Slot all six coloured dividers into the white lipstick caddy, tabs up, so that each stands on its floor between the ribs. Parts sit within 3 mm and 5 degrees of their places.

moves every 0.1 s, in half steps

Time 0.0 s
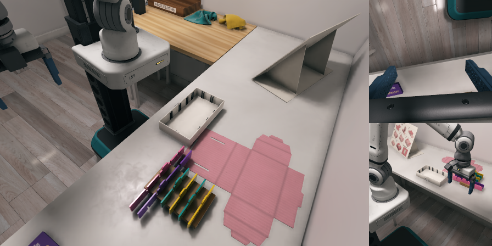C549 R413583338500600501566500575110e430479419

hold
R502500501
R504500500500498500500
R510500498500494500500
R515502496500492500492
R520504494500488500500
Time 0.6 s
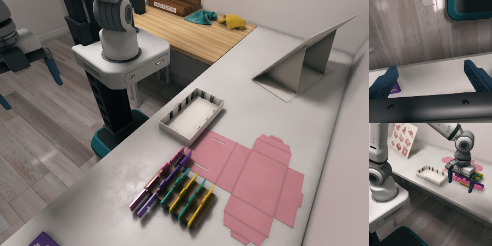C549 R415583338500600501564500577102e431479419

R528504493500486500493
R532502493500482500500
R536502493500480500494
R540504490500478500500
R544506490500476500493
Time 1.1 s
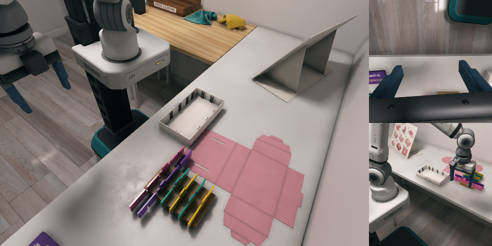C549 R424584335499600501550500587089e433479417

R548506491500474500500
R553506489500472500493
R556508488501470498500
R557510487501468498493
R555510486498468499500
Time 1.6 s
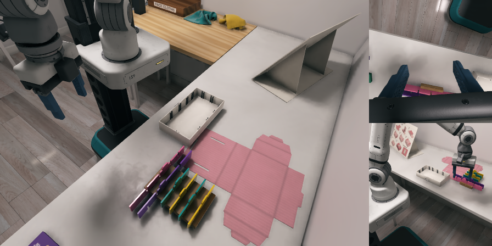C549 R438586333499600501525499597068e437480414

R558512485498466499493
R560512486500466500500
R562514485500466500493
R564514486501464498500
R564512486501464498493
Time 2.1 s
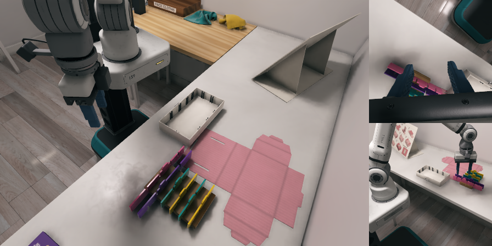C549 R455590329499600500493499600054e442483408

R562514485500464500500
R562514485498464499494
R560518488499466497500
R556518488501466498493
R554522488500466500500
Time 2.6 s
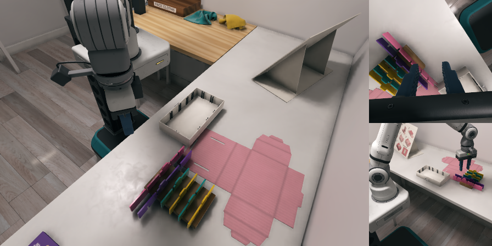C549 R471594325499600501462499592034e449486402

R554522488498466499493
R553524489500468500500
R549524490500470500493
R545526488500472500500
R540526490501474498500
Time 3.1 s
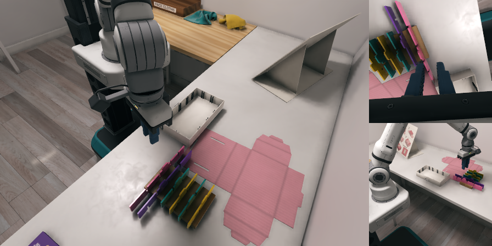C549 R485601323499600500437499577020e456491396

R535528492499476497500
R528530493498478499500
R520528494500480500500
R515528496500482500500
R510526498500484500500
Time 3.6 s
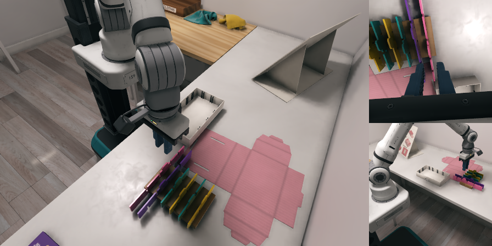C549 R493608321499600500423499563020e461495391

R504522500500488500500
R500516500500492500500
R500510500500494500500
R500504500
hold
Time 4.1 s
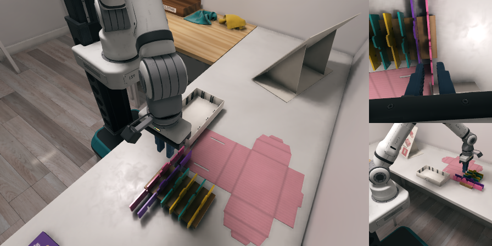C549 R493612321499600500418499557020e462497389

hold
R500502500
R498506499
R496514498
R497518497
R497522497498500499500
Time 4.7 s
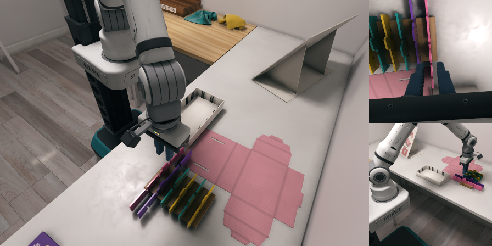C549 R493615320499600500418499557020e462498388

R497526497498502499500
R496530498
R498534499
R501534498
R500532500
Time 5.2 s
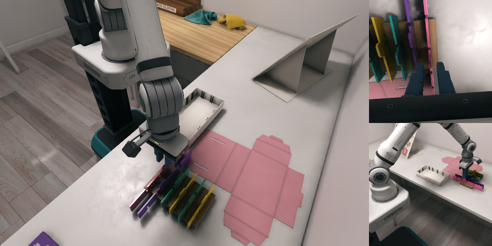C549 R492624320499600499419500558020e463502384

R502530501
R502528501
R502524501
R500520500
R500514500
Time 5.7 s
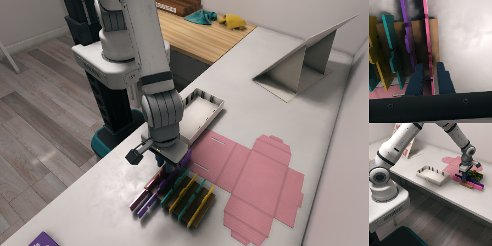C549 R493630320499600499419500558020e465505381

R500510500
hold
hold
hold
hold
R499500502501502498480
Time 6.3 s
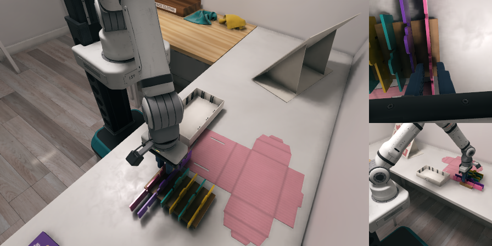C549 R493631320500600499419500558020e465506380

hold
R499500502500500500500
R500500500
hold
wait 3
R500496500
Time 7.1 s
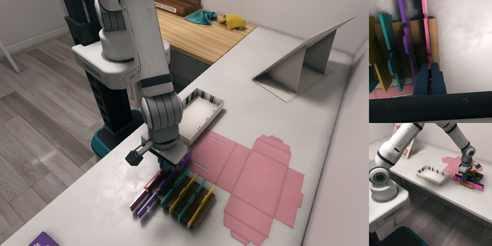C549 R493631320500600500419500558003e465506380

R498492499
R499486502
R499480502
R502474501
R502470501
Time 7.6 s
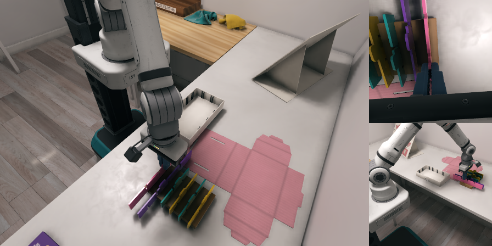C549 R493627320500600500419500558003e464504382

R500468500
R497468501
R499468502
R501470503
R502474510
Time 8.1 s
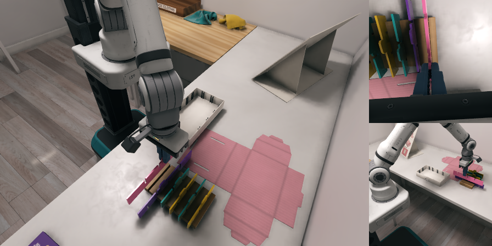C549 R493619321500600500419500558003e463500386

R503478517
R506482529
R509486537
R513490543
R515496549
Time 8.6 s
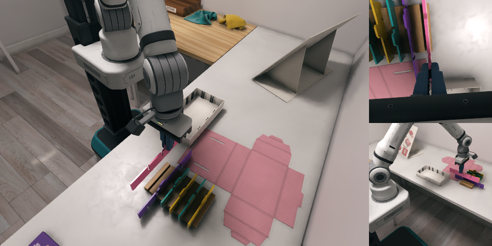C549 R495615329500600499419500558003e462495393

R516498556
R517498559
R519498564
R519498568
R519500573
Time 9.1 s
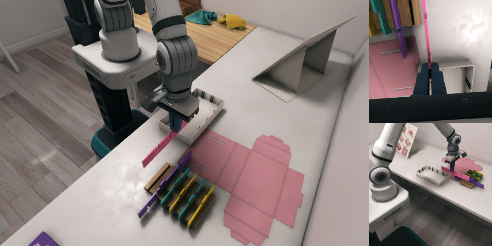C549 R499615345500600499419500558003e463490402

R518502575
R521504574
R522502572
R520502571
R520502571
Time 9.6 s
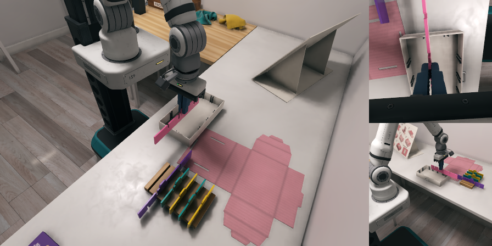C549 R504615364500600499419500558003e465486412

R519504568
R518508566
R517510559
R513510552
R510510544
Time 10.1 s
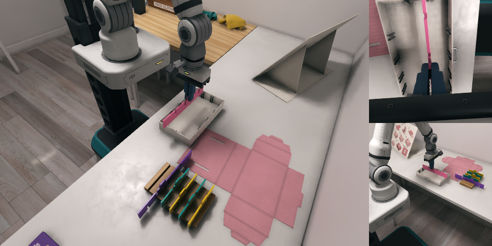C549 R509618381500600499419500558003e467484419

R508510539502498501500
R508508530
R507508523
R504506515
hold
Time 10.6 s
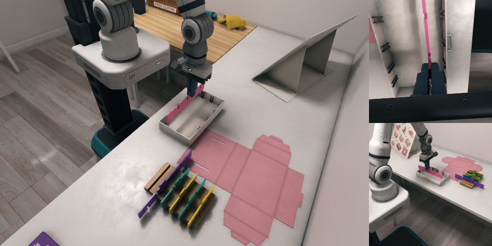C549 R511620388499600500418500558003e469484421

hold
hold
R500500500
R501502498
R501506498498500499500
R502508496
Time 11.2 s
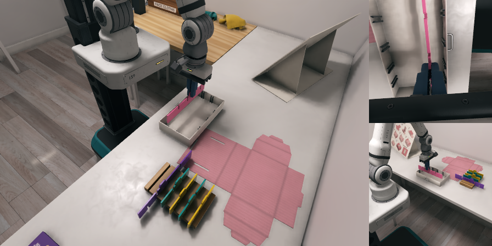C549 R511621388500600500418500558003e469484421

R501506498
R501504498
hold
hold
R498500499500502500500
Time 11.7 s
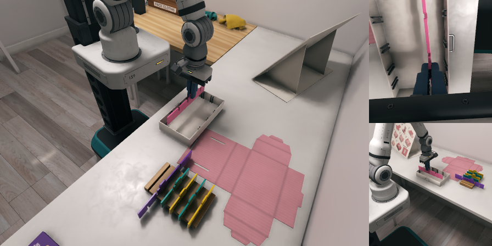C549 R511622388500600499418500558003e470485420

hold
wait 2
R500500500
R501502498
R501504498
R500506500
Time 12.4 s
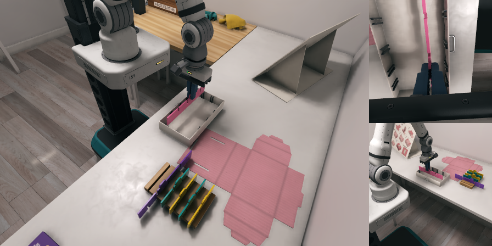C549 R511623387500600499419500559003e470485419

R500508500
R500510500
R501510498
R499510497
R498510499
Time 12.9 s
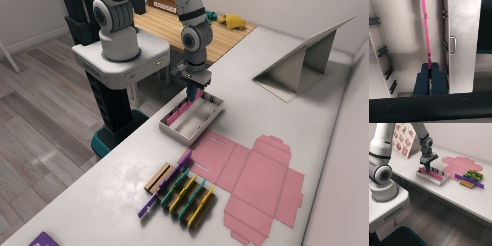C549 R511625387500600499419500558003e472486418

R500510500
R499512502
R500512500
R500512500
R500510500
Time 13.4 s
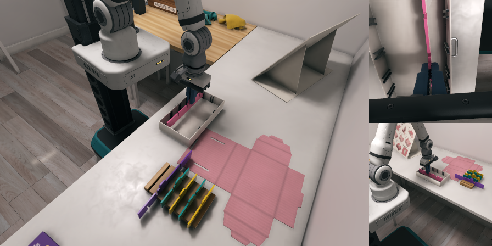C549 R511628387500600499419500558003e474488416

R500510500
R500510500
R500508500
R500506500
R500506500
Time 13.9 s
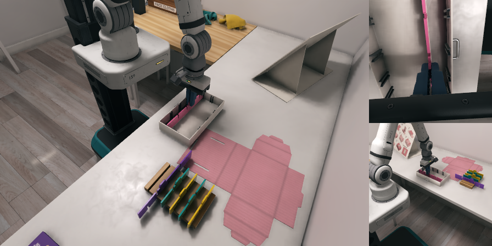C549 R511631387500600499419500558003e476489415

R500506500
R500504500
R500504500
hold
hold
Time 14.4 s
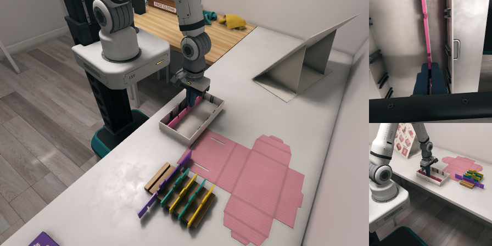C549 R511632387500600499419500558003e477490414

hold
R500502500
hold
hold
R500500500
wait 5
R500500500500500500514
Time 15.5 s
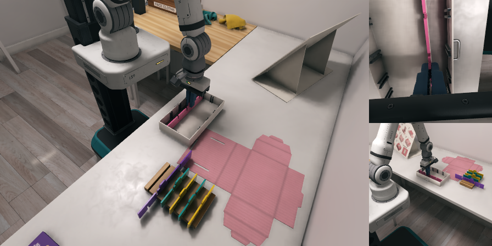C549 R511632387500600500419500558003e477490414

R500500500500500500513
hold
hold
hold
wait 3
R500496500
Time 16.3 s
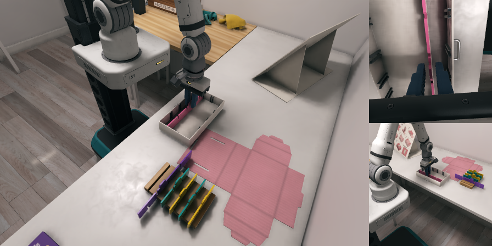C549 R511632387500600500419500558016e477490414

R500492500
R500484500
R498478499
R498472499
R500470500
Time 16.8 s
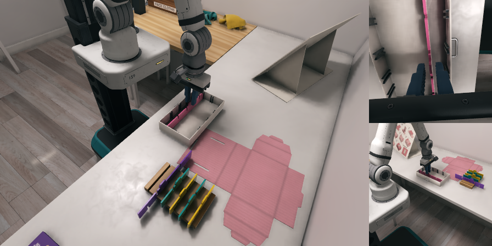C549 R511627387500600499419500558016e474487416

R500468500
R501466498
R500468491
R498472479
R500478467
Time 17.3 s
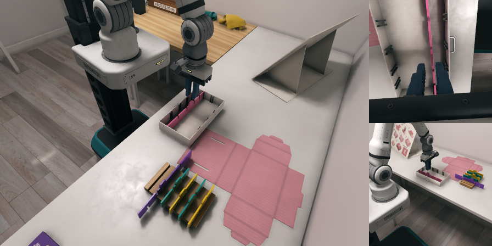C549 R511619385500600499419500558016e468484420

R501484459
R499492449
R499498440
R499500431
R499500425
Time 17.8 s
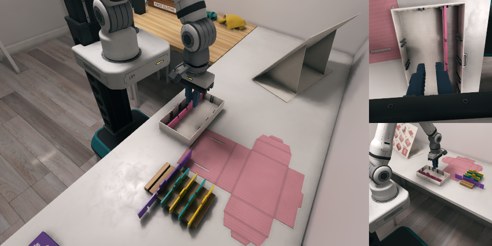C549 R511617371500600500419500558016e468486414

R500498419
R499496416
R499498411
R498500409
R499502407
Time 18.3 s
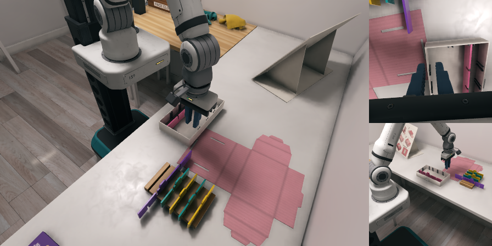C549 R511617348500600500419500558016e470492401

R500502405
R500502410
R498502413
R497504415
R499506416
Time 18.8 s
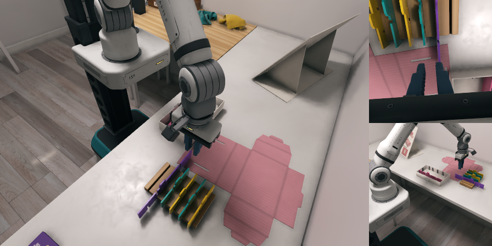C549 R511617324500600500419500558016e471502388

R500510419
R499512425
R498514433
R499514440
R499514451
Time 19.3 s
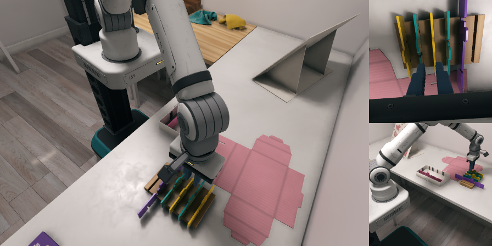C549 R511621305500600500419500558016e473514376

R499512460
R500512471
R500510480
R501508489
R500504496
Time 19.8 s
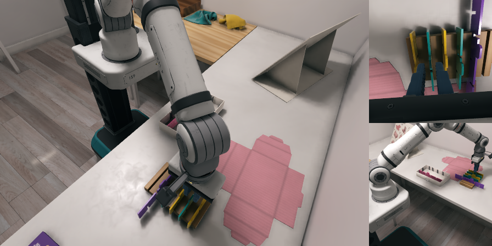C549 R511624298500600500419500558016e473520372

R500502500
hold
hold
hold
R500504500
R500508500
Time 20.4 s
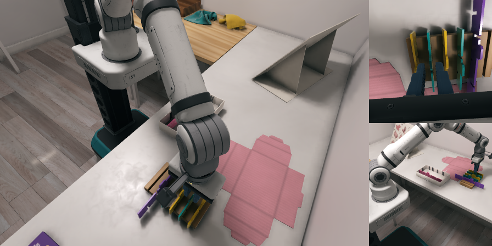C549 R511624298500600500419500558016e473520371

R500516500
R500520500
R500522500
R498520499
R497518501
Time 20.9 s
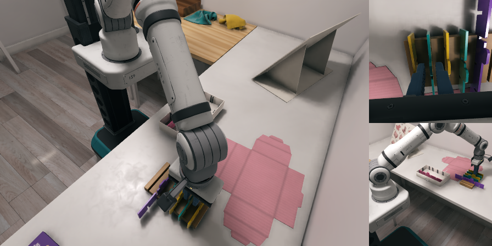C549 R511629298500600500419500558016e474523370

R499512502
R499506502
hold
hold
R500498500500500500484
hold
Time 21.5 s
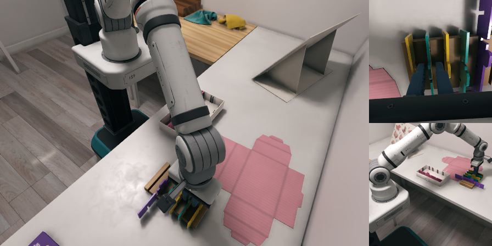C549 R511631298500600500419500558016e474523370

hold
R500500500
hold
hold
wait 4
R500496500
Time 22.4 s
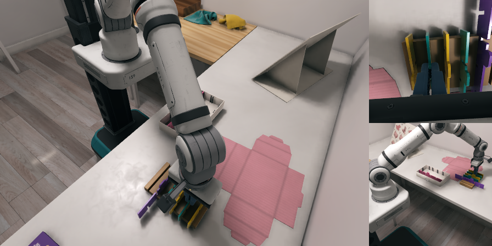C549 R511631298500600500419500558003e474524370

R500490500
R500482500
R499476502
R499470502
R500466500
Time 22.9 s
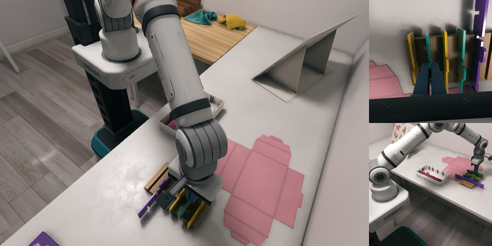C549 R511626298500600499419500558003e473521371

R500462500
R500462500
R500462500
R502464501
R502470505502502501500
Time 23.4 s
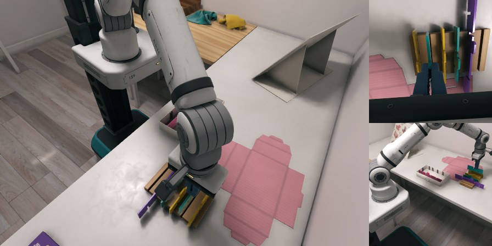C549 R511617298500600499419500558003e472517374

R502474510502504501500
R502480519500510500500
R504488530500516500500
R505494542500522500500
R506498549500528500500
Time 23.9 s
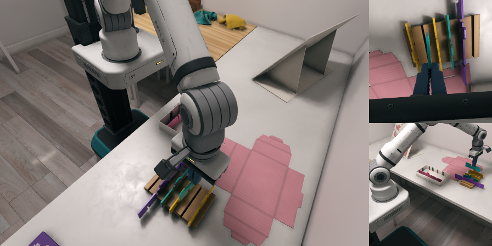C549 R512612304500600500426500567003e472511378

R508498559500532500500
R509496566500534500500
R510496573500536500500
R510500579502536501500
R511500582502536501500
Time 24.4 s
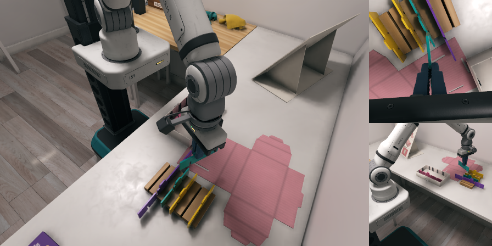C549 R514612322499600500451500587003e472502389

R512500585500536500500
R513500592500536500500
R513500596502536501500
R513500596502536501500
R510498593501536498500
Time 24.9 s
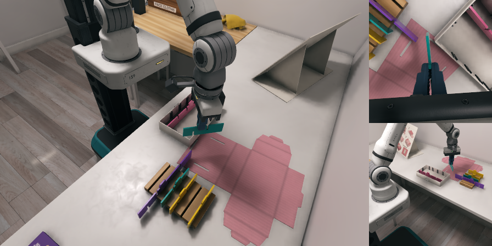C549 R517612346499600500482500598003e472493402

R511498591501536498500
R513500592502536501500
R513502590502536501500
R513502585500536500500
R509504581501536498500
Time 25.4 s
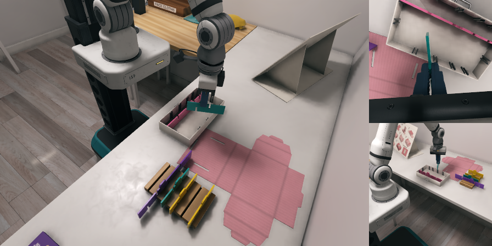C549 R519613369499600500516500599003e471487415

R508508579501536498500
R508512574502536501500
R510512569502534501500
R512514560502532501500
R511516552501528498500
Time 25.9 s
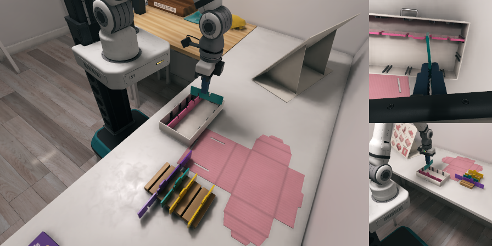C549 R521616388499600500546500589003e472485423

R508516541501522498500
R504514530500516500500
R502514519500510500500
R502512510500506500500
R500508504
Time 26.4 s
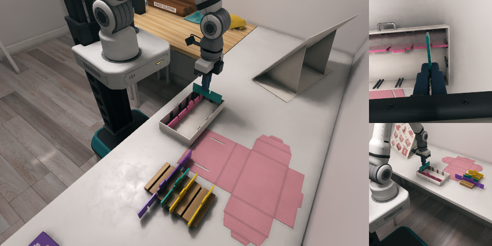C549 R522620396500600500558500581003e475485424

R499506502
hold
R500500500
hold
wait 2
R502502501
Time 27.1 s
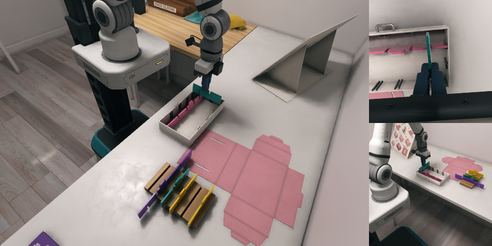C549 R522620396500600500558500581003e476486424

R501504503
R501506503
R500506500
R500506500
R500504500
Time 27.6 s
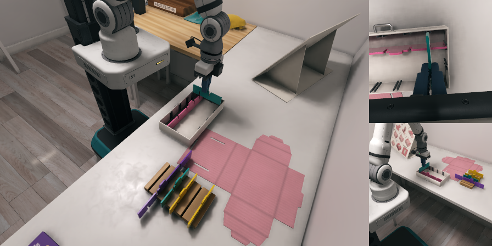C549 R522622396500600500558500581003e477486424

R500504500
R500506500
R500508500
R500510500
R500510500
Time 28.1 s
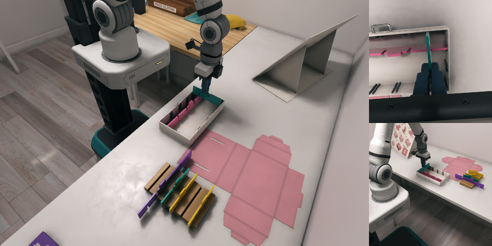C549 R522624396500600500558500581003e478487423

R500510500
R500510500
R500510500
R500512500
R500512500
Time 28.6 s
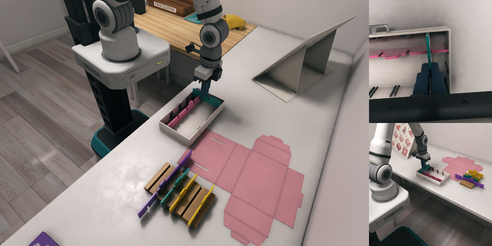C549 R522627396500600500558500581003e480489422

R502510501
R501510503
R500510500
R500510500
R500508500
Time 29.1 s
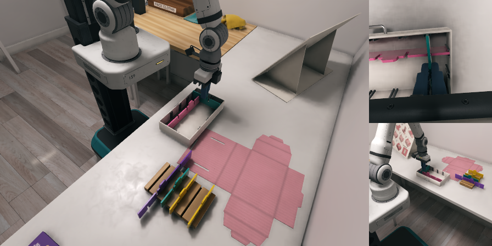C549 R522630396500600500558500581003e482490421

R500508500
R500506500
R500506500
R500504500
R500504500
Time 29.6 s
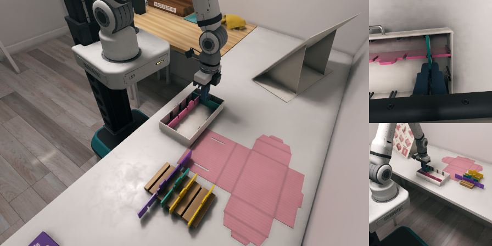C549 R522631396500600500558500581003e484491420

hold
R500502500
hold
R500502500
hold
R500504500
hold
R500500500
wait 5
R500500500500500500515
R500500500500500500513
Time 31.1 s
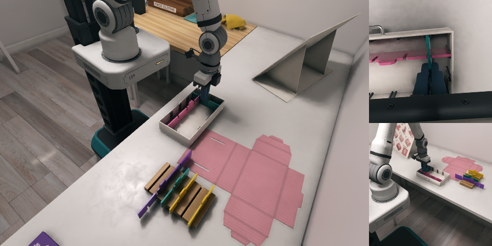C549 R522632396500600500558500581003e484491420

hold
hold
hold
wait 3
R499496502
R499492502
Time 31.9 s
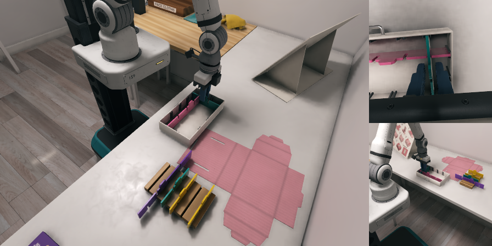C549 R522631397500600500558500581016e484491420

R500486500
R500480500
R500474500
R500472500
R500472500
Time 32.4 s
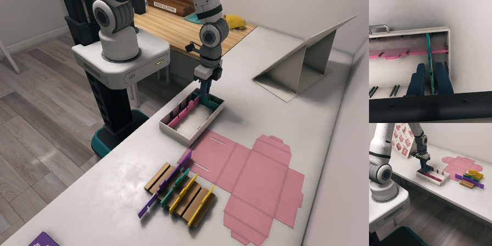C549 R522626397500600500558500581016e480488422

R501470498
R497470492500504500500
R496472485500508500500
R492478474502514501500
R492482465500520500500
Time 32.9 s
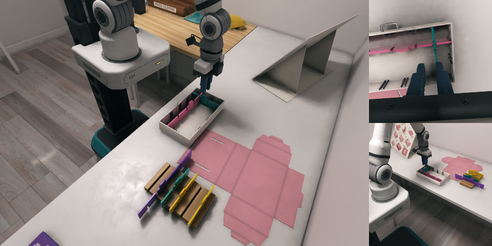C549 R521618392500600501564500577016e474485423

R490488456500528500500
R488492450500532500500
R485496442500536500500
R484498435500538500500
R483498428500538500500
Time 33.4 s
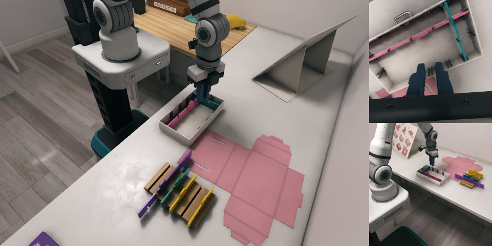C549 R517617378500600501585499553016e472486418

R480502425499536502500
R477504421499536502500
R476504418498536499500
R477502417498538499500
R477500417500538500500
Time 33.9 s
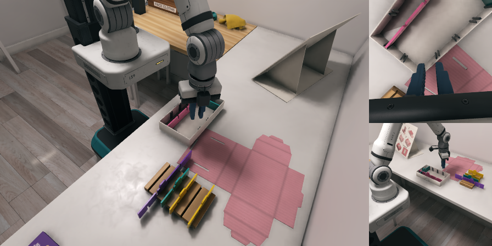C549 R511617357500600501598499521016e471490407

R480498416500536500500
R478498415500536500500
R477498417497536501500
R478500419497538501500
R481504423500538500500
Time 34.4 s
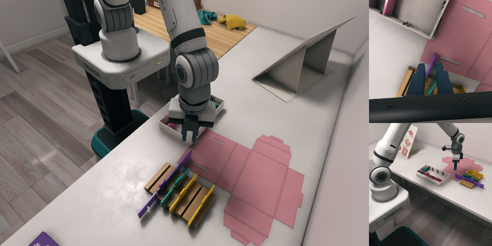C549 R506617335500600500599500487016e470496395

R482506425500538500500
R482510430500536500500
R481512436498536499500
R483512441498534499500
R487512448499532502500
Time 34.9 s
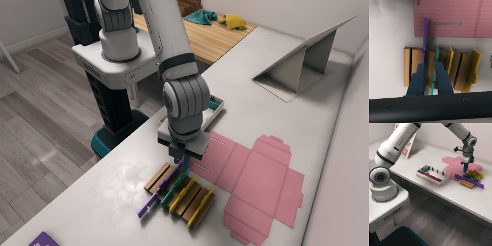C549 R502620319501600501591499458016e469504384

R490514456499528502500
R491514463500522500500
R492512474498516499500
R496510485498510499500
R499506493
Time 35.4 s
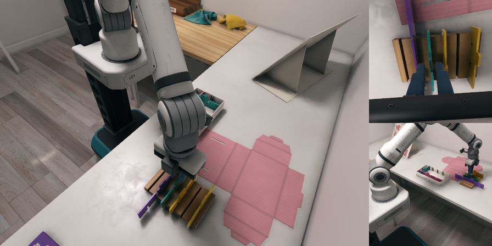C549 R500623311501600500581499442016e468509378

R499504497
hold
hold
hold
R502504501
R501510503
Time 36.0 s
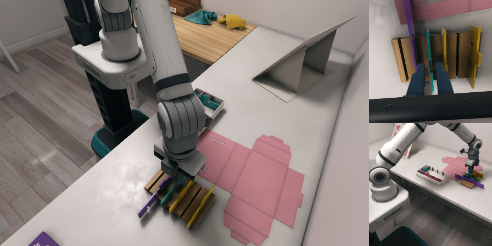C549 R500624311501600500581499442016e469510378

R501516503
R500520500
R500522500
R499522502
R499518502
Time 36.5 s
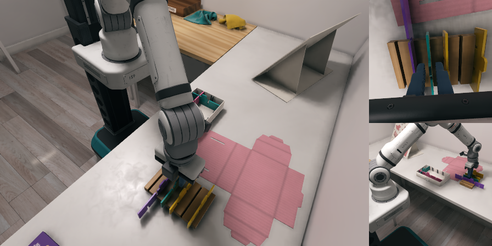C549 R500629311501600500581499442016e470512376

R500512500
R500506500
hold
hold
R498498499500500500484
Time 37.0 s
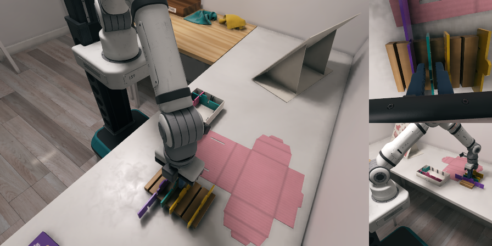C549 R500631311501600500581499442016e470513375

hold
hold
hold
hold
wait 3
R500496500
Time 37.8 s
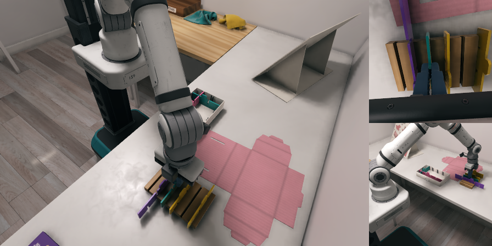C549 R500631311501600500581499442003e470513375

R500490500
R500482500
R500474500
R500468500
R500462500
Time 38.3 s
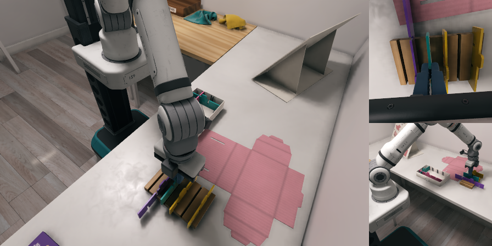C549 R500625311501600500581499442003e469511377

R499460502
R499462502
R500462500
R500464500
R501470507502496501500
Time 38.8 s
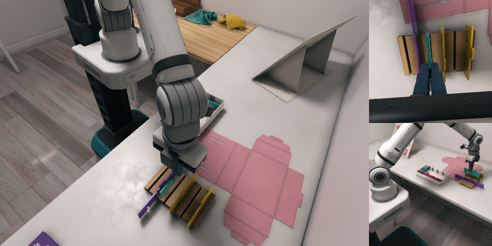C549 R499615311501600500581499442003e467506381

R502476514500492500500
R503484521500484500500
R503490528500478500500
R504496535500472500500
R506498540500468500500
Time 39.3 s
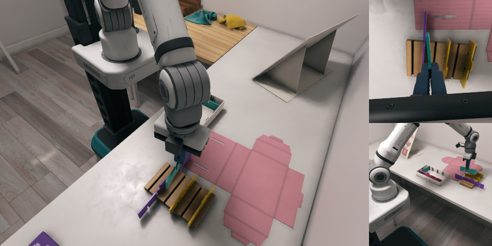C549 R500612318501600500591499459003e467502386

R509498548500464500500
R508500554502464501500
R508502559502464501500
R509502561500462500500
R511498562500462500500
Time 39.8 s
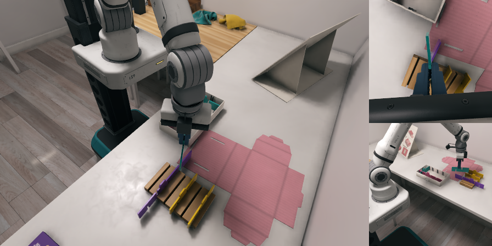C549 R503612332500600500600500492003e467496394

R512498565500462500500
R513500568502462501500
R513500568500462500500
R512498569500462500500
R512498569501462498500
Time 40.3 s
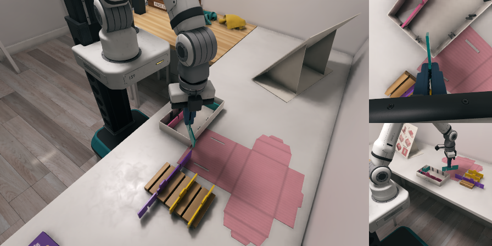C549 R506612350500600500596500527003e467490404

R510500569503464499500
R509500566502464501500
R509502566500462500500
R508506563500462500500
R507512556500462500500
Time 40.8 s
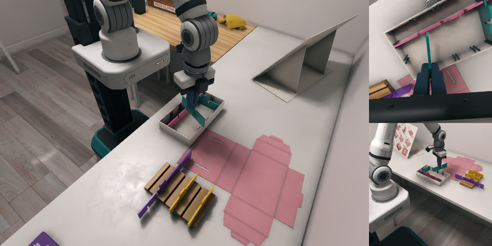C549 R508613367500600500581500558003e467486413

R508514550502464501500
R506516545502466501500
R504516539500468500500
R502516534501474498500
R503516528501480498500
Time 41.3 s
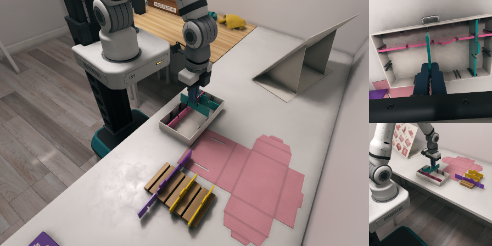C549 R510618377500600501562499579003e468485417

R501514518500488500500
R500512509500494500500
R500508504
R500506500
hold
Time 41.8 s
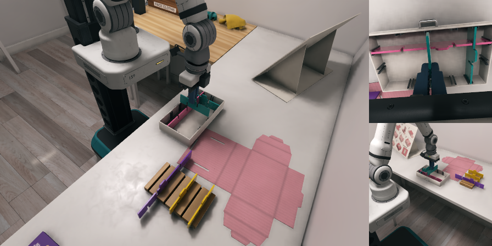C549 R510620379500600501558499581003e470486416

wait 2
R500500500
R500504500
R499506502
R499506502
R500504500
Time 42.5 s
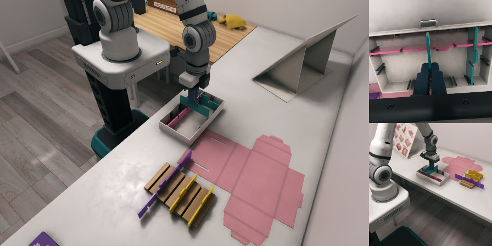C549 R510621379500600501559499581003e471486416

R500504500
R500506500
R500506500
R500506500
R500508500
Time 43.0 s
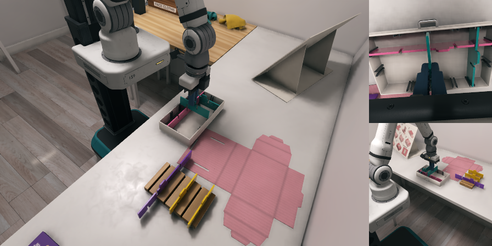C549 R510623379500600501559499581003e472487415

R500510500
R500510500
R500510500
R500512500
R498512499
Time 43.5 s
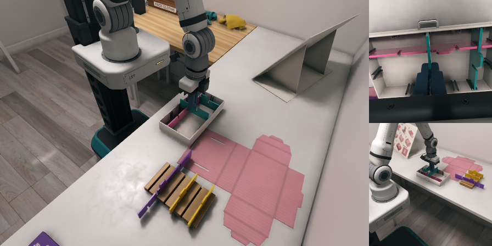C549 R510626379500600501558499581003e473488413

R498510499
R500508500
R500510500
R500512500
R500512500
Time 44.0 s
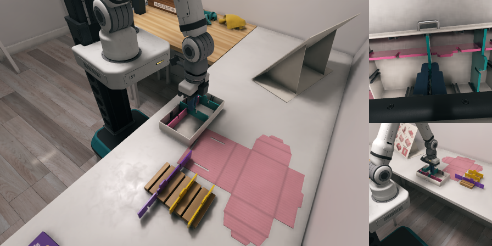C549 R510629379500600501558499581003e475490412

R500510500
R500508500
R500506500
R502506501
R502504501
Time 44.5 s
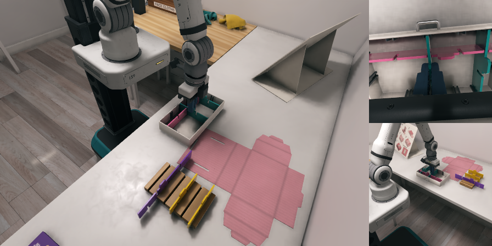C549 R510631379500600501559499581003e477491410

R501504498
R501504498
hold
R500500500
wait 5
R500500500500500500514
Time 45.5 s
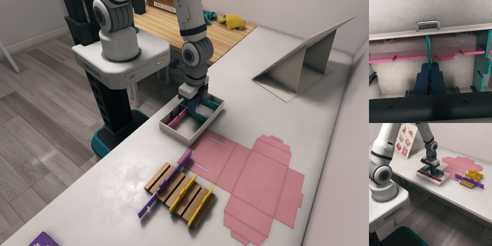C549 R510632379500600501558499581003e477491410

R500500500500500500513
hold
hold
hold
hold
R500496500
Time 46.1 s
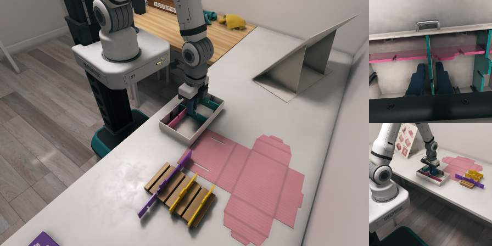C549 R510632379500600501558499581016e477491410

R500492500
R500484500
R500478500
R502474501
R499472502
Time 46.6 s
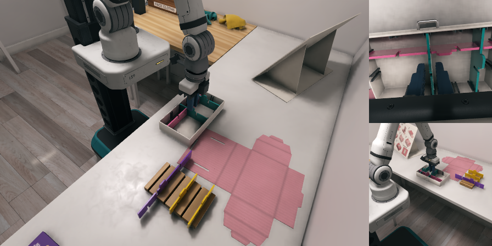C549 R510627379500600501558499581016e474489412

R499472502
R496472498
R497474492499506502500
R497476483500512500500
R492482474500520500500
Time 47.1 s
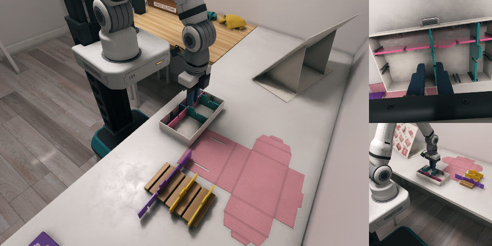C549 R510620377500600500563500578016e470486416

R490486465500526500500
R489490457500532500500
R488494450500536500500
R484498444500538500500
R482500439500538500500
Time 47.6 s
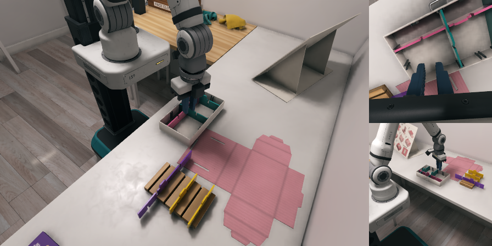C549 R506618364500600501584499554016e468487411

R480502433500540500500
R479502431500540500500
R480502429499538502500
R478500428499538502500
R478498428500540500500
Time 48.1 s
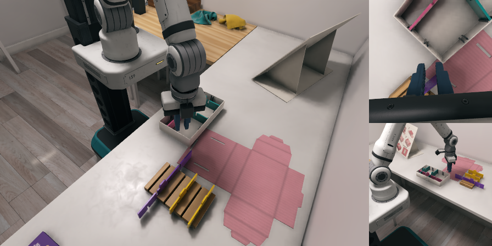C549 R500618346500600501598500521016e467491401

R477498430500540500500
R478500428498538499500
R478502428498538499500
R480504429500540500500
R483506433499540502500
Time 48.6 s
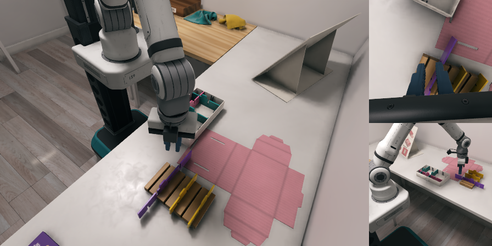C549 R495619327501600501599499484016e465497390

R483508437499538502500
R481508441500538500500
R481510445498538499500
R485514451498536499500
R488512459498530499500
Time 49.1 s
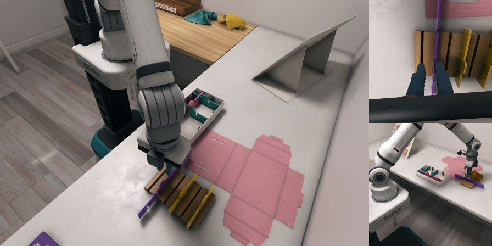C549 R491622313501600500588499452016e464505381

R489510466500524500500
R491510476500518500500
R496510485500512500500
R499506493
R499502497
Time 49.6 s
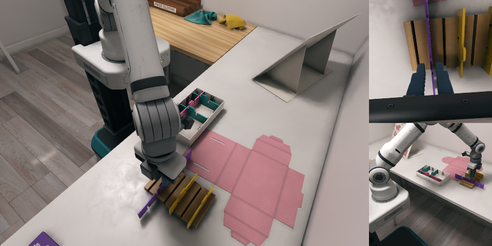C549 R489624309501600501581500442016e463509377

hold
R500500500
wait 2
R500504500
R500508500
R502516501
R502522501
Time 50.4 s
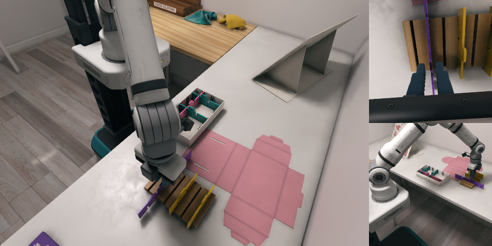C549 R489626309501600500581500442016e464510376

R502524501
R501522498
R500516500
R500510500
R500506500
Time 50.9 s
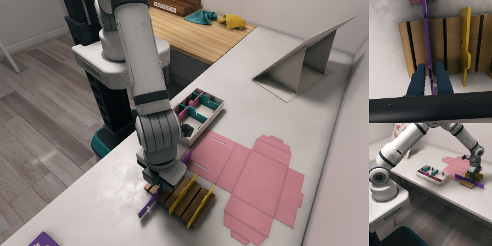C549 R490631308501600501581500442016e464512374

hold
hold
R500500500500500500484
hold
hold
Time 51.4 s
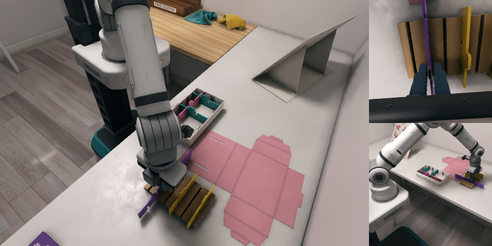C549 R490631308501600501581500442006e465513374

hold
hold
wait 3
R500494500
R500488500
R499480502
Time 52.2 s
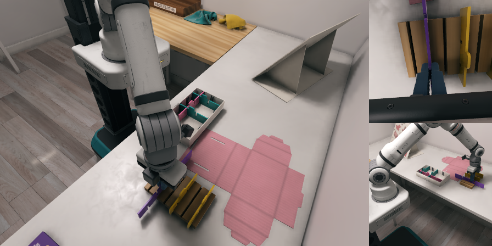C549 R490630308501600501581500442003e464512374

R499476502
R497470501
R498464499
R501462498
R503462499
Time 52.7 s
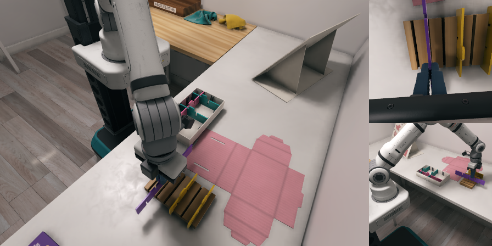C549 R489622308501600500581500442003e463508377

R503462499
R500464500
R501468503500498500500
R500474504500494500500
R503480508500490500500
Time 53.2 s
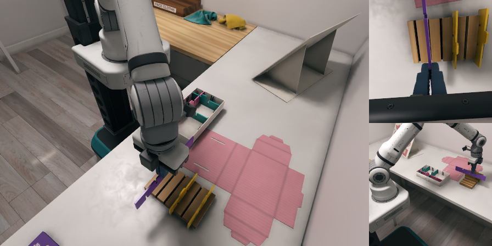C549 R490614309501600500583500444003e462504381

R502484510500486500500
R503492512500482500500
R505498513500480500500
R508502517500476500500
R507500519500472500500
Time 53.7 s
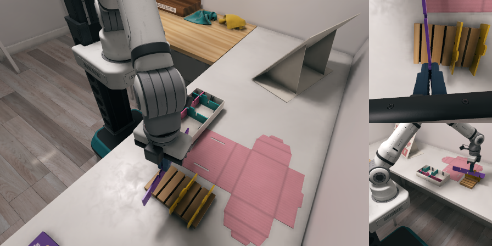C549 R491612312501600500591500458003e462502383

R506498520500468500500
R507500523500466500500
R511502525500464500500
R512500527500462500500
R511500529500460500500
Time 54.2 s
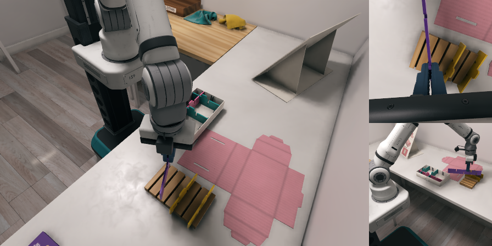C549 R493612318501600500599499489003e463499387

R510500531500460500500
R510500531500462500500
R512500532500462500500
R513500535502462501500
R512500536502460501500
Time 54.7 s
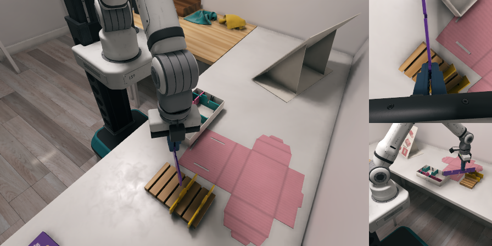C549 R496612326500600500597500525003e464496391

R514500537500460500500
R515498538500462500500
R515498540500462500500
R515498540500460500500
R515498540500460500500
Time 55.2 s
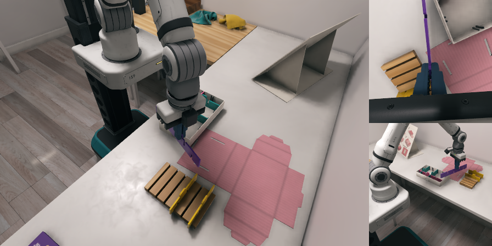C549 R500612335500600500581500559003e465493397

R516498541502462501500
R515498538500462500500
R515498538501462498500
R515500540501460498500
R515500538500460500500
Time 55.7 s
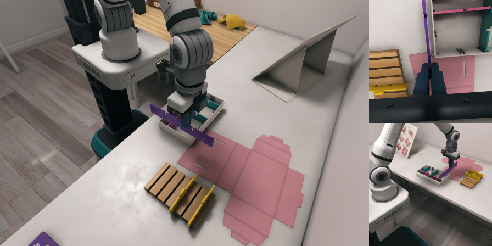C549 R505612345500600500555500584003e466490403

R515500540500462500500
R515498540500462500500
R515500540500460500500
R514500537500460500500
R514500537502462501500
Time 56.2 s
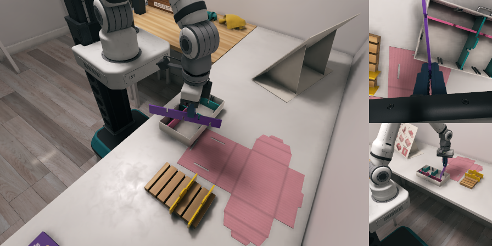C549 R509612356500600500521500598003e467488408

R514500535502462501500
R516500536500462500500
R515500535500460500500
R513500535500460500500
R511500534500462500500
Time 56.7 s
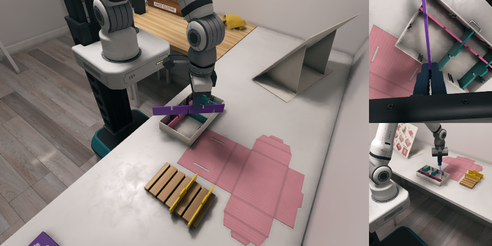C549 R513612365499600500485500599003e468486413

R511500534500462500500
R509498533500460500500
R510498531500460500500
R510498527501462498500
R511500525501462498500
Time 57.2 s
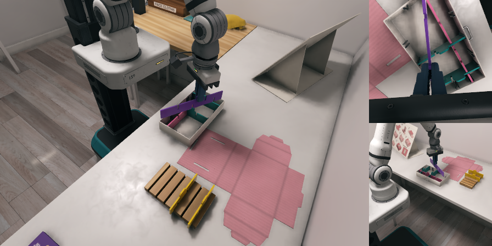C549 R517612374500600500451500587003e469485417

R510500522500464500500
R508498521500468500500
R507498519500470500500
R506502516500474500500
R507504514500478500500
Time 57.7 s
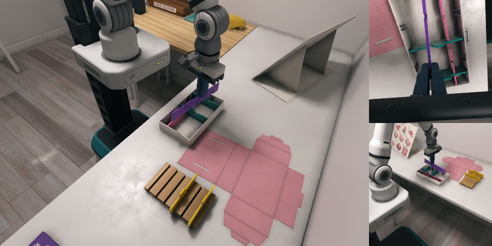C549 R519612379500600500428500569003e469484420

R506506511500482500500
R503508508500484500500
R502514505500488500500
R501516503500492500500
R499516502
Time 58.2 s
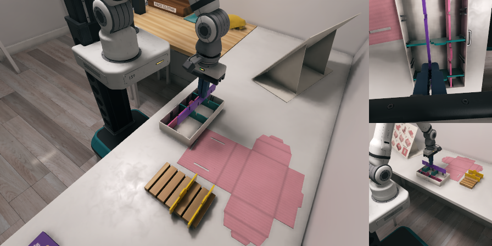C549 R520615381500600499419500559003e471485419

R500514500500498500500
R500514500
R500514500
R499514502
R499512502
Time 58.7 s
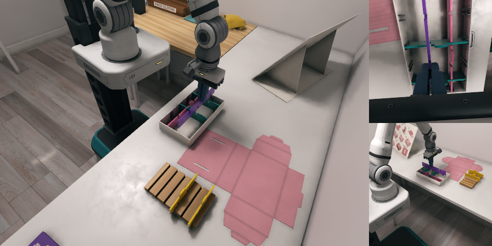C549 R520619382500600500419500558003e474487417

R500508500
R498506499
hold
R500500500
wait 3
R500502500
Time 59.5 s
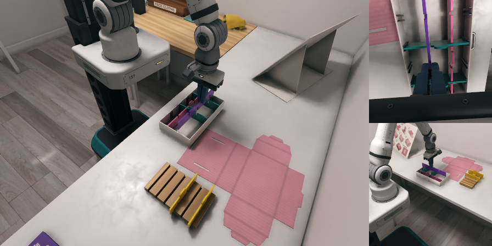C549 R520621382500600500419500558003e474487417

R501504498
R499506497
R498504499
R499504502
R499504502
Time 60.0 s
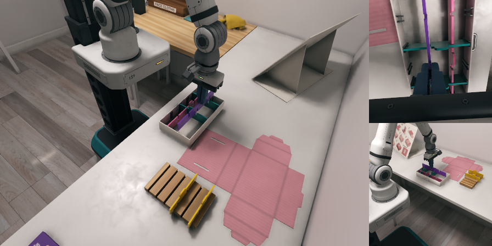C549 R520622381500600500419500558003e475488416

R500506500
R498506499
R500506500
R500506500
R500508500
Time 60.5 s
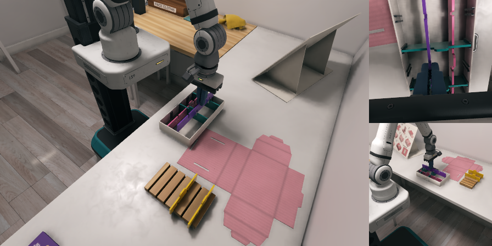C549 R520624381500600500419500558003e476489415

R499510502
R499512502
R500512500
R501512498
R501512498
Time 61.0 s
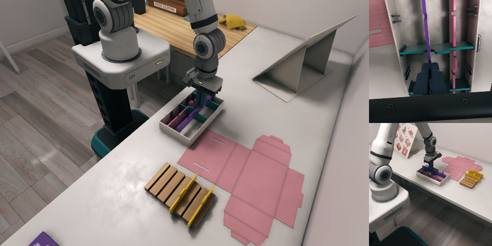C549 R520627381500600500419500558003e478490414

R500512500
R500510500
R500510500
R501510498
R501508498
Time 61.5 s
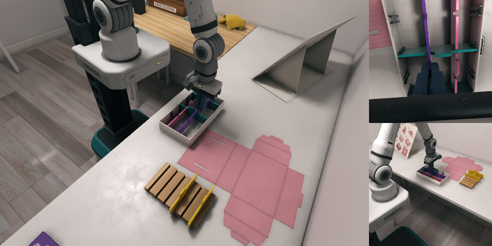C549 R520630381500600500419500558003e480492412

R501506498
R500506500
hold
R500504500
R500504500
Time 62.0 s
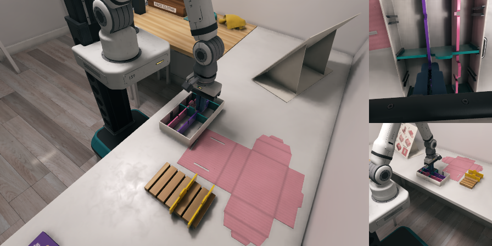C549 R520632381500600500419500558003e481493411

hold
R502502501
R502502501
R502504501
R500500500500500500500
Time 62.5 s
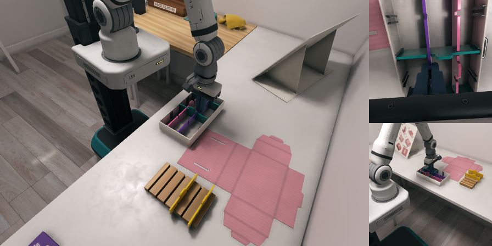C549 R520632381499600499419500558003e481493411

hold
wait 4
R500500500500500500515
R500500500500500500513
hold
hold
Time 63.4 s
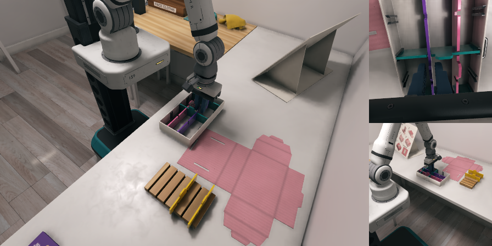C549 R520632381499600499419500558016e481493411

hold
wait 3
R500496500
R500490500
R500482500
R500474500
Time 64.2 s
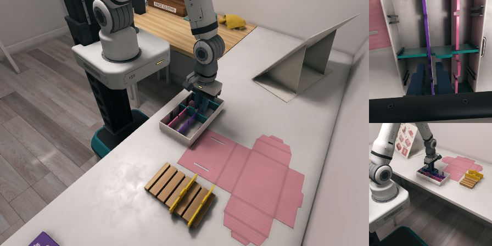C549 R520630381499600499419500558016e480492412

R500470500
R498468499
R500466496
R498466490
R496472480
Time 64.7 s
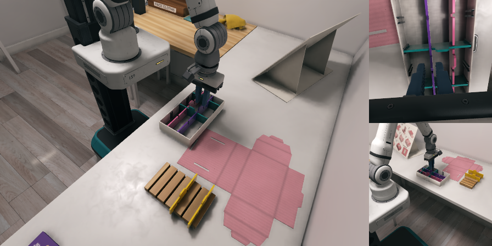C549 R520622381499600499419500558016e475488416

R494478471
R494486455
R492494446
R486500434
R483500426
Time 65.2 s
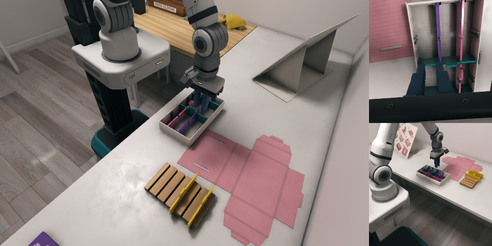C549 R518618368499600500419500558016e473489411

R482498419
R481500418500500500500
R482500415
R481502412
R482500410
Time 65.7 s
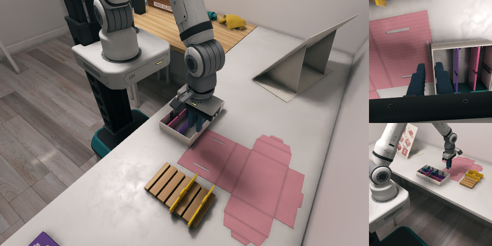C549 R513618346500600500419500558016e472494399

R483498408
R485496409
R484500411
R485506414
R485510418
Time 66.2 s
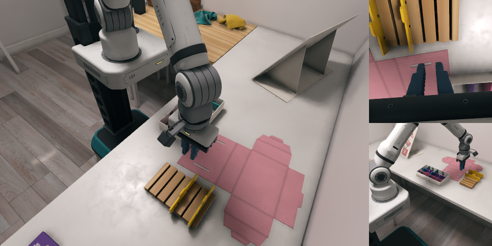C549 R509619322500600500419500558016e471503386

R486512425
R487514432
R489514442
R491514452
R494512464
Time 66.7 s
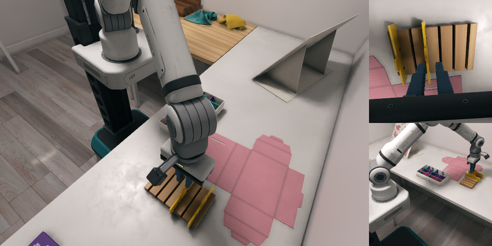C549 R506622305499600500419500558016e470513376

R496510476
R499506488
hold
R500500500
hold
hold
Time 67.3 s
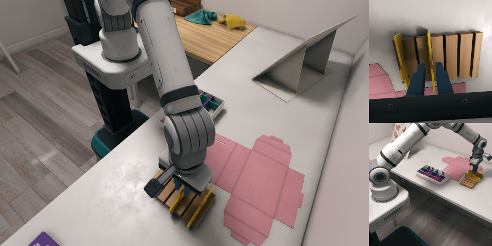C549 R505624301499600500419500558016e470516373

R499504502
R499508502
R499514502
R499520502
R499524502
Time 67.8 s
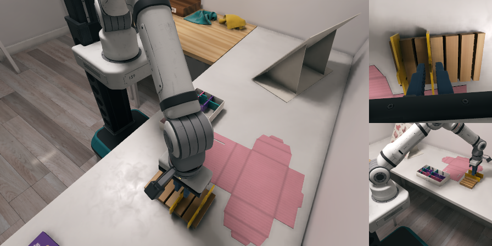C549 R505627302499600500419500558016e471517373

R499522502
R497518501
R498512499
hold
hold
R500500500500500500484
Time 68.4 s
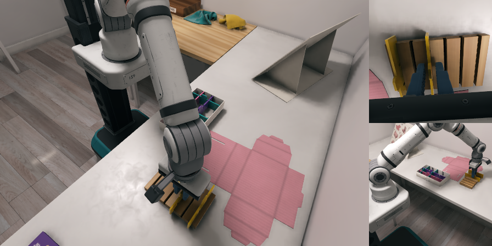C549 R505631302499600500419500558016e471519371

R500500500
hold
hold
hold
hold
R500494500
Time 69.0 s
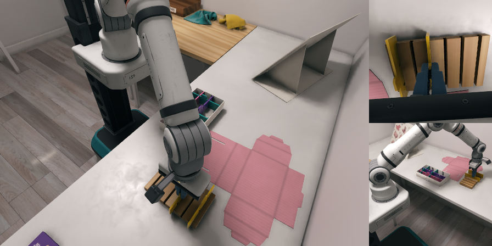C549 R505631302499600500419500558003e471519371

R500488500
R499482502
R499476502
R499470502
R500464500
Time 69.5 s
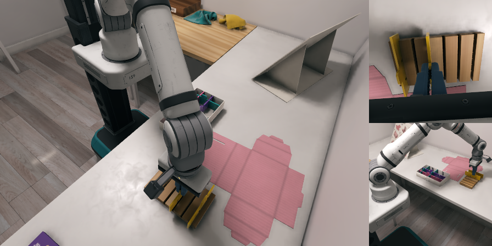C549 R505626302499600500419500558003e470516373

R500462500
R500460500
R500462500
R500464500
R501470507500504500500
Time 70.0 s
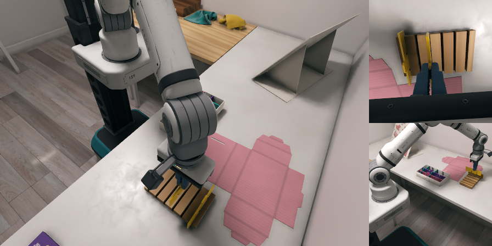C549 R505616302499600500419500558003e469512376

R501476516500508500500
R503482526500516500500
R506488536500522500500
R508494545500528500500
R508496554500534500500
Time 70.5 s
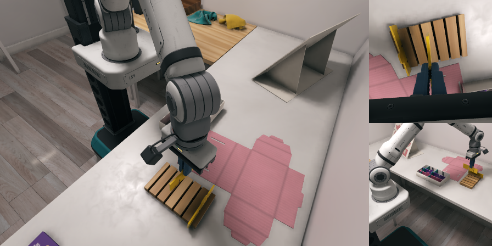C549 R506612309499600499429500571003e469506382

R509498561502538501500
R512500569502538501500
R513500577500538500500
R513496581501538498500
R514496584501538498500
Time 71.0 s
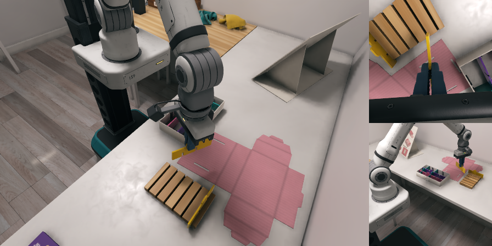C549 R509612328499600500458500591003e469497393

R515498586502538501500
R516500589502538501500
R516500589500540500500
R516500589500540500500
R513500590502538501500
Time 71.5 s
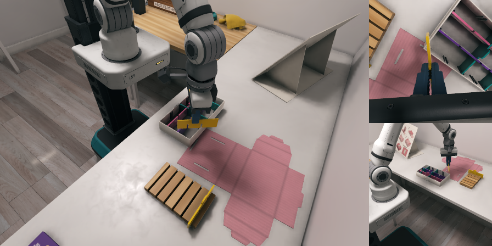C549 R512612351499600500493500600003e469490406

R512500587503538499500
R513500585501538498500
R513500581500538500500
R511500576500540500500
R509500566503540499500
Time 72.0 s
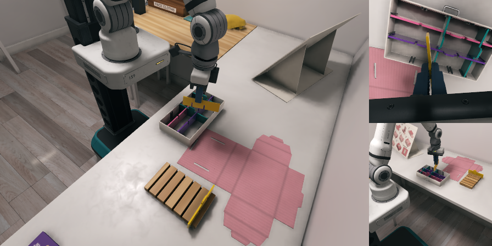C549 R515612373499600500529500596003e468485417

R509502561503538499500
R509508553500534500500
R508512545500528500500
R506514536500522500500
R505516527502516501500
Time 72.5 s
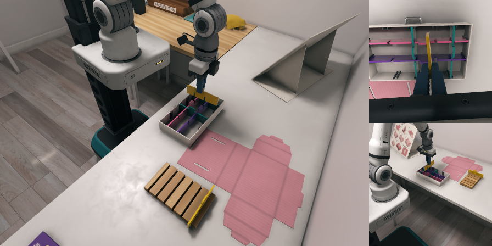C549 R517614386500600500555500584003e469484423

R504518515502510501500
R502520505
R499518502
R499514502
R499510502
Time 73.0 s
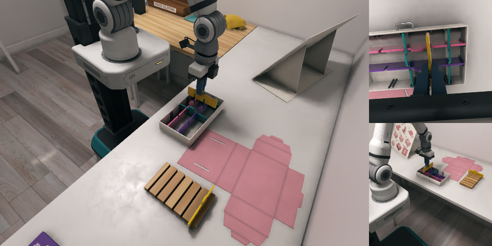C549 R517619389499600501558500581003e472485421

R500508500
hold
hold
hold
hold
R500502500
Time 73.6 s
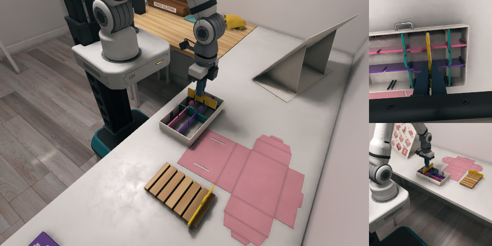C549 R517620389499600501558500581003e473486421

R500504500
R500506500
R500506500
R500506500
R499506502
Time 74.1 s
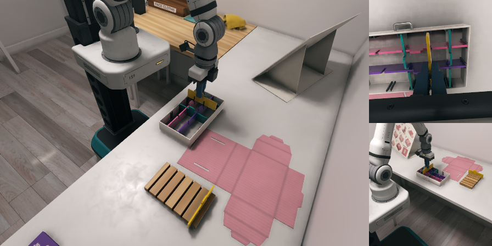C549 R517622389499600501558500581003e474486420

R499508502
R500508500
R500508500
R498508499
R498510499
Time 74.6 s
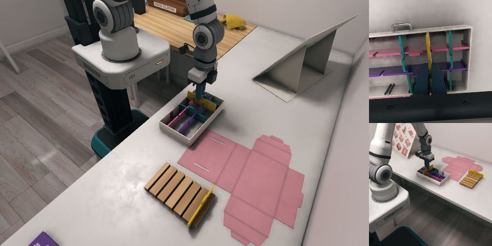C549 R517624389499600501558500581003e476487419

R500510500
R500510500498500499500
R500510500
R500510500
R500512500
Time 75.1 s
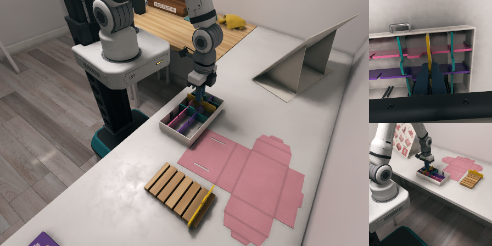C549 R517627389500600500558500581003e477488418

R500512500
R499510502
R499510502
R498510499
R500510500
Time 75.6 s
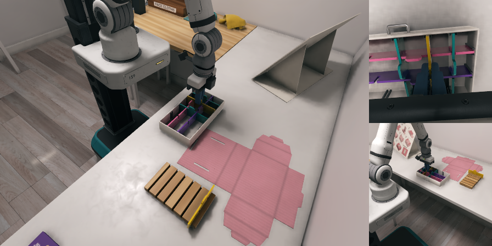C549 R517630389500600500558500581003e479490417

R500508500
R500506500
R500504500
R500504500
R500504500
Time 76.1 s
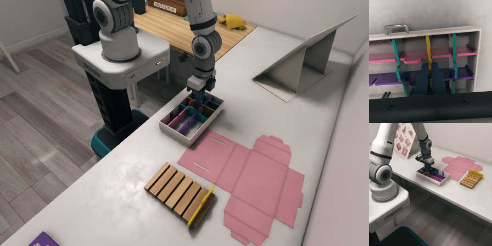C549 R517632389500600500558500581003e481491416

hold
R500502500
hold
R500500500
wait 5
R500500500500500500515
R500500500500500500513
hold
hold
hold
hold
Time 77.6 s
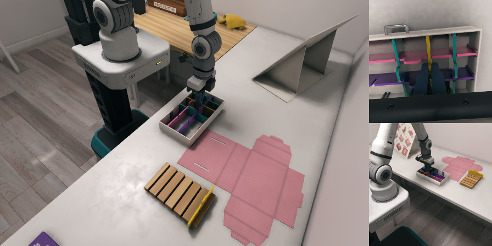C549 R517632389500600500558500581006e481491416

hold
hold
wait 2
R500496500
R500492500
R500486500
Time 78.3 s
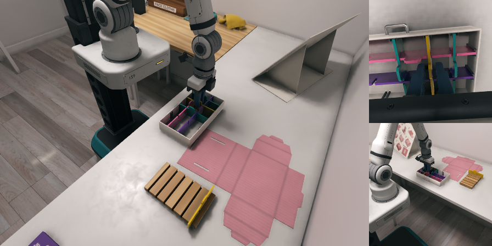C549 R517631389500600500558500581016e480491416

R500482500
R500476500
R500474500
R500472500
R501470498
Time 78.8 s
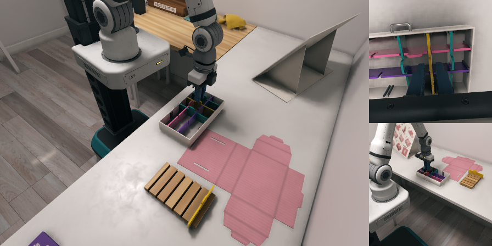C549 R517626389500600500558500581016e476488419

R500472491502504501500
R500474485500508500500
R499478473500514500500
R499482464500520500500
R499490453500528500500
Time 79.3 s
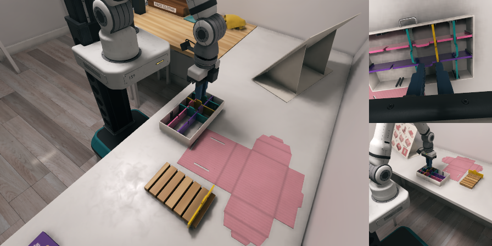C549 R517619383500600500566500575016e472486419

R500494447500532500500
R499496440500536500500
R500498434500536500500
R500500428500538500500
R500502423500538500500
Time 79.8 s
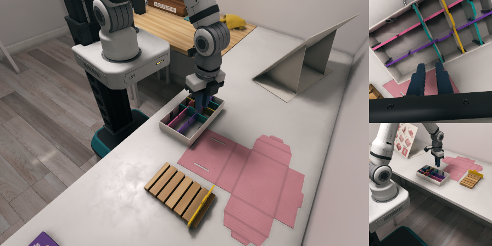C549 R517618367500600501587499550016e473489411

R500502419500536500500
R497502415498536499500
R498500413498536499500
R501498412500538500500
R502498410499538502500
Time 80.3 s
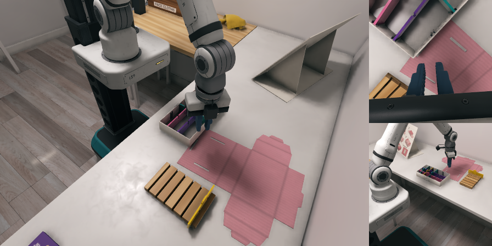C549 R517618345501600501598499518016e475496399

R499500411499536502500
R498498413498536499500
R498500413498538499500
R502504415500538500500
R504508420500536500500
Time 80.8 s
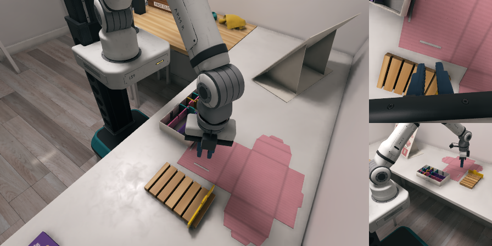C549 R517618322500600501599500483016e476506386

R501510426498536499500
R498510433498536499500
R497512439500536500500
R498514446500532500500
R499514455498526499500
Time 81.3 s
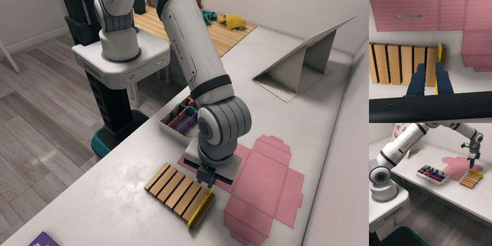C549 R517621305501600501588500453016e477518375

R497512463498522499500
R499510473498516499500
R499510482500510500500
R500506491
R499504497
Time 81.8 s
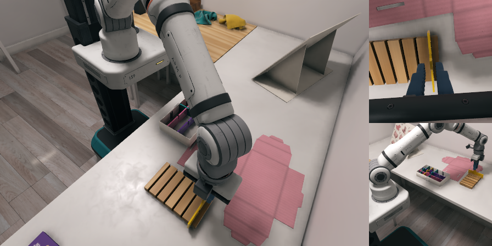C549 R517624299501600501581500442016e477524371

hold
hold
hold
R500504500
R500508500
R503514499
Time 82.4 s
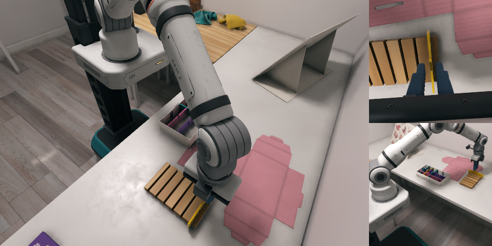C549 R517625299501600500581500442016e478524371

R502518501
R502522501
R500522500
R500518500
R500510500
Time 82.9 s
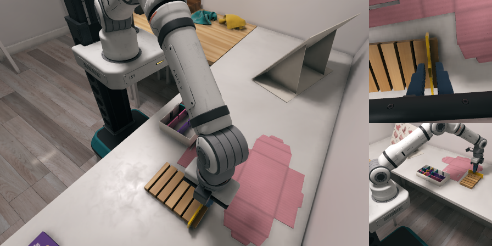C549 R517630299501600501581500442016e479527370

R500504500
hold
R500500500500500500484
hold
hold
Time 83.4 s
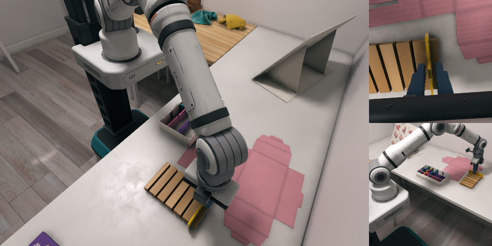C549 R517631299501600500581500442011e479527369

hold
hold
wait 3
R498496499
R498490499
R498482499
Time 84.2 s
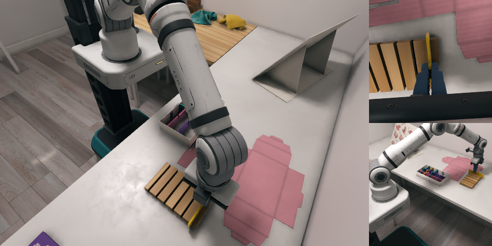C549 R517630299501600501581500442003e478527369

R500476500
R500470500
R499466502
R499466502
R499464502
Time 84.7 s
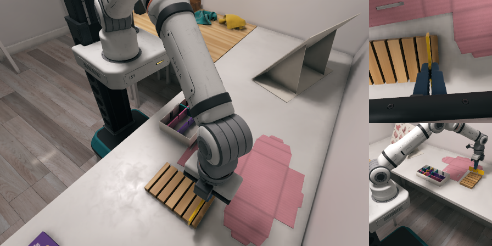C549 R517623299501600500581500442003e477523371

R497466505500496500500
R497470512500490500500
R496476522500484500500
R496484531500480500500
R493490539500472500500
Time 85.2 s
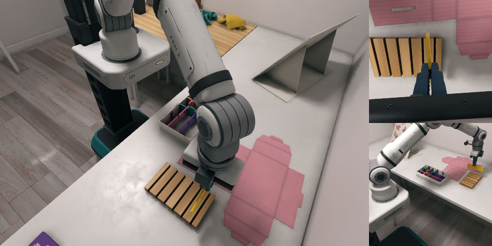C549 R516616303501600500587499451003e476517376

R491496544500466500500
R490500550500464500500
R490500555500464500500
R488498560501462503500
R486498564501462503500
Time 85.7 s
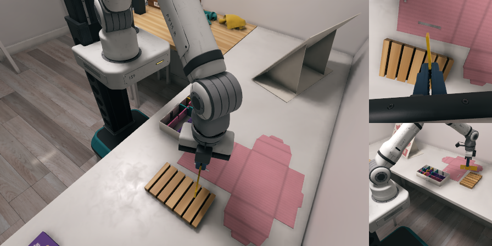C549 R513615316500600500598500482003e474507384

R486498568500462500500
R486498568500462500500
R485498570502462501500
R484500572502462501500
R484500572500462500500
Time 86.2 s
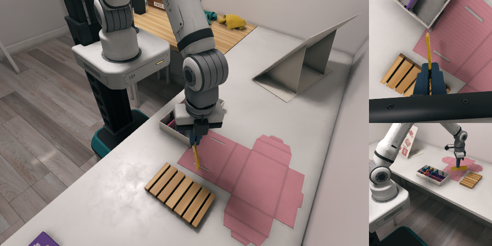C549 R509615334500600500599500517003e471497394

R484500572500462500500
R487498571502462501500
R489500567502462501500
R486502564500462500500
R485504561500462500500
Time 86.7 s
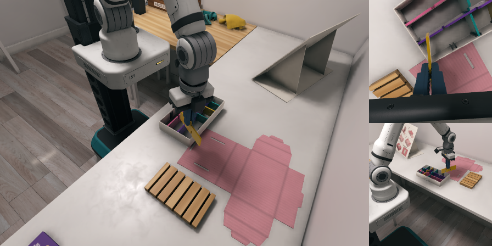C549 R506616352500600500586500550003e468490405

R487506556500462500500
R490510550502464501500
R492510545502466501500
R492510541501470498500
R492508532501476498500
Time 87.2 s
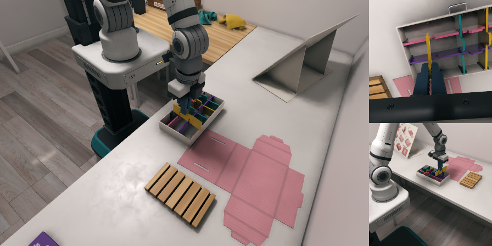C549 R503618365500600500566500575003e466487411

R494508523500482500500
R496510514500490500500
R498508508500494500500
R498506504
hold
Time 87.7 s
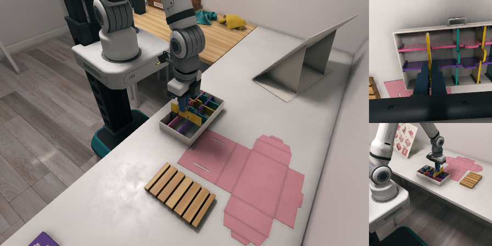C549 R502620368500600500558500581003e467486411

hold
R500500500
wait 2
R501500498
R501504498
R501506498
R500506500
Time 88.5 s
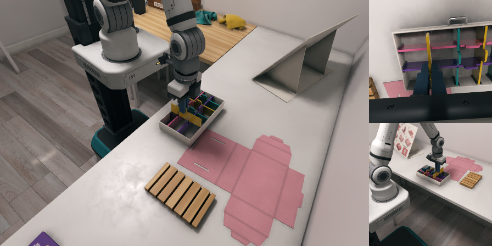C549 R502621368500600501558500581003e467487410

R500504500
R499504502
R500506500
R500506500
R500506500
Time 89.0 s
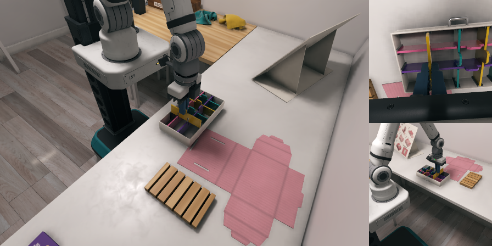C549 R502623368500600500558500581003e468487410

R500500500
hold
hold
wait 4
R500500500
R500502500
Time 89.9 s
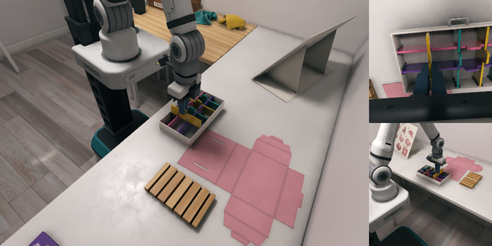C549 R502623368500600501558500581003e468488410

R500504500
R500506500
R502508501
R502508501
R500510500
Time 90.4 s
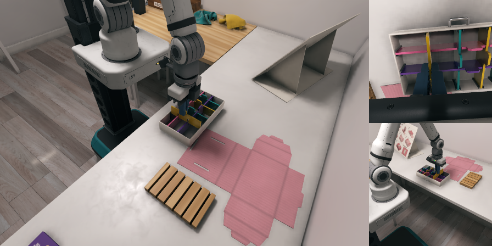C549 R503624368500600501558500581003e469488409

R500510500
R500510500
R500510500
R500510500
R500510500
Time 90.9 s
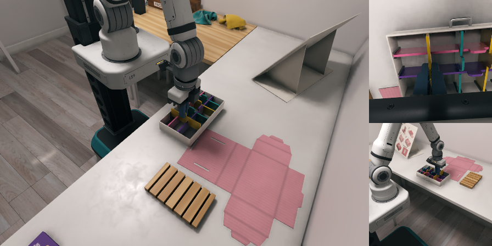C549 R503627368500600500558500581003e470490407

R500510500
R500510500
R500510500
R500508500
R500506500
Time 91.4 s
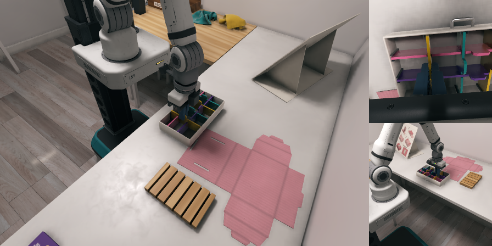C549 R503630368500600500558500581003e472491405

R500506500
R500506500
R502504501
R500504500
hold
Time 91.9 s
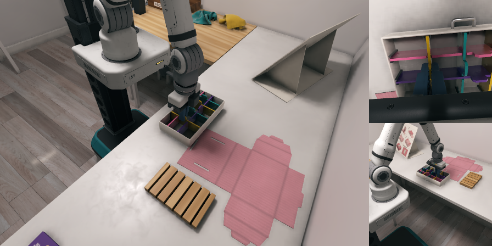C549 R503631368500600500558500581003e473492405

R500502500
hold
R500502500
hold
hold
R500504500
hold
R500500500
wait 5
R500500500500500500514
R500500500500500500513
hold
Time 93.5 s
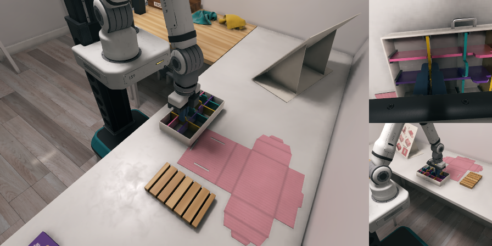C549 R503632368500600501558500581004e473492404

hold
hold
hold
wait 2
R499496502
R499490502
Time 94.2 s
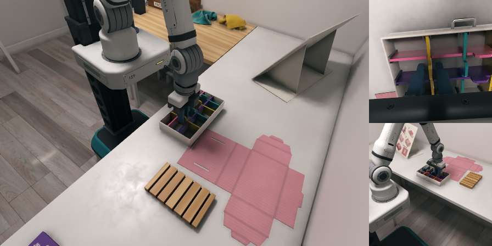C549 R503631368500600501558500581016e473492405

R497480501
R498472499
R498464499
R498458499500500500503
R496454500
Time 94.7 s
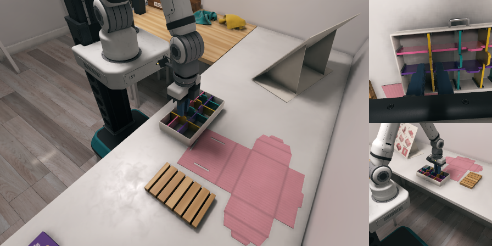C549 R502622368500600500558500581019e468488409

R496448500500500500522
R494446499
R490444498500500500529
R485444495
R478444494500500500530
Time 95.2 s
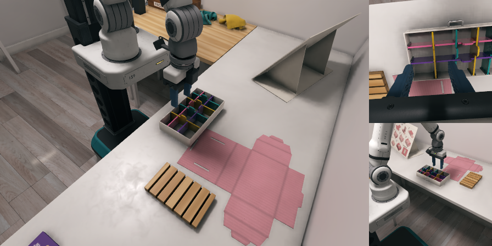C549 R499608367500600500558500581060e460482418

R472446494
R470450493500500500531
R467456491
R462462491501500503528
R462466491
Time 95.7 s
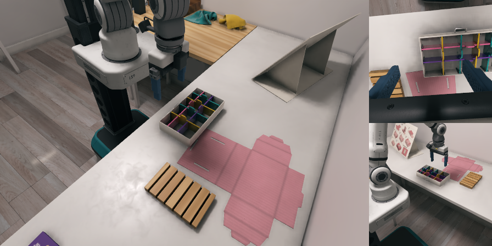C549 R490596365500600501558500581105e451478425

R467472491
R472480494
R477486498
R483490499500500500500
R490494498
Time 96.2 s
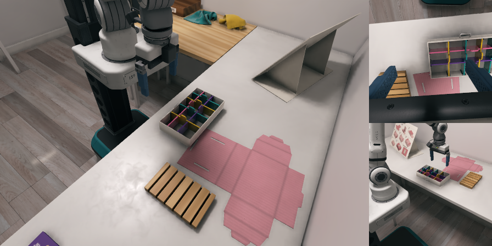C549 R484591364500600501558500581110e446477429

R495498497
hold
hold
hold
hold
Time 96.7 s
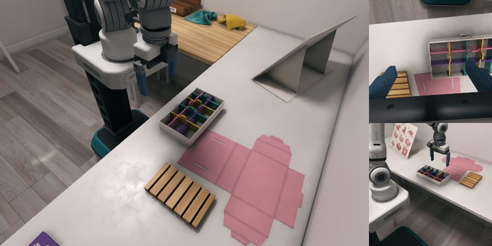C549 R484591364500600501558500581110e446477429

hold
hold
hold
hold
hold
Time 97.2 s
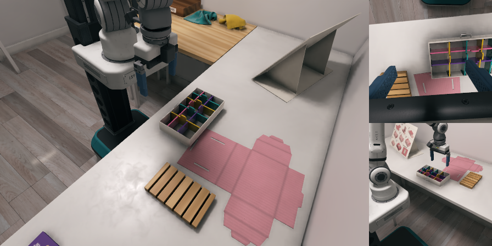C549 R484591364500600501558500581110e446477429

done
